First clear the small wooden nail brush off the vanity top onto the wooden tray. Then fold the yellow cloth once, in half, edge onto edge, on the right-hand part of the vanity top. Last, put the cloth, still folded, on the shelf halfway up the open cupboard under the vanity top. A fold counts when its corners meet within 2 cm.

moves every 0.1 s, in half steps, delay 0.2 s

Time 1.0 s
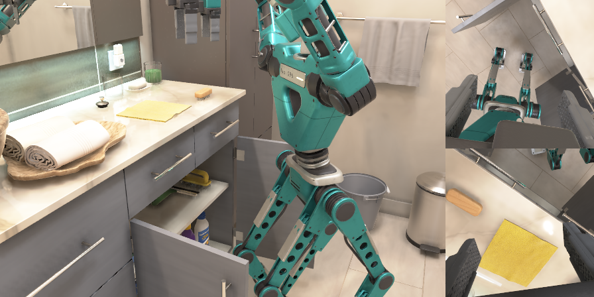C523 R489557620500600500532500405094e541522668 L475545531500600500468500595094e538510498

hold
R499500502500502500500
R499500506499506502500
R497502514499514502500
R496504523496526502500
R496506532495536504500
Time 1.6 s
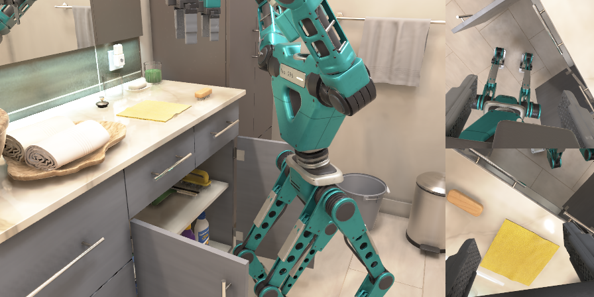C523 R488557622499600500527500404094e542523669 L475545531500600500468500595094e538510498

R495508541495544504500
R493512549493552505500
R494518554491560504500
R497522558489564503500e531536522
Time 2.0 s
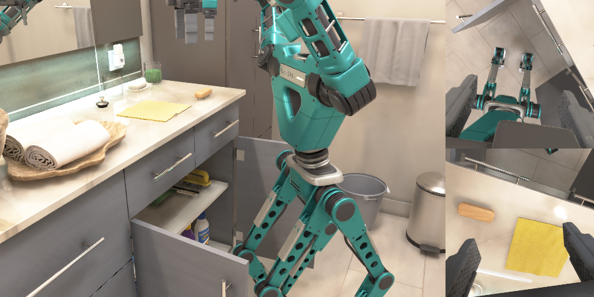C523 R487559630495600495493495400094e547528673 L475545531500600500468500595094e538510498

R496528560487568502500e529544526
R495534562485572498500e527548525
R498540561483572497500e527552522
R499546555484572496500e525556521
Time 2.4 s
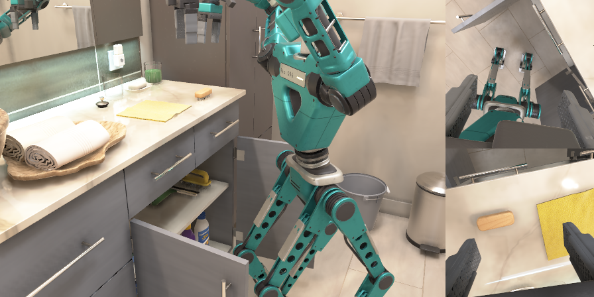C523 R486565644490599489444485419094e554537678 L475545531500600500468500595094e538510498

R498552547483572493500e518560522
R497556542481568489500e514560520
R496558535481564489500e512558516
R494558527484560488500e508556514
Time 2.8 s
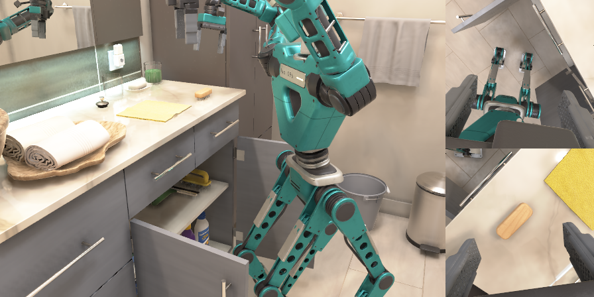C523 R485575654487597482412480457094e558547682 L475545531500600500468500595094e538510498

R495556518485556487500e502556513
R493554512485550487500e500548509
R492550507486542488500e496544507
R492544502488536489500e494542506
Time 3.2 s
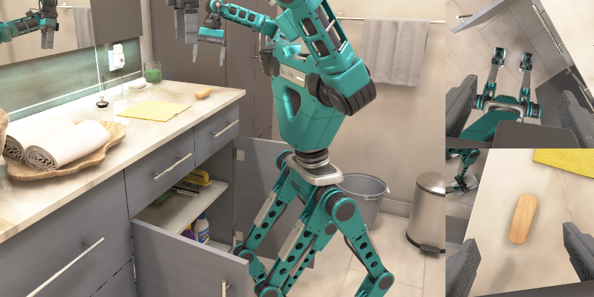C523 R484588659486596474401487502094e559560685 L475545531500600500468500595094e538510498

R494536499490530490500e495536504
R495528497493524492500e492524502
R495522497495518493500e492518502
R497514498498512496500e493510501
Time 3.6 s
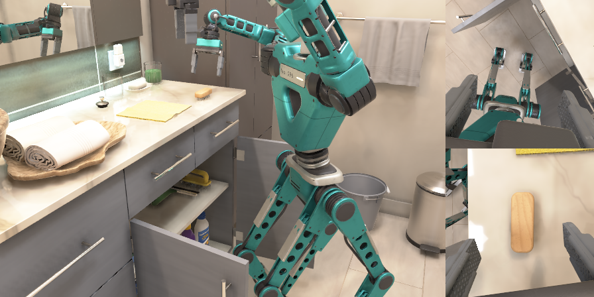C523 R483597659487594469404497529094e559569686 L475545531500600500468500595094e538510498

R498506499499506497500e502506501
R500502500
hold
hold
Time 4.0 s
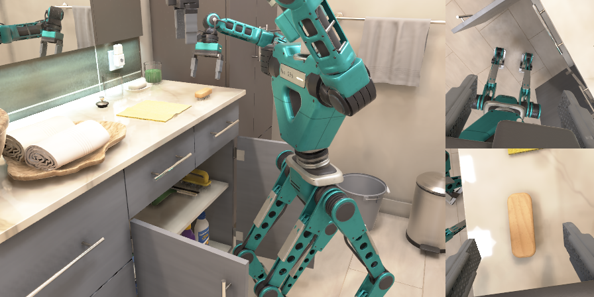C523 R482600659488594468407500537094e557572687 L475545531500600500468500595094e538510498

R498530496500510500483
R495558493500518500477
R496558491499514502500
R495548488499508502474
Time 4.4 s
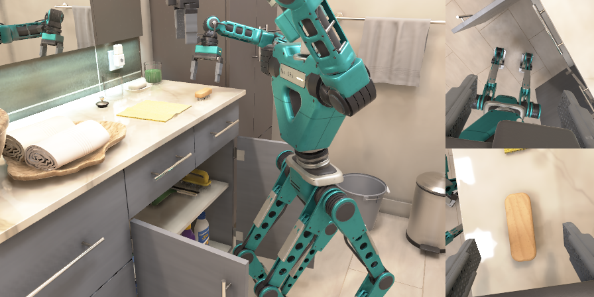C523 R481605658486594469409501541094e558572686 L475545531500600500468500595094e538510498

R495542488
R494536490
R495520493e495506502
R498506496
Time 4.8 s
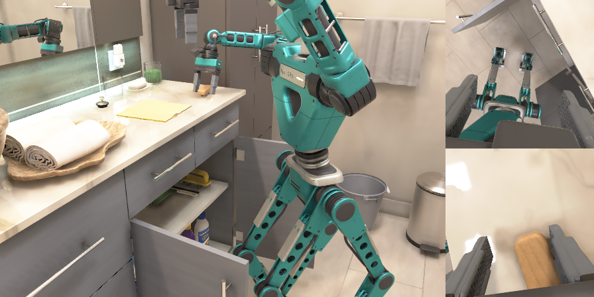C523 R480616656484594469411500546065e561572686 L475545531500600500468500595094e538510498

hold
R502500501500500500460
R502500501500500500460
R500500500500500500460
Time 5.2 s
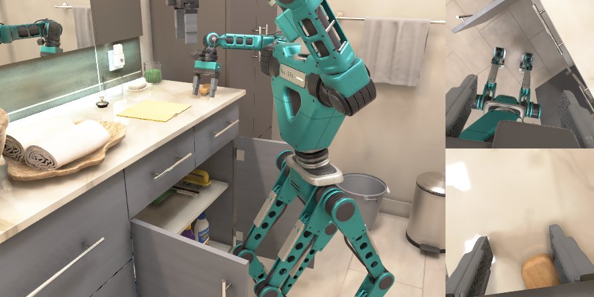C523 R480617655484594469411500546065e561573686 L475545531500600500468500595094e538510498

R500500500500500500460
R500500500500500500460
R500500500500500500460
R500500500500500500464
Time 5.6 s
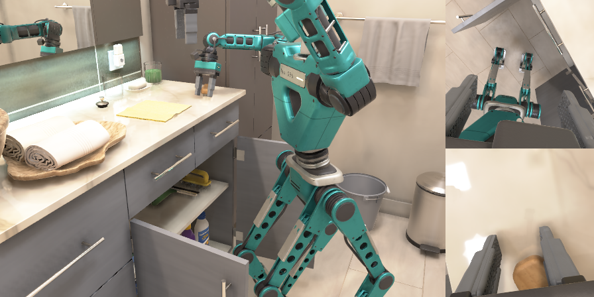C523 R480617655484594469411500546036e561573686 L475545531500600500468500595094e538510498

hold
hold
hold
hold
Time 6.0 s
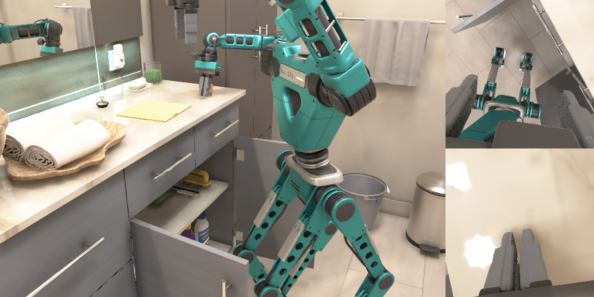C523 R480617655484594469411500546004e561573686 L475545531500600500468500595094e538510498

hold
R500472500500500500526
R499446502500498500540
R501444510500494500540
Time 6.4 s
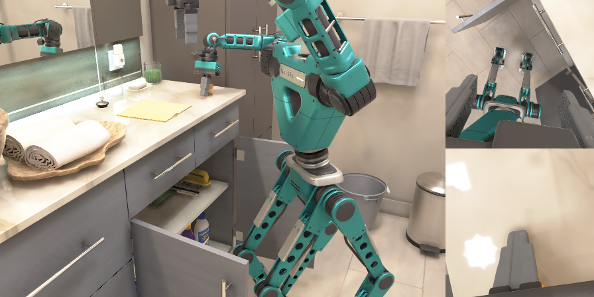C523 R480615655484594469411500546000e560572686 L475545531500600500468500595094e538510498

R504454521500488500540
R507470532500476500540e489506503
R510484540500466500540e487508502
R511492545500464500540
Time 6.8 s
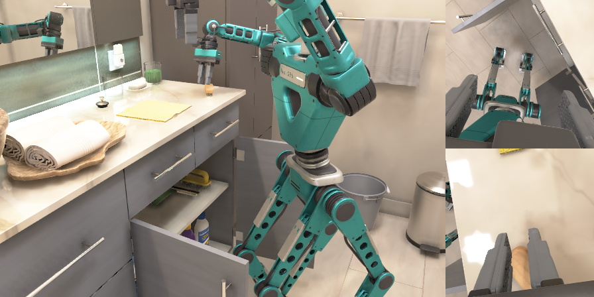C523 R481604660487594468407500536031e558572686 L475545531500600500468500595094e538510498

R513492551501464498540e490490501
R513494551501462498536e493472501
R510494547500464500500e491464500
R507496529500478500500e498478499
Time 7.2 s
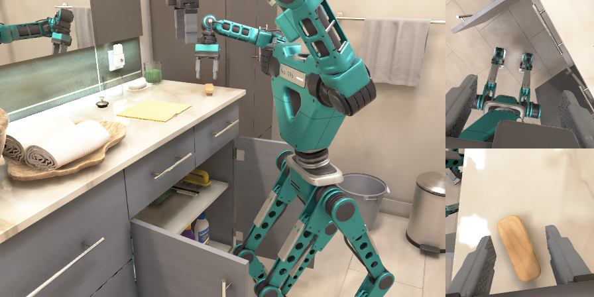C523 R483603669496594466401500512062e557572687 L475545531500600500468500595094e538510498

hold
hold
hold
R501528498502498501490
R503552495500496500486
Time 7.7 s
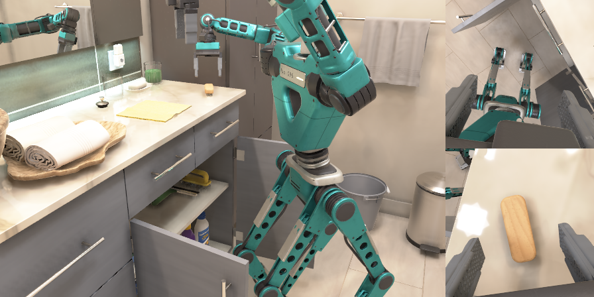C523 R484602674501594465400500499085e555567687 L475545531500600500468500595094e538510498

R502550492500496500500
R503540490500498500488
R502536488
R500532488
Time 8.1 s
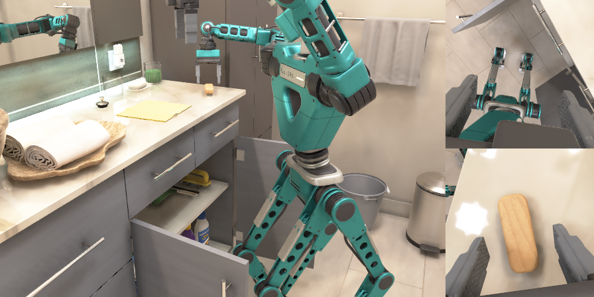C523 R485612673501594466400500496067e557567686 L475545531500600500468500595094e538510498

R499520493
hold
hold
R500500500500500500460
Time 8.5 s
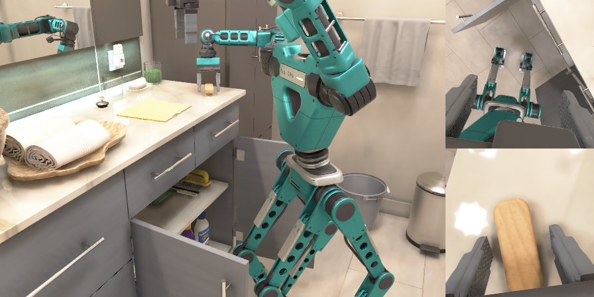C523 R485617671501594466400500496066e558568686 L475545531500600500468500595094e538510498

R500500500500500500460
R500500500500500500460
R500500500500500500460
R500500500500500500460
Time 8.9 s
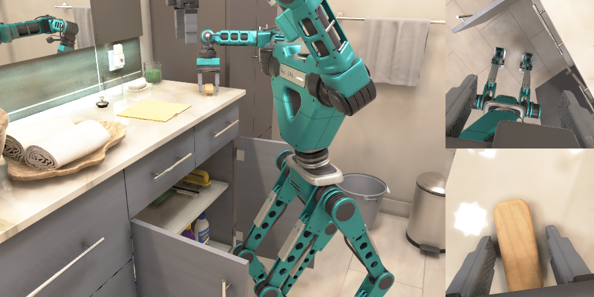C523 R485617671501594466400500496049e558568686 L475545531500600500468500595094e538510498

R500500500500500500460
hold
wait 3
R496464495
R491430488500502500500e485500503
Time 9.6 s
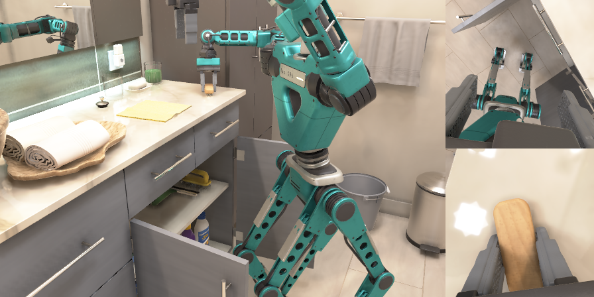C523 R485617671501594466400500496037e558568686 L475545531500600500468500595094e538510498

R480428470500510500500
R467446453500520500500
R454472435500530500500
R444490420500538500500
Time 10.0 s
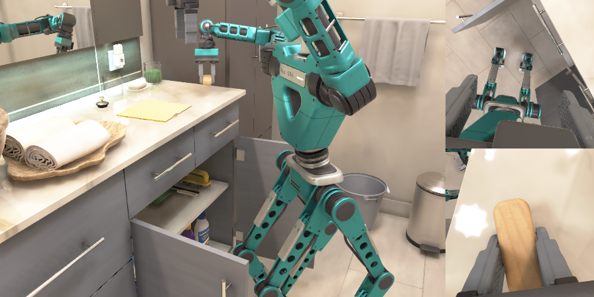C523 R482604666499594466400500502037e553567687 L475545531500600500468500595094e538509498

R440498415500542500500
R438500414499542502500
R440500415499542502500e434510499
R440498415499544502500
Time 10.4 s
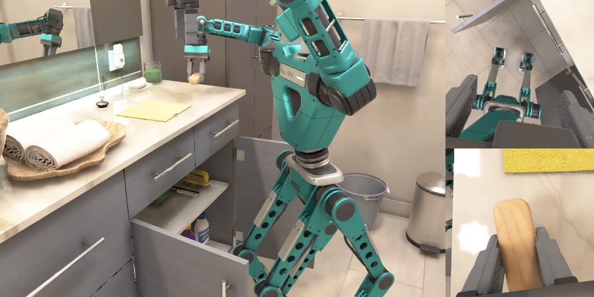C523 R469602649490594468405500531037e542566688 L475545531500600500468500595094e538509498

R439498417499544502500
R441500418500544500500
R440498415500544500500
R440498415499542502500
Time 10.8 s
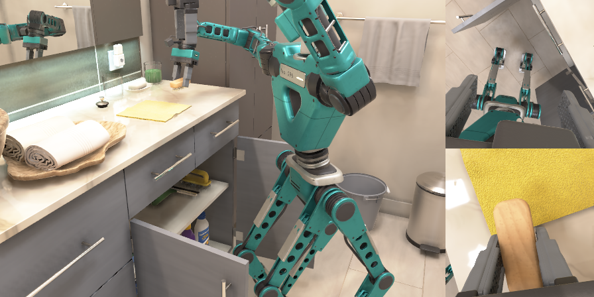C523 R456602630480594473420500560037e522570685 L475545531500600500468500595094e538510498

R441500418499542502500
R442498419500544500500
R442498419500544500500e405514432
R442500419499544502500
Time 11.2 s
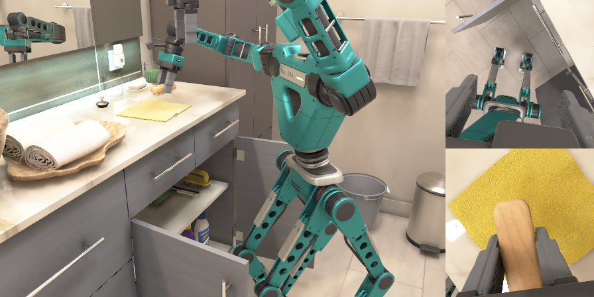C523 R443602611472594481444500583037e499576673 L475545531500600500468500595094e538510498

R442498419499542502500
R442498419500542500500
R443498417502544501500
R443500417502544501500
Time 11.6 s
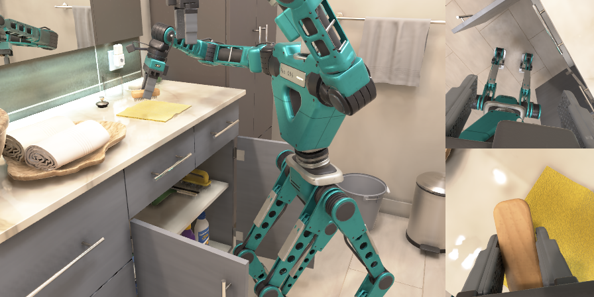C523 R430601593467594491474500596037e480577654 L475545531500600500468500595094e538509498

R444500420499542502500
R444498420499542502500
R442498419499542502500
R442500419499542502500
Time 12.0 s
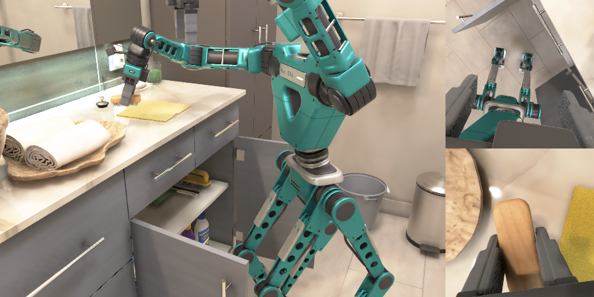C523 R419601576466594501503500600037e471576636 L475545531500600500468500595094e538509498

R449506427499540502500
R458516440500534500500
R472528464500520500500
R487536486501506503500
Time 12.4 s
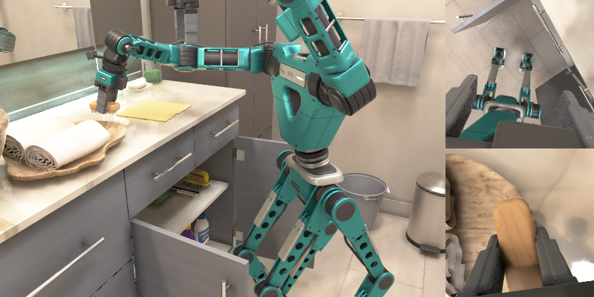C523 R406602557469594513537500593037e468570602 L475545531500600500468500595094e538509498

R494542499
R497540501
R499524502
R501508503
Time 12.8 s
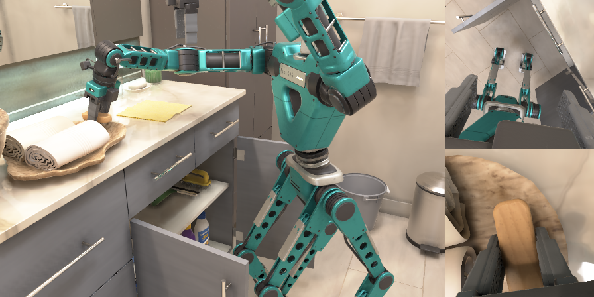C523 R403610553469594515543500590037e468574599 L475545531500600500468500595094e538509498

hold
hold
R501504503501500498519
R501502503
hold
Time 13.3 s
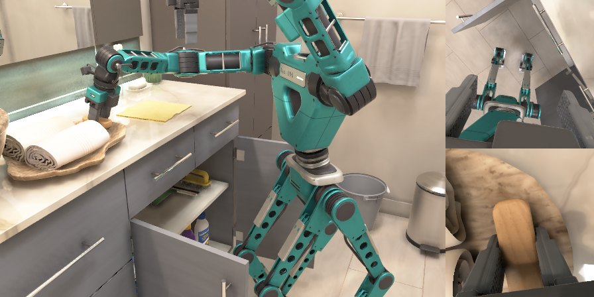C523 R403611553468594514542500591037e468574600 L475545531500600500468500595094e538509498

hold
hold
hold
hold
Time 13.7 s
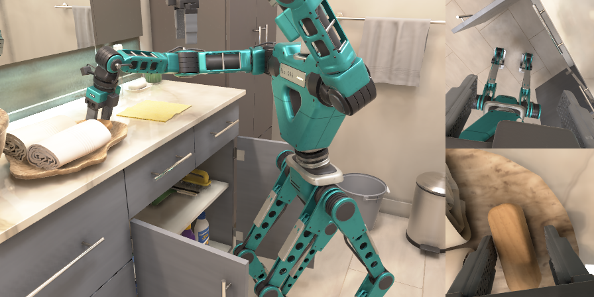C523 R403612553469594515542500591055e468574600 L475545531500600500468500595094e538510498

R501462503 L487534527500510512484
R503428506500502500500 L476570555503522523473
R518428517496512500500 L475576560504524525500
R533448535492524498496 L476570555504522525477e501502503
R548468557489536499500e494496575 L477566553503522523500e497502510
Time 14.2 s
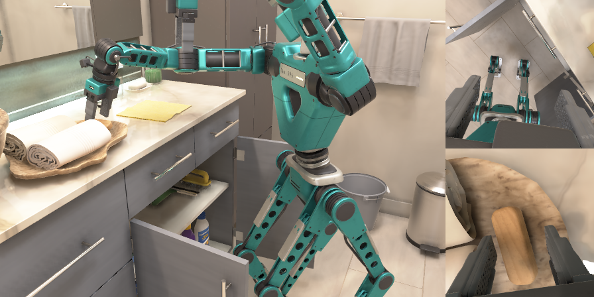C523 R404602555469594515544500590056e468568601 L472555539489599502478496598079e538510497

R564484570488544498495e498492600 L478562552503520520488e492504509
R570492574486546497500e506484607 L479560550504520521500e490506510
R570494574487548495500e517476604 L480558548504520521494e489506515
R572496575487548495500e525472602 L481558546503518520500
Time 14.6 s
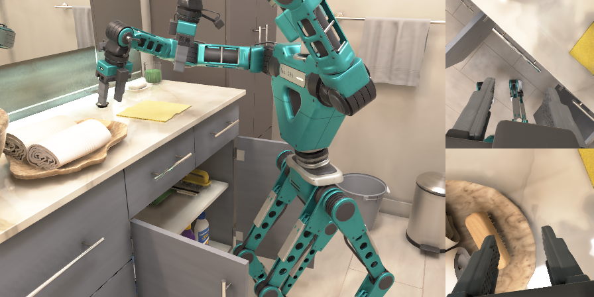C523 R416595567474596515568507573049e468566621 L467570550474596507495492600053e537511499

R572498575487548495495e533470597 L480558548503518520495
R569504576487546495500e543470598 L480558548504520521500
R570508574487544495500e550478595 L482556545503518520500
R572514575487540495500e553496590 L484552541502516517500
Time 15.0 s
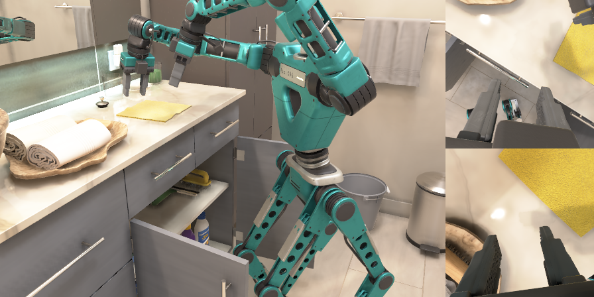C523 R431594584481597513589511544044e475560643 L462583561460591514511490599042e533513504

R574520576489536496495 L484548541502516517496e481516526
R572528575491534495500 L483546539502516517500e476522518
R570530574491532495500 L485544538503514515500e474526517
R569532576490532497500 L485544538503514515500e475526520
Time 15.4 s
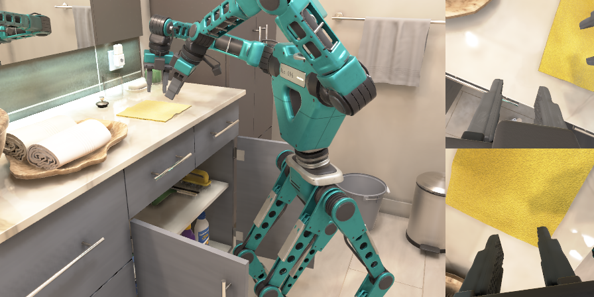C523 R447598601486599508598512515039e488562663 L458595571451585521526492596038e529517511

R566530570492530498500 L486542536503514515500e477526519
R543520543495518497500 L492526523502508508500e475528495
R514508512499506497497 L497508505501502503500e470530467
Le467534453
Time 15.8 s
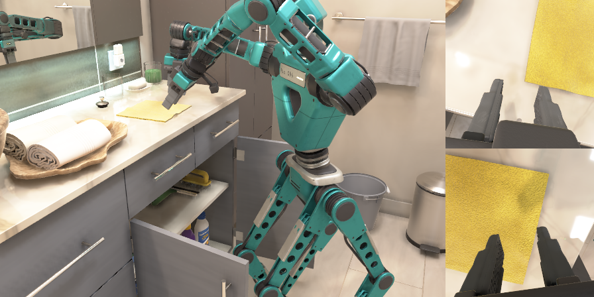C523 R461604617489599504599511492039e503568676 L455604579445579527536493593038e523523513

Le465542452
Le466548455
R500500500 Le468552459
Le471558463
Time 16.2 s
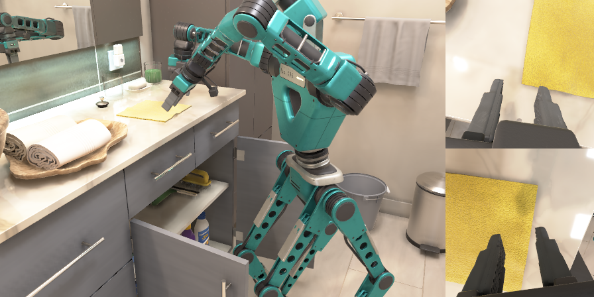C523 R462605617490599505599510491036e503568676 L455604579444578528537493593038e515532503

Le471562465
Le473568471
R515508518498508499500 L495510509502504505497e478558485
R544520548494522499500 L490530526503510511500e484542507
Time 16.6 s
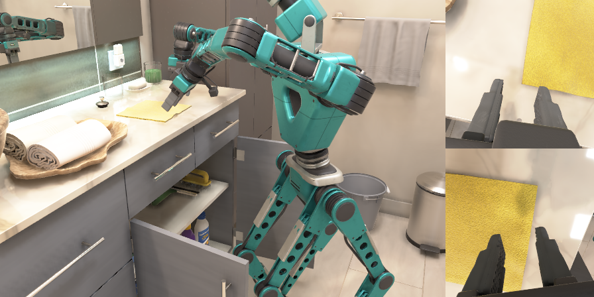C523 R462605617490599505599510491036e503568676 L455604579444578528537493593038e509546495

R548522553492522498500 L492530530501510510500e489528515
R526512526 L497516514499506506500e496512507
R505502503500502500500 L497504501501502503500
hold
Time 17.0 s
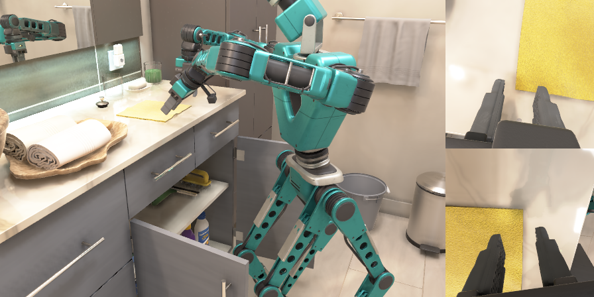C523 R469608625492600502597509478036e515572683 L453609583441575532542495590035e507552497

hold
R499500502
R500500500
hold
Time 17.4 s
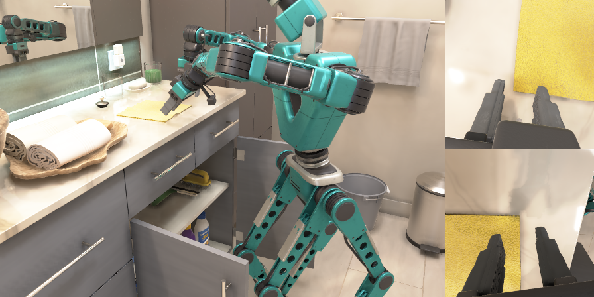C523 R470608625491600502597509478036e515572683 L453609583441574532543495590035e507552497

hold
hold
R497522501 L487516506
R495542502 L476532514
R495546502 L475536516
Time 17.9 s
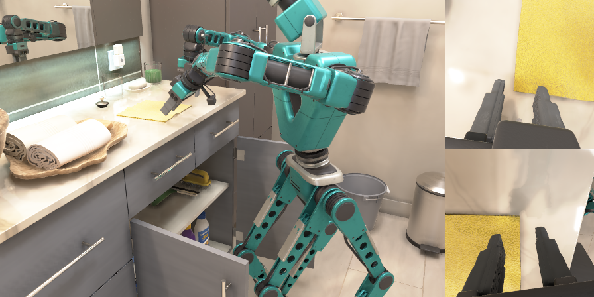C523 R470608625491600502597509478036e515572683 L453609583441574532543495590035e507552497

R496538502 L479528513
R497528501 L483522509
R498520499 L487516506
R500510500
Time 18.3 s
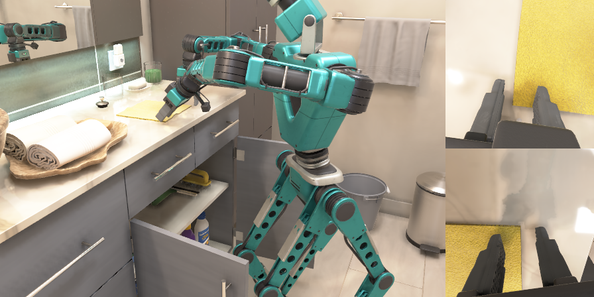C523 R469617626491600502597509478036e517573683 L448616586441574532543495590035e505558501

R500506500
hold
hold
R500506500500500500464 L500506500498500499465
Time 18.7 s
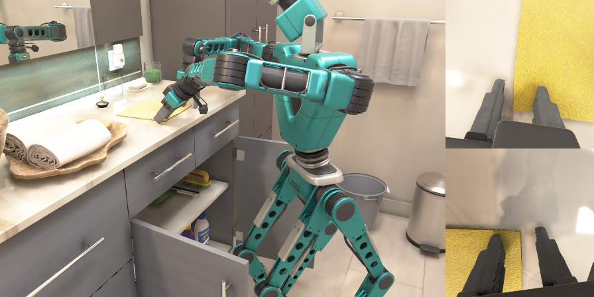C523 R468619626491600502597509478036e517573683 L446617587441574533543495590035e505559502

hold
hold
L497506498
hold
hold
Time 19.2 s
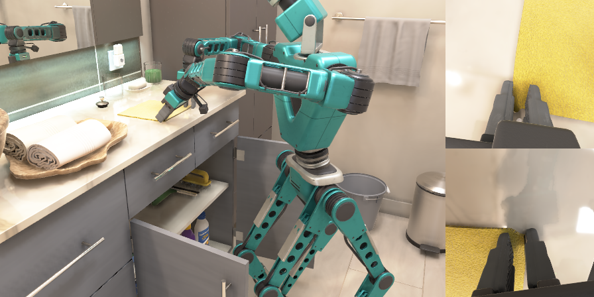C523 R468619626491600502597510478013e517573683 L447617587441574533543494590013e505559503

hold
hold
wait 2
R506480501 L500482491
R511456497 L507456488
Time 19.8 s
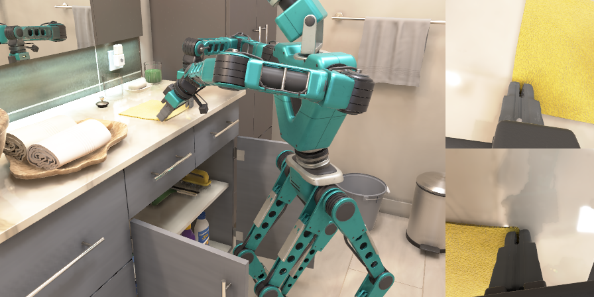C523 R468619625490599502597510478003e517573683 L447617588441574533544494590003e505559503

R516444493501500498500 L513442485
R520442489501498498500 L522442482
R525448484501494498500 L531446478500504500500
R532452479501492498500 L538450473500506500500
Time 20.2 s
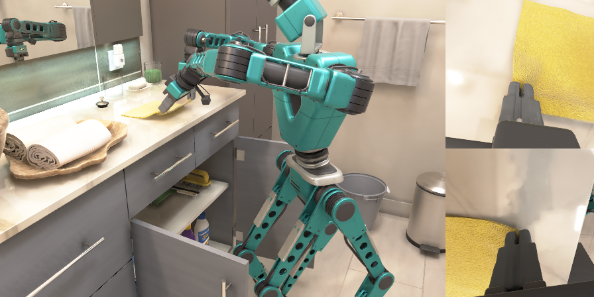C523 R471610624491600501597509479003e516572683 L449608586441574533543495590003e506554500

R536454477500492500500 L544452472499506502500
R534458480500492500500 L542456475497506501500
R523476488 L525472484498504499500
L507490492
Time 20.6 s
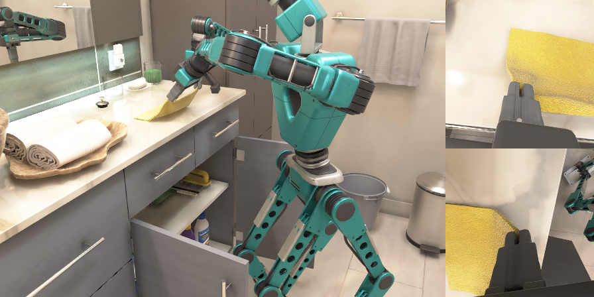C523 R478599620491600501598509484003e513570681 L458597581442574535547495588003e509547492

hold
L501500498
hold
hold
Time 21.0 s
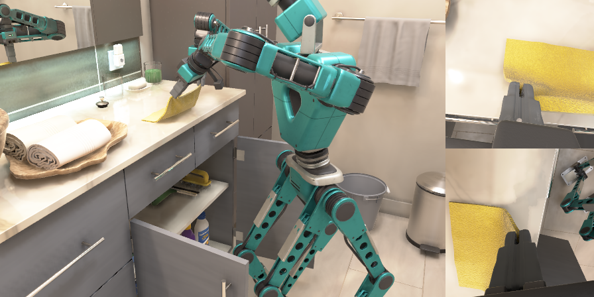C523 R480597618491600501598509485003e512569681 L460595580443574536548494587003e510545489

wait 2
R471506507500508500500 L472510505
R445512512501518498500 L446520511500496500500
R440522517502516497500 L442528513497494501500
R448528519500510496500 L451530514496496502500
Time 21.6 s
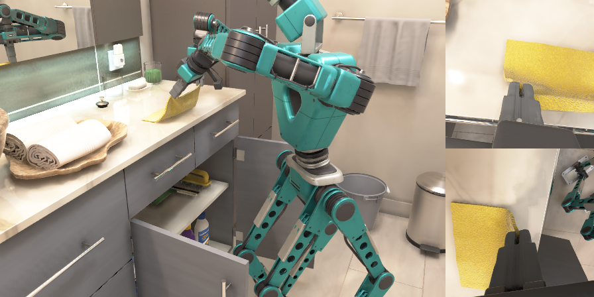C523 R475598619492600501598508481003e510569680 L456596580443574536548495588003e509547492

R454532520498506495500 L459532516495496504500
R457536519498502492500 L462534515495494504500
R460536521499500493500 L464534514495494504500
R464536519498500495500 L467532514
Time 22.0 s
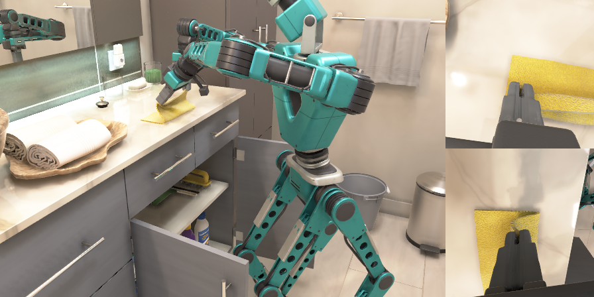C523 R464604623496600501596504474003e508570679 L446603584441574531544498590003e506552500

R468532516 L470530513498498503500
R469530514 L473528512
R471530515 L475526511
R473526515 L476522510
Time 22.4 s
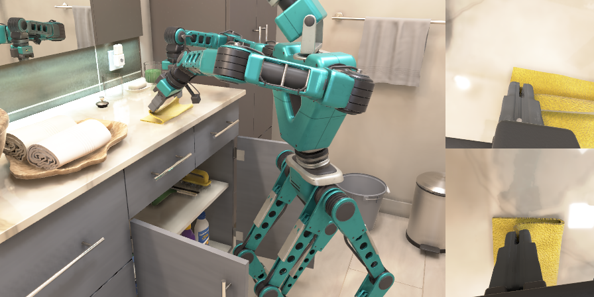C523 R456611627500600500597500474002e507571678 L439610587439574529542500591003e505557507

R483516509 L484514507
hold
R499502502
hold
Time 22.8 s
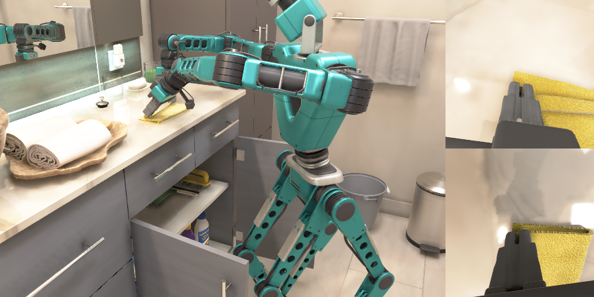C523 R452616629500600500597500474002e506571678 L435614589439574529542500591003e504560510

R500502500501500498522 L499502497500500500522
R502500501
L498500499
hold
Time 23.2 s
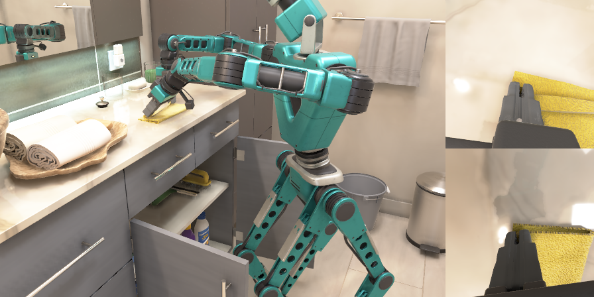C523 R452616629500600500597500474002e506571678 L435614589439573529542500591005e504560510

hold
L502500501
hold
hold
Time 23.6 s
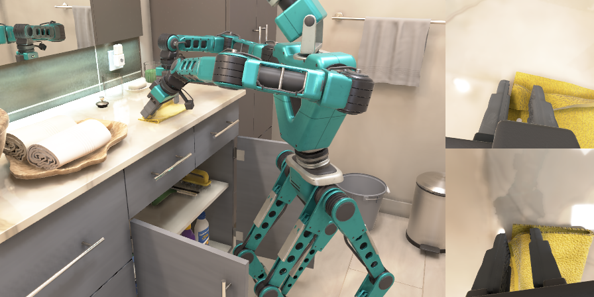C523 R452616629500600500597500474024e506571678 L435614589439573529542500591025e504561510

hold
R498474499 L516472493
R499450497 L531444481500500500504
R499448490499494502500e491484492 L545438466498500499500
R495460484500486500505e484484488 L553448452497500494513
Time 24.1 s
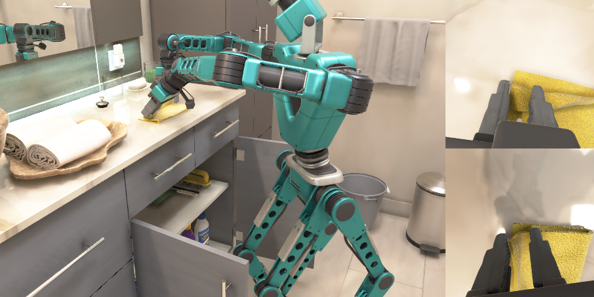C523 R452614629501600500597500474024e505571678 L436612588439573529542500591025e505559508

R493474475500474500500e480488486 L561464429495500488500
R492486470500464500509 L569478410494500485514
R489492466500462500500 L571484403493500484500
R488494464500462500503 L572486401491500483510
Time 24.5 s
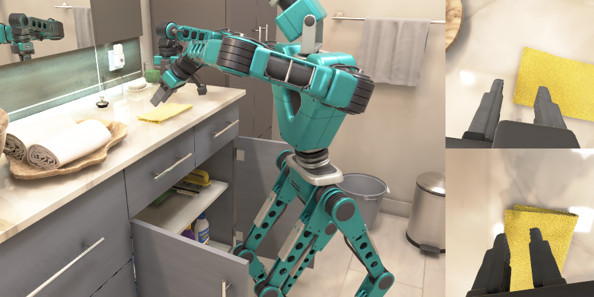C523 R451605626500600500599500485028e502568675 L448600577442576527542500591038e508548495

R490496465500462500500 L574486402492498482500
R490496465500462500503 L574484402492500482509e552478417
R490498465500462500500 L574486402492500482500
R488500464500462500503 L575486400491500483508
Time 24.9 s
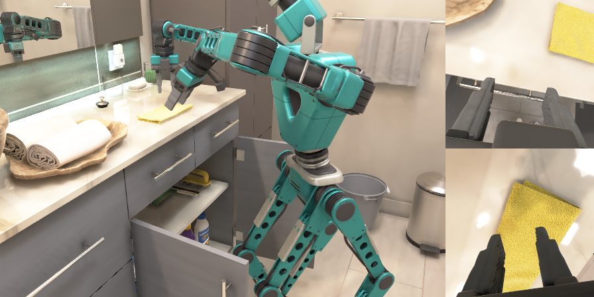C523 R448603617500600500598500519040e495566670 L466596553452585522542500591061e520542470

R489500462500462500500 L576484403491500483500
R489502462499460502500 L578484404491500483507
R489504462499458502500 L579484405493500484500e580502432
R489506459500458500505 L579482405493498484506e587506436
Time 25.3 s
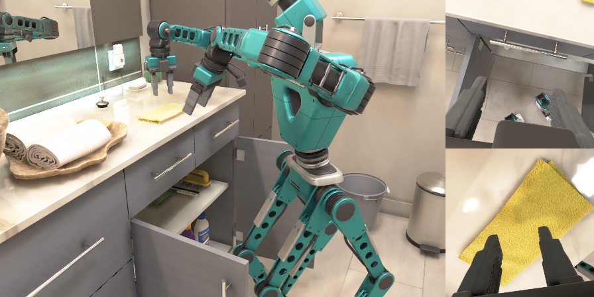C523 R446603608500600500588500547042e489565664 L483592531462591517542500591078e535541452

R489506459500460500500 L579484405491498483500e587514444
R488506461500460500500 L579484405492500482507e590522447
R489506462500458500500 L578482406494500483500e593526454
R490508465500462500500 L573484412494500485500
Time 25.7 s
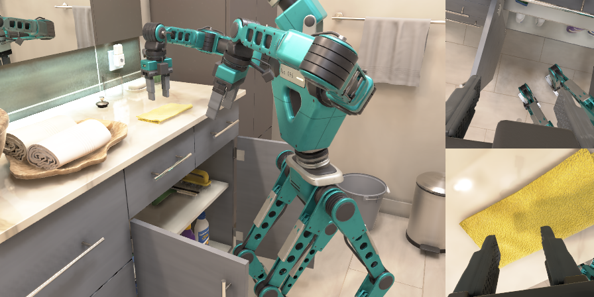C523 R443604599500600500569500573047e483565658 L501588510473595512541500591091e555544439

R494504478499478502500 L547492446494500490500
R497500494499492502503
hold
hold
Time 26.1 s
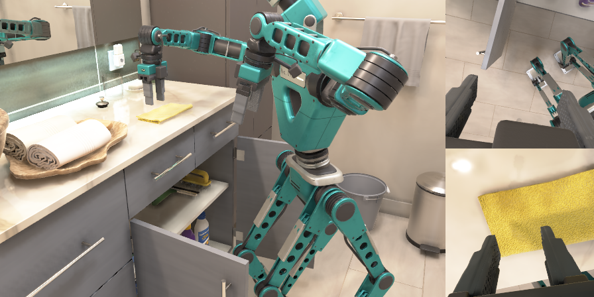C523 R442605593500600500550500586047e481565654 L513586496481598509541500591094e567549434

R501500498
hold
L500498500
hold
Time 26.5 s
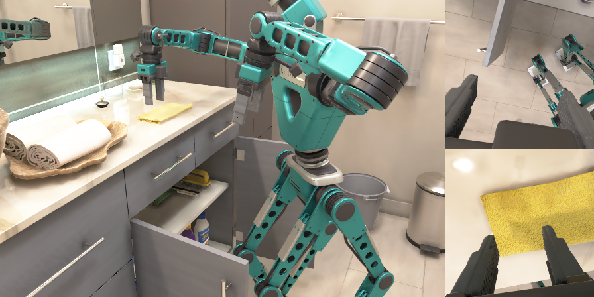C523 R442605593500600500550500587050e481565654 L513586496481598508541500591094e567549434

hold
hold
R498526499
R498550496e501508503
R498552496e501510503
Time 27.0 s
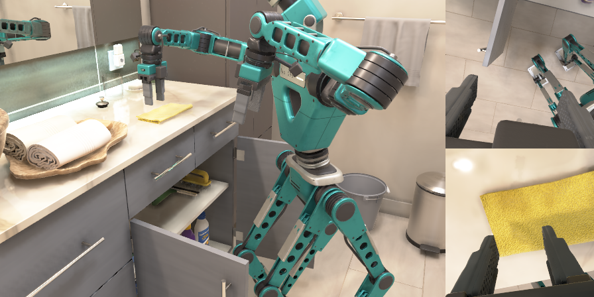C523 R442606593500600500550500587050e481565654 L513585496481598508541500591094e567549434

R497542498
R498536499
R500526500
R500514500500500500497
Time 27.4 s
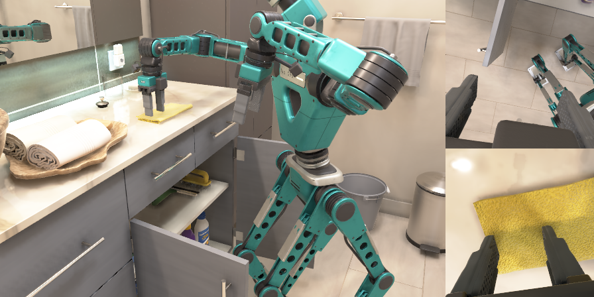C523 R441616592500600500550500586050e481567654 L513585496481598508541500591094e567549434

hold
L498502499
R500508500500500500490
R500508500500500500490
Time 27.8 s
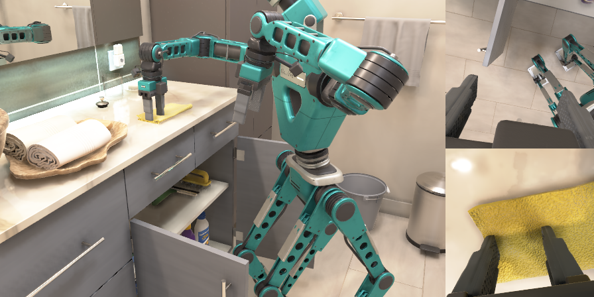C523 R441618592500600500550500586048e481568655 L513585496481598508541500591094e567549434

R502508501501500498490
R502508501501500498490
R502508501501500498490
R502508501500500500490
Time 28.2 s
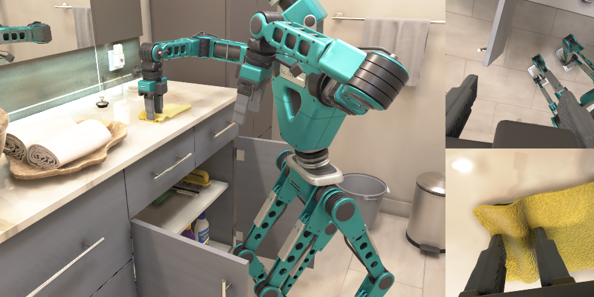C523 R441618592499600500550500586030e480568655 L513586496481598508541500591094e567549434

R499508502500500500490
R499508502501500498490
R500508500501500498493
R500508500501500498493
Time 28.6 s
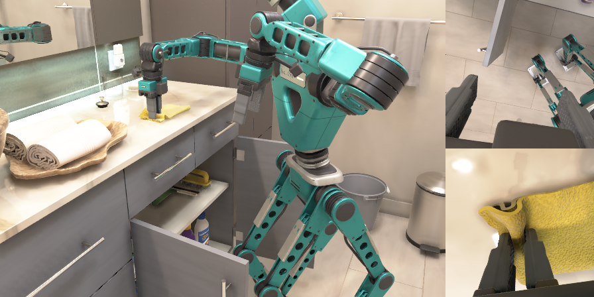C523 R441618592499600500550501586014e481568655 L514586496481598508541500591094e567549434

R502508501500500500495
R501508503500500500495
hold
hold
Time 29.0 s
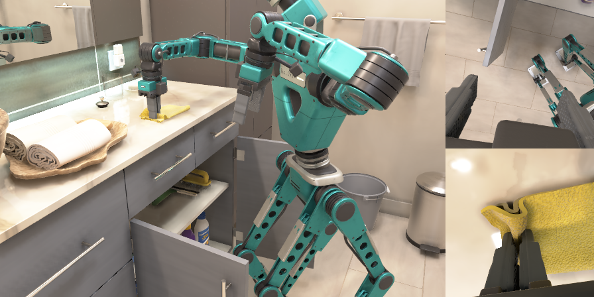C523 R441618592499600500550500587008e481568655 L513586496481598508541500591094e567549434

R502504501 L499496502
R502494501e500488500 L499486502e503486499
R500480500e500474500 L498472499e503472499
R500462500e500464500 L500460500e500464500
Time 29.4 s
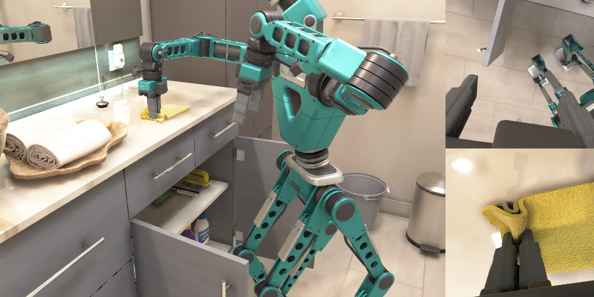C523 R441618592499600500550500587008e481568655 L513585496481598508541500591094e567549434

R500456500e500462500 L500458500e500462500
R500458500e500462500 L500462500e500464500
R500462500e500464500 L500464500e500466500
R500468500e500468500 L502468501e501468498
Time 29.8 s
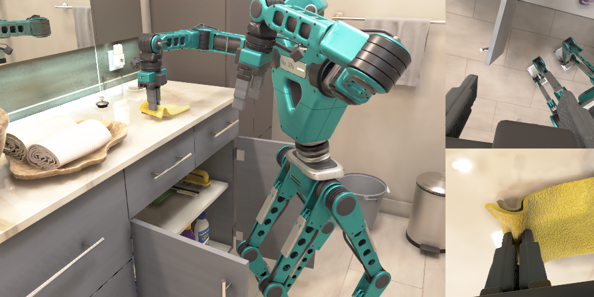C523 R441610592500600500550500587008e480561654 L513576496481598508541500591094e567541434

R500468500e500468500 L500468500e501466498
R500464500e500464500 L500464500e501464498
R500462500e500462500 L500462500e501464498
R500466500e500464500 L500466500e501466498
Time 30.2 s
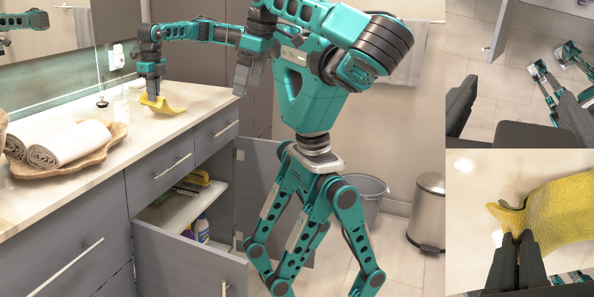C523 R441601592500600500550500587008e480551654 L513567496481598508541500591094e567531434

R500468500e500466500 L500468500e501466498
R500464500e500464500 L500466500e501464498
R500462500e500462500 L500462500e501462498
R500464500e500462500 L500466500e501462498
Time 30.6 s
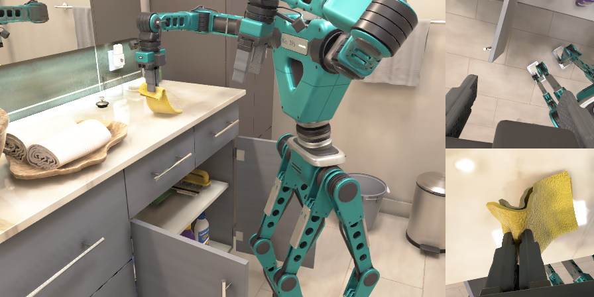C523 R441594592500600500550500587008e480545654 L513560496481598508541500591094e567525434

R500476500e500466500 L500476500e502468497
R500490500 L500490500e501482498
hold
hold
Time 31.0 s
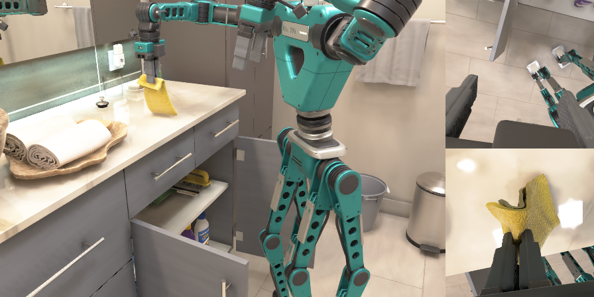C523 R441587592500600500550500587008e481536655 L513554496481598508541500591094e567516434

hold
hold
hold
R503488495485498506500
R507478488473494510500
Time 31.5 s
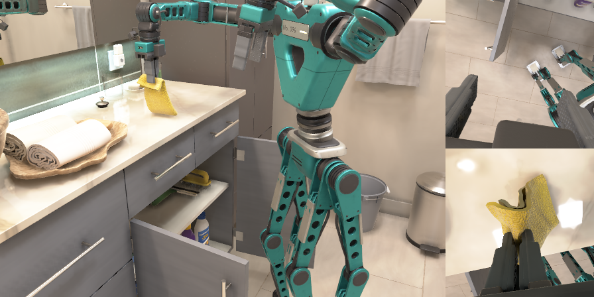C523 R441588592500600500550500587008e481537655 L513554496481598508541500591094e567517434

R508478486468494512500
R509482484468492512500
R510488483468492512500
R508490482468492512500
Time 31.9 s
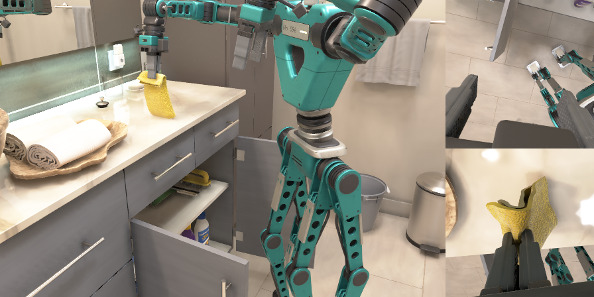C523 R443583590492597478545523586008e487538663 L513554496481598508541500591094e567517434

R511494481468492512500
R511498481467492514500
R511500481467492514500
R511498481468492512500
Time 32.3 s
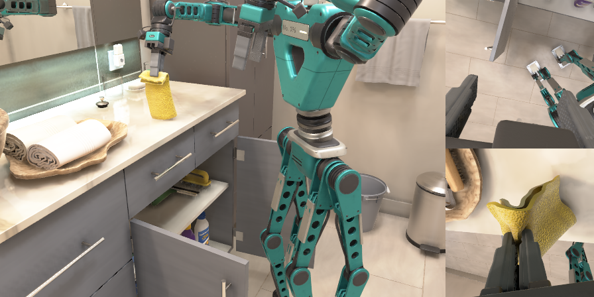C523 R445582585485588455537547580008e495541670 L513554496481598508541500591094e567517434

R511498481468492512500
R512500479467492514500
R513500482467492514500
R513498482468492512500
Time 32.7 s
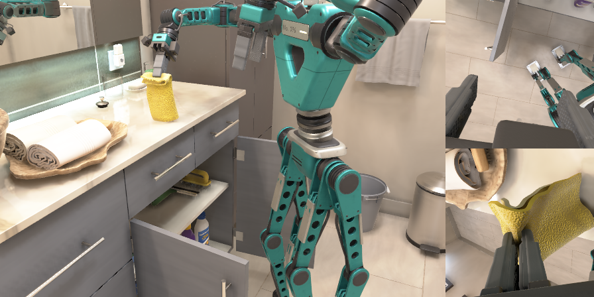C523 R448582581482575437528566570008e501542675 L513554496481598508541500591094e567517434

R513498482468492512500
R513498482468492512500
R514496483468492512500
R513496485472492514500
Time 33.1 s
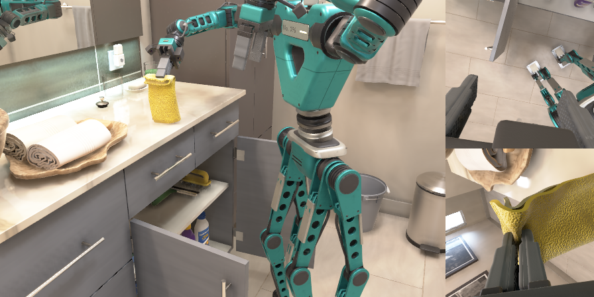C523 R450582577480556420517583553008e507544679 L513554496481598508541500591094e567517434

R507498492483496509500
R501500498494500503500
hold
hold
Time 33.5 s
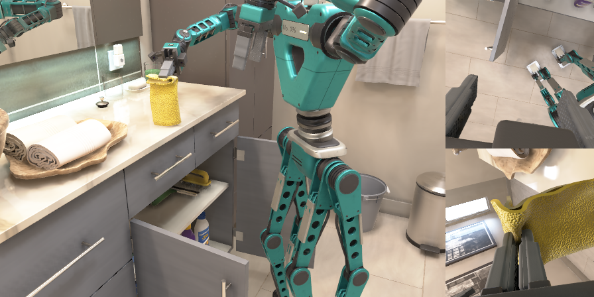C523 R452581575480541411510591540007e509544680 L513554496481598508541500591094e567517434

hold
hold
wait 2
R500498496497498501500
R501500494
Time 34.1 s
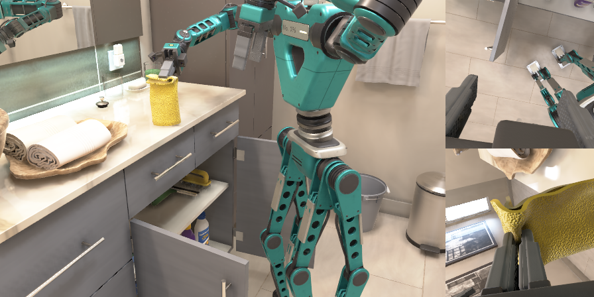C523 R452581575480541411510591540007e509544680 L513554496481598508541500591094e567517434

R501502489500498500500
R503502483
R506504478501498498500
R508506474
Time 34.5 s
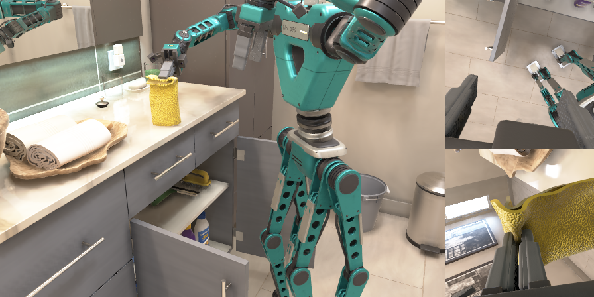C523 R453582573481540411509591539007e508545679 L513554496481598508541500591094e567517434

R508506470499500497500
R507506467499500497500
R507506472501498498500
R507504476501500498500e479492488
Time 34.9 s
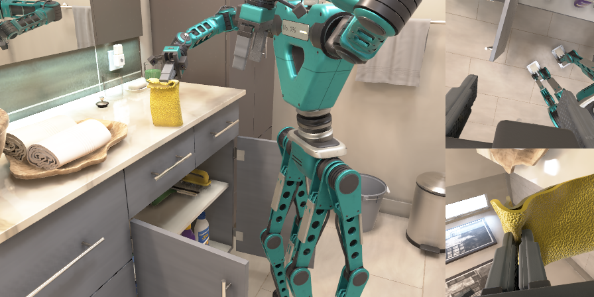C523 R454583566483541411511591540007e503547676 L513554496481598508541500591094e567517434

R506504478499500497500e479484488
R505502480499500497500
R505504482
R507504483501502498500e484486491
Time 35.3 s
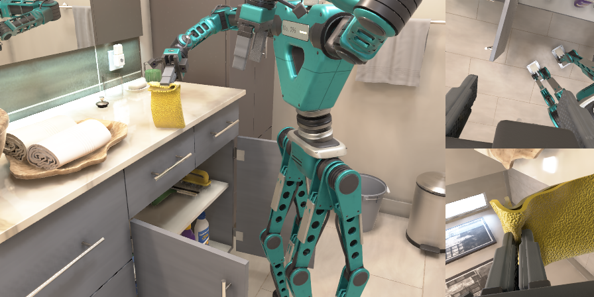C523 R456584562484542411512591541007e500545674 L513554496481598508541500591094e567517434

R507504483e480478486
R505504482499500497500e483478486 Le500500500
R505504482499502497500e482478483 L500500500
R504504484e482472483
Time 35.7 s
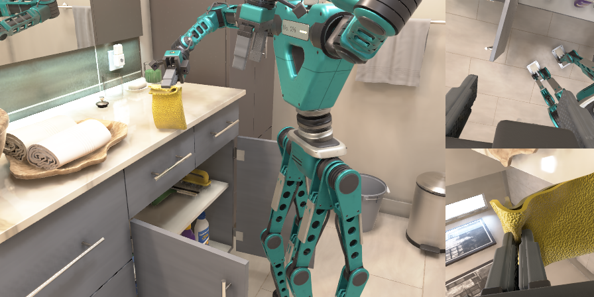C523 R457585557484543411514590541007e495541671 L513554496481598508541500591094e567517434

R508504482499502497500e480468479
R506506481500502496500e477464476
R506506481502504497500
R506506481501504498500
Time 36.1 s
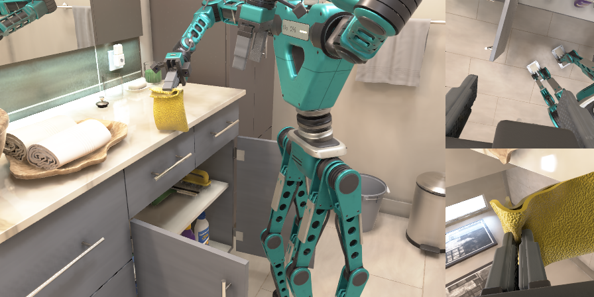C523 R459586553483544411517590541007e490534666 L513554496481598508541500591094e567517434

R509508480499504497500
R509506480500506496500e482486476
R507506479500506496500e484494479
R507508479502506497500e485504482
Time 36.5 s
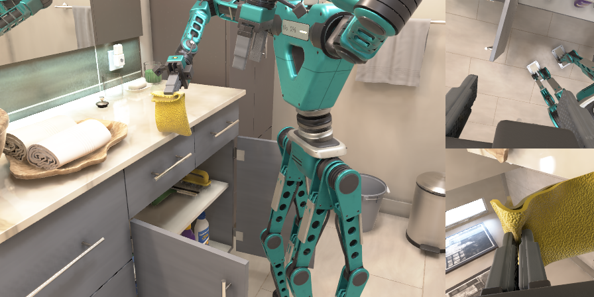C523 R460588549481544412520589541007e486529660 L513554496481598508541500591094e567516434

R509510480500508496500e486516488
R510512478500510496500e486526492
R511512476501510494500e488540493
R512514479501512494500e492554498
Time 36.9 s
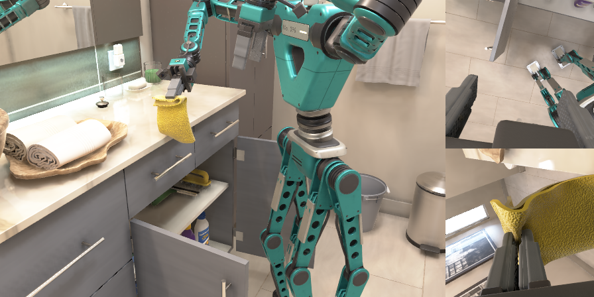C523 R462590545478546414524588541007e483530657 L513554496481598508541500591094e567517434

R511514481500512496500e494560499
R509514484498512495500e498560496 Le500500500
R510514487498512495500e500558496
R510514487500512496500e503562495
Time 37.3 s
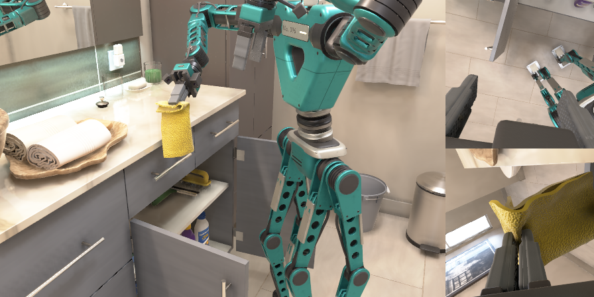C523 R464593540472547417531587539007e481544656 L513554496481598508541500591094e567517434

R510514487500512496500e506566494
R508514491500512496500e508564493
R509516492498512495500e512564491
R509516492498512495500e516566488
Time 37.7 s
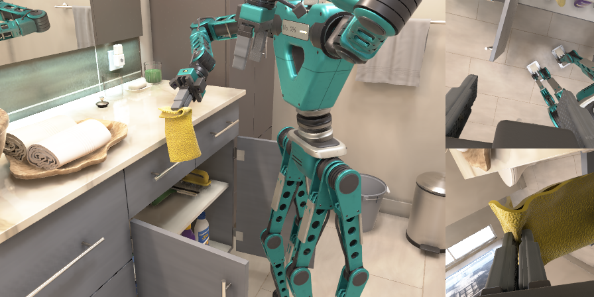C523 R466596537466549420537585536007e482558654 L513554496481598508541500591094e567517434

R508518493500512496500e519566488
R510520494500512496500e521564487
R510518494498514496500e527566485
R511520497498514496500e533566486
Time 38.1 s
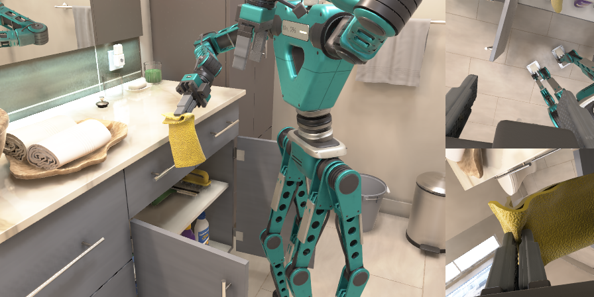C523 R469601536461550423543584533007e486572651 L513554496481598508541500591094e567517434

R513522498498512495500e537564487
R513522498498512495500e541562484
R512522500500512496500e546560484
R513522501500510496500e547556485
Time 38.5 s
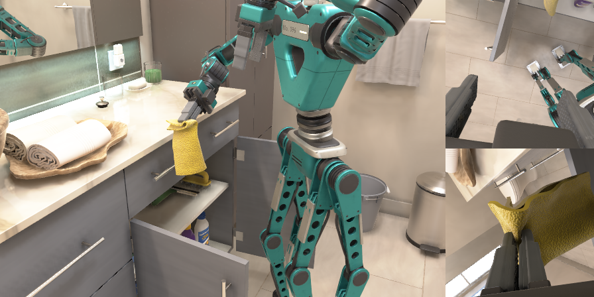C523 R471605535455551427549583527007e494586648 L513554496481598508541500591094e567517434

R515522502498510496500e551552487
R514522503498510496500e553548488
R514524503498510495500e554542489
R517524503500510496500e553538491
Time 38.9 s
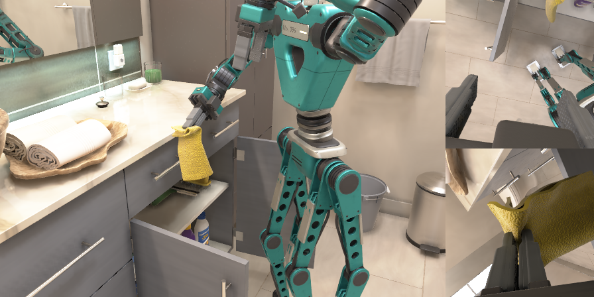C523 R474610536451552430553581523007e505598646 L513554496481598508541500591094e567517434

R517522503499508497500e553532491
R516520504498506496500e554528494
R518520505498506496500e551524495
R518520505499506497500e547520494
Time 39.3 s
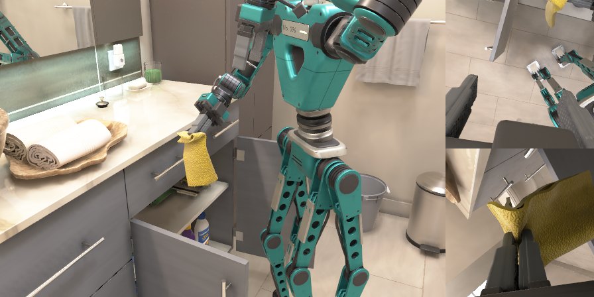C523 R477615536449553432556580520007e514604644 L513554496481598508541500591094e567517434

R516518504499506497500e543516497
R514516503499504497500e539512497
R511514504499504497500e535508499
R511512504e531506499
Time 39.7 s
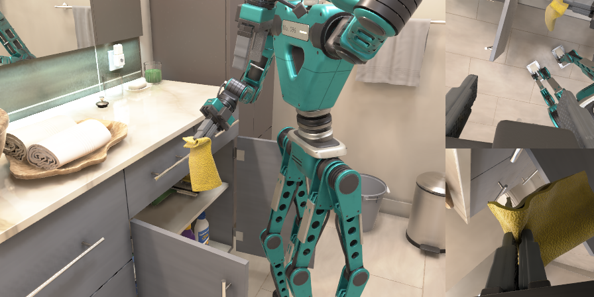C523 R482619538447554434559579517007e527609643 L513554496481598508541500591094e567517434

R511510504499502497500e525506500
R508508502e521506500
R506506501498502499500e516504500
Re512502500
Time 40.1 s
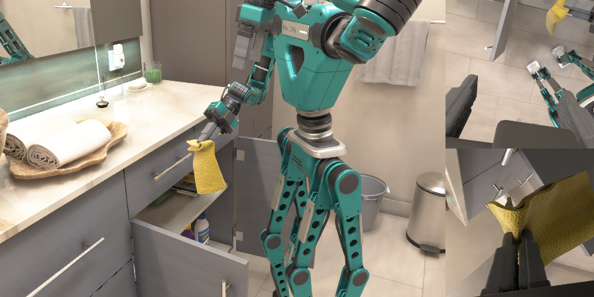C523 R484622538447554435560578516007e532610643 L513554496481598508541500591094e567517434

hold
R502500501
hold
hold
hold
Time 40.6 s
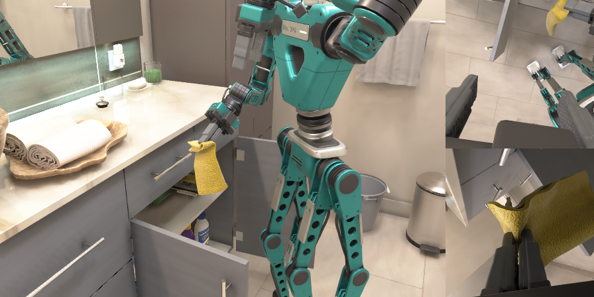C523 R484622539447554435560578516007e534610643 L513554496481598508541500591094e567517434

hold
R500504500 L500504500
R500512500e500512500 L500512500e501512498
R500522500e498524499 L500520500e502524501
R498528499e498532499 L500528500e500532500
R500536500e501536498 L500536500e500536500
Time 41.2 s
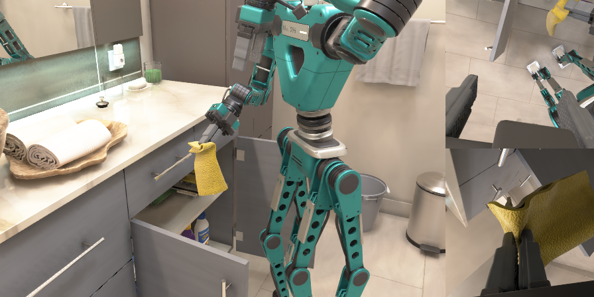C523 R484624539447554435560578516007e534613643 L513556496481598508541500591094e567519434

R500546500e504540500 L500546500e501542498
R500550500e504540500 L500550500e501544498
R500546500e503540499 L500546500e501544498
R500540500e500540500 L500540500e500542500
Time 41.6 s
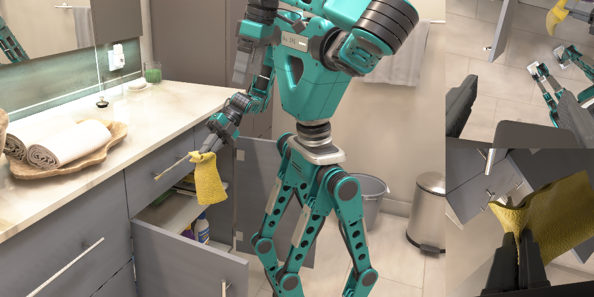C523 R484633539447554435560578516007e534621643 L513565496481598508541500591094e567528434

R500538500e500540500 L500540500e500540500
R500540500e501540498 L500540500e502540501
R500542500e501542498 L500542500e503542499
R500542500e500542500 L500542500e500542500
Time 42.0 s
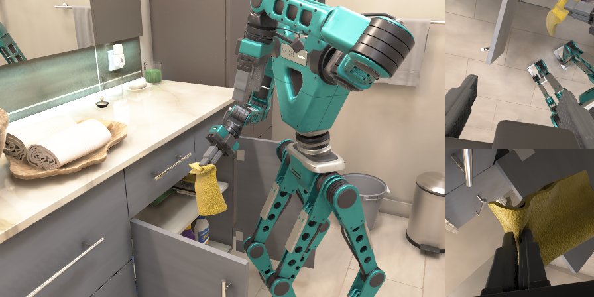C523 R484643539447554435560578516007e534630644 L513574496481598508541500591094e567537434

R500538500e500540500 L500538500e500540500
R500540500e501540498 L500540500e500540500
R500538500e501540498 L500540500e500540500
R500540500e501540498 L500540500e501540498
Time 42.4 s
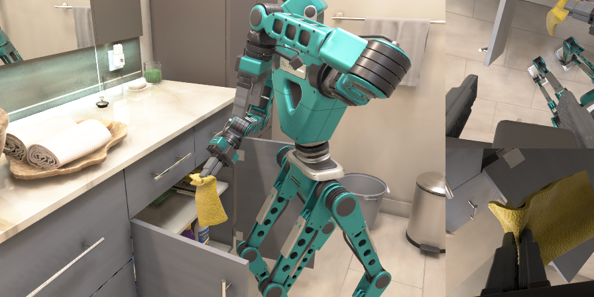C523 R484652539447554435560578516007e534639644 L513584496481598508541500591094e567547434

R500538500e500540500 L500538500e500540500
R500540500e500540500 L500538500e500540500
R500540500e500540500 L500540500e500540500
R500540500e501540498 L500540500e500540500
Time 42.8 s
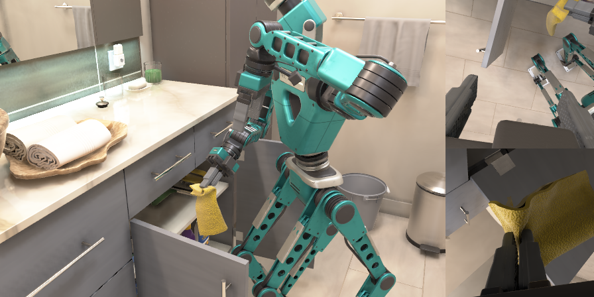C523 R484660539447554435560578516007e534646643 L513591496481598508541500591094e567553434

R500538500e501540498 L500540500e502540501
R500540500e501540498 L500540500e503540499
R500540500e500540500 L500540500e500540500
R500538500e500540500 L500538500e500540500
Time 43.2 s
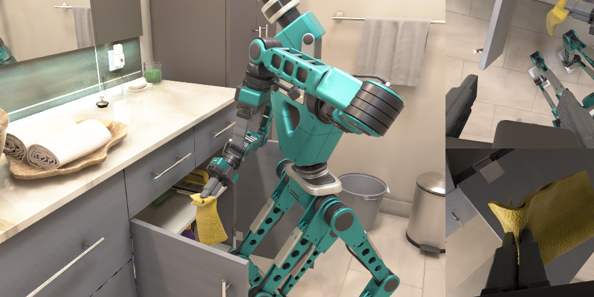C523 R484669539447554435560578516007e534655643 L513601496481598508541500591094e567562434

R500538500e500540500 L500538500e500540500
R500538500e501540498 L500538500e500540500
R500534500e501540498 L500534500e502538501
R500526500e497538498 L500526500e501532503
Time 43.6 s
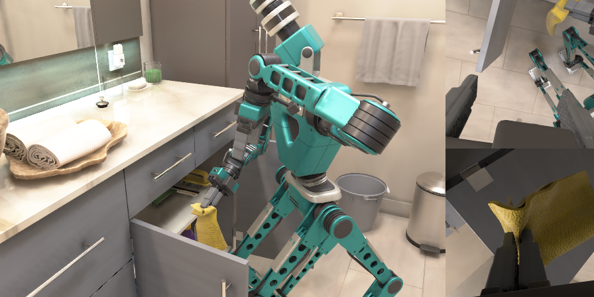C523 R484678539447554435560578516007e534664644 L513609496481598508541500591094e567571434

R500516500e497526498 L499516502e500520500
Re500510500 L499506502
hold
hold
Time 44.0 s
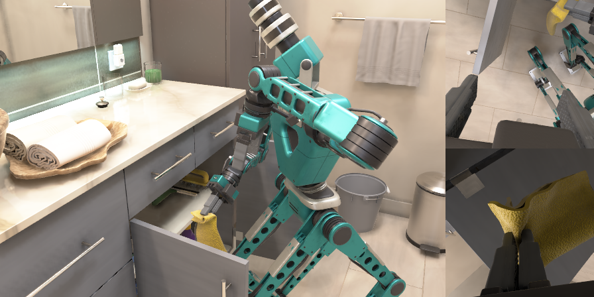C523 R484684539447554435560578516007e533672643 L513615496481598508541500591094e567578434

hold
hold
R492514523505516496500
R483528543508530493500
R481530549507534495500
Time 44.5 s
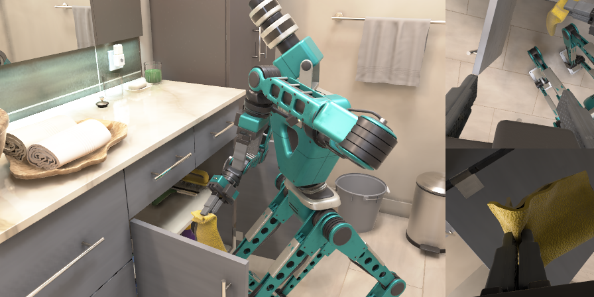C523 R484684539446554436561578515007e535672643 L513615496481598508541500591094e567578434

R481530549509536496500
R483530550510536494500
R483530550510536494500
R483530550510536494500
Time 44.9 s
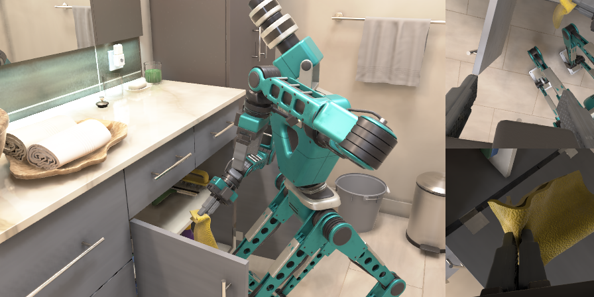C523 R480690549435560453566575505007e542673642 L513615496481598508541500591094e567578434

R485530551510534494500
R485528551510534494500
R485528551510536494500e511504481
R486528549509536496500e506504481
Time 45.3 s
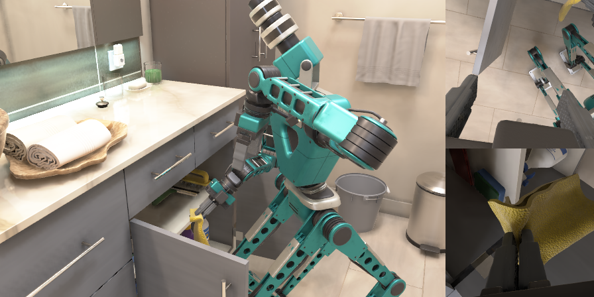C523 R476698562428566479569572492007e551675636 L513615496481598508541500591094e567578434

R486528549509536496500e500506484
R488530550510536494500e496508482
R488528550510534494500e511508469
R488526550510534494500e515508465
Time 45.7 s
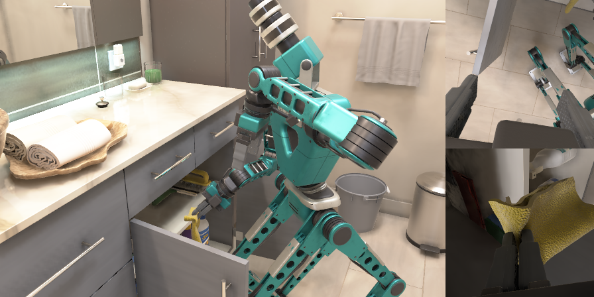C523 R473704573428570504567571479007e550676632 L513615496481598508541500591094e567578434

R490528550507536495500
R490528550509536496500
R489524547509532496500
R493514528505520496500
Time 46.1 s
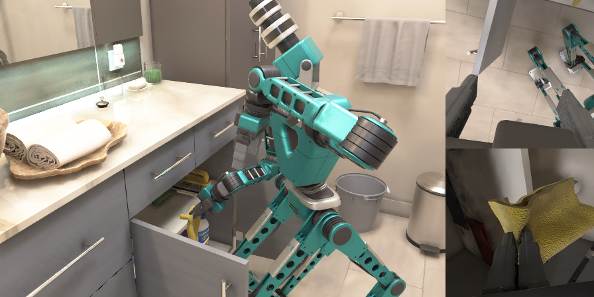C523 R471709583434571525564570468007e552677627 L513615496481598508541500591094e567578434

hold
R500500500
hold
R500500500499500502500
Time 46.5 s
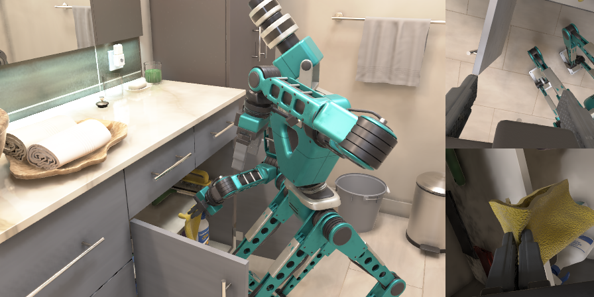C523 R469713589441572538560570461007e551678623 L513615496481598508541500591094e567578434

hold
hold
hold
hold
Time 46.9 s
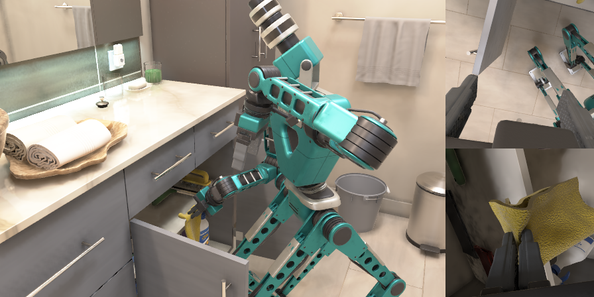C523 R469713589441571537560570461007e551678623 L513615496481598508541500591094e567578434

R472508514502502504500
R445514528506502510500
R437516531506500510500
R438514532506500510500
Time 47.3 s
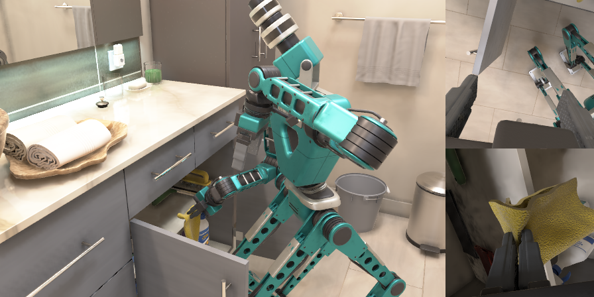C523 R465714591439569539558572462007e548678624 L513615496481598508541500591094e567578434

R438514532506500510500
R438514532506500510500
R439514530506500510500
R439516530506500510500
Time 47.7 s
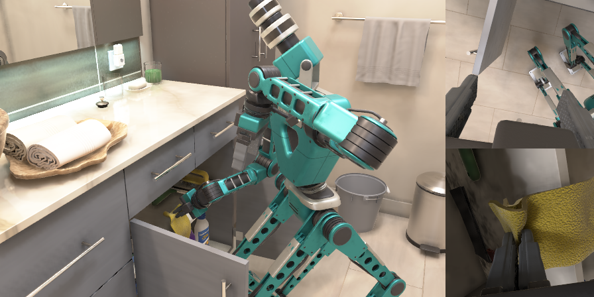C523 R453717598435564541553577466007e542678625 L513615496481598508541500591094e567578434

R438516532506500510500
R438514532506500510500
R439512530506500510500
R442514529506500510500
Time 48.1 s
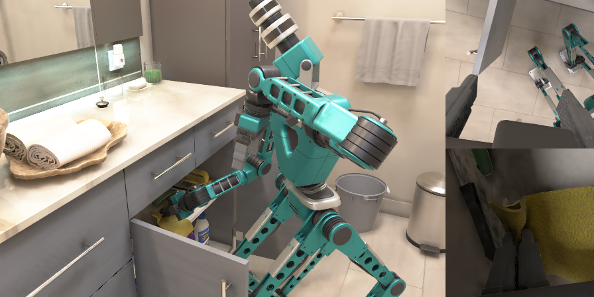C523 R439721604431557544547582469007e534677626 L513615496481598508541500591094e567578434

R449512524505498507500
R459510520502498504500
R463510520502500504500
R467510518502500504500
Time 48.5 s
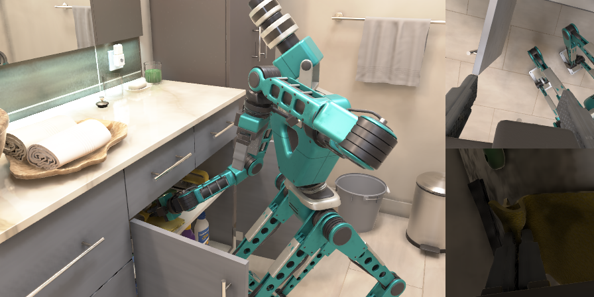C523 R425724611427550546542587473007e523675624 L513615496481598508541500591094e567578434

R479504509
R494500503
hold
R500500500501500503500
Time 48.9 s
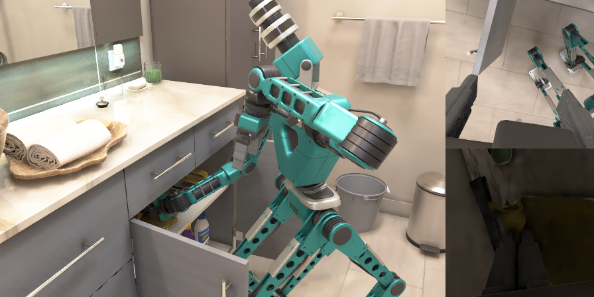C523 R419725614426548547540588474007e519674624 L513615496481598508541500591094e567578434

hold
hold
R500500500500500500521
hold
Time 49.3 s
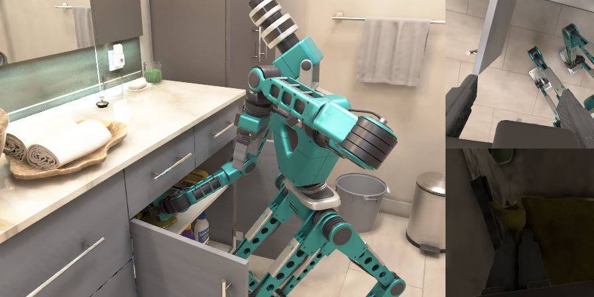C523 R419725614425547547540588474007e520674624 L513615496481598508541500591094e567578434

hold
hold
hold
hold
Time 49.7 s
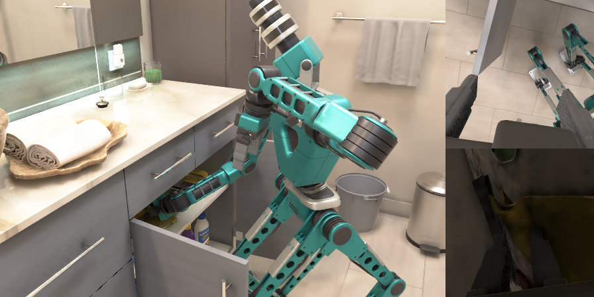C523 R418724615425547547539588474027e519674624 L513615496481598508541500591094e567578434

hold
Re492496509
Re486492517
R504508498499500497500e483490518
R513502494e500498512
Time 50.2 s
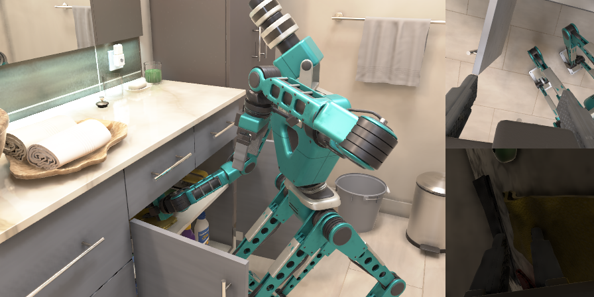C523 R418724614425546547539589474027e519674625 L513615496481598508541500591094e567578434

R527488488e523506508
R535478483
R536474481
R548474477499500497500
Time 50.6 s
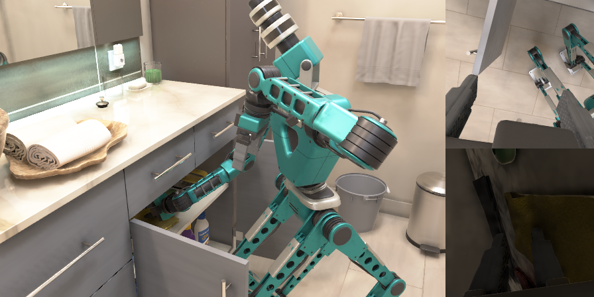C523 R422723613425547547540588474028e521674628 L513615496481598508541500591094e567578434

R567474467497500494500
R580476460494500490500
R583476460495500488500
R584478458495500488500
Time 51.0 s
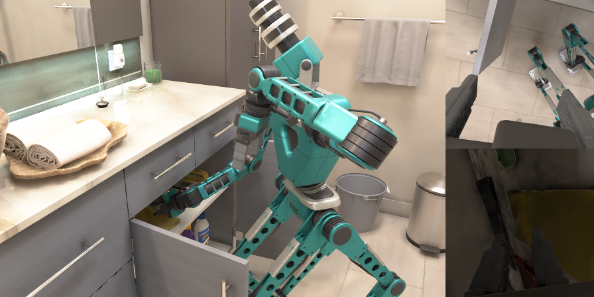C523 R435717606427551546543586473028e530676630 L513615496481598508541500591094e567578434

R585480456495500488500
R584480458495502488500
R584478458494502490500
R584478458494500490500
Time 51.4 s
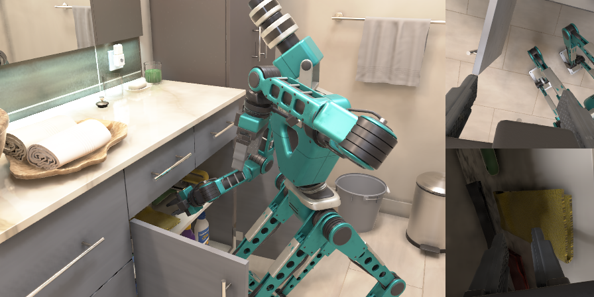C523 R454712597432559543551580469028e540677629 L513615496481598508541500591094e567578434

R585480456495500488500e532502488
R562484468498500492500e512502495
Re501500498
R503500499
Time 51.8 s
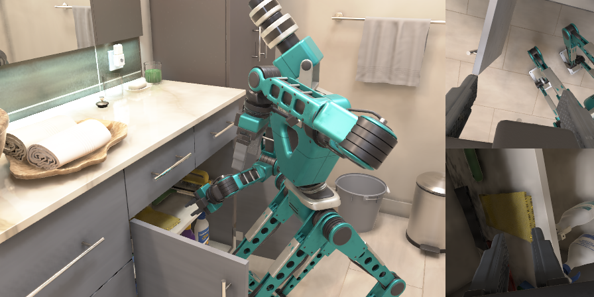C523 R471707589437566541557575466028e547678627 L513615496481598508541500591094e567578434

hold
hold
hold
hold
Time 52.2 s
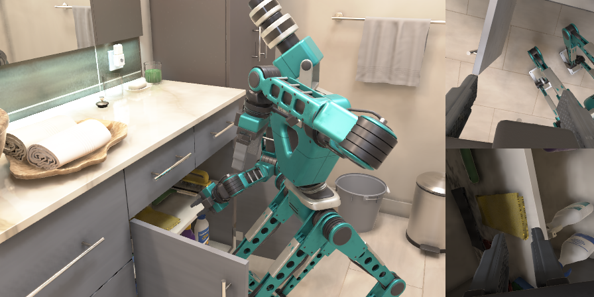C523 R474706587438567541558574466028e547678627 L513615496481598508541500591094e567578434

hold
hold
hold
hold
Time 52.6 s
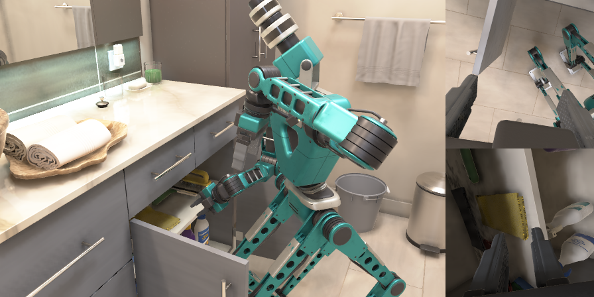C523 R474707587438567541558574466028e547678627 L513615496481598508541500591094e567578434

hold
hold
hold
hold
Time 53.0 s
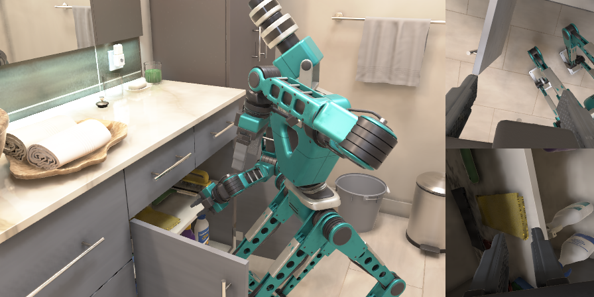C523 R474707587438567541558574466028e547678627 L513615496481598508541500591094e567578434

done
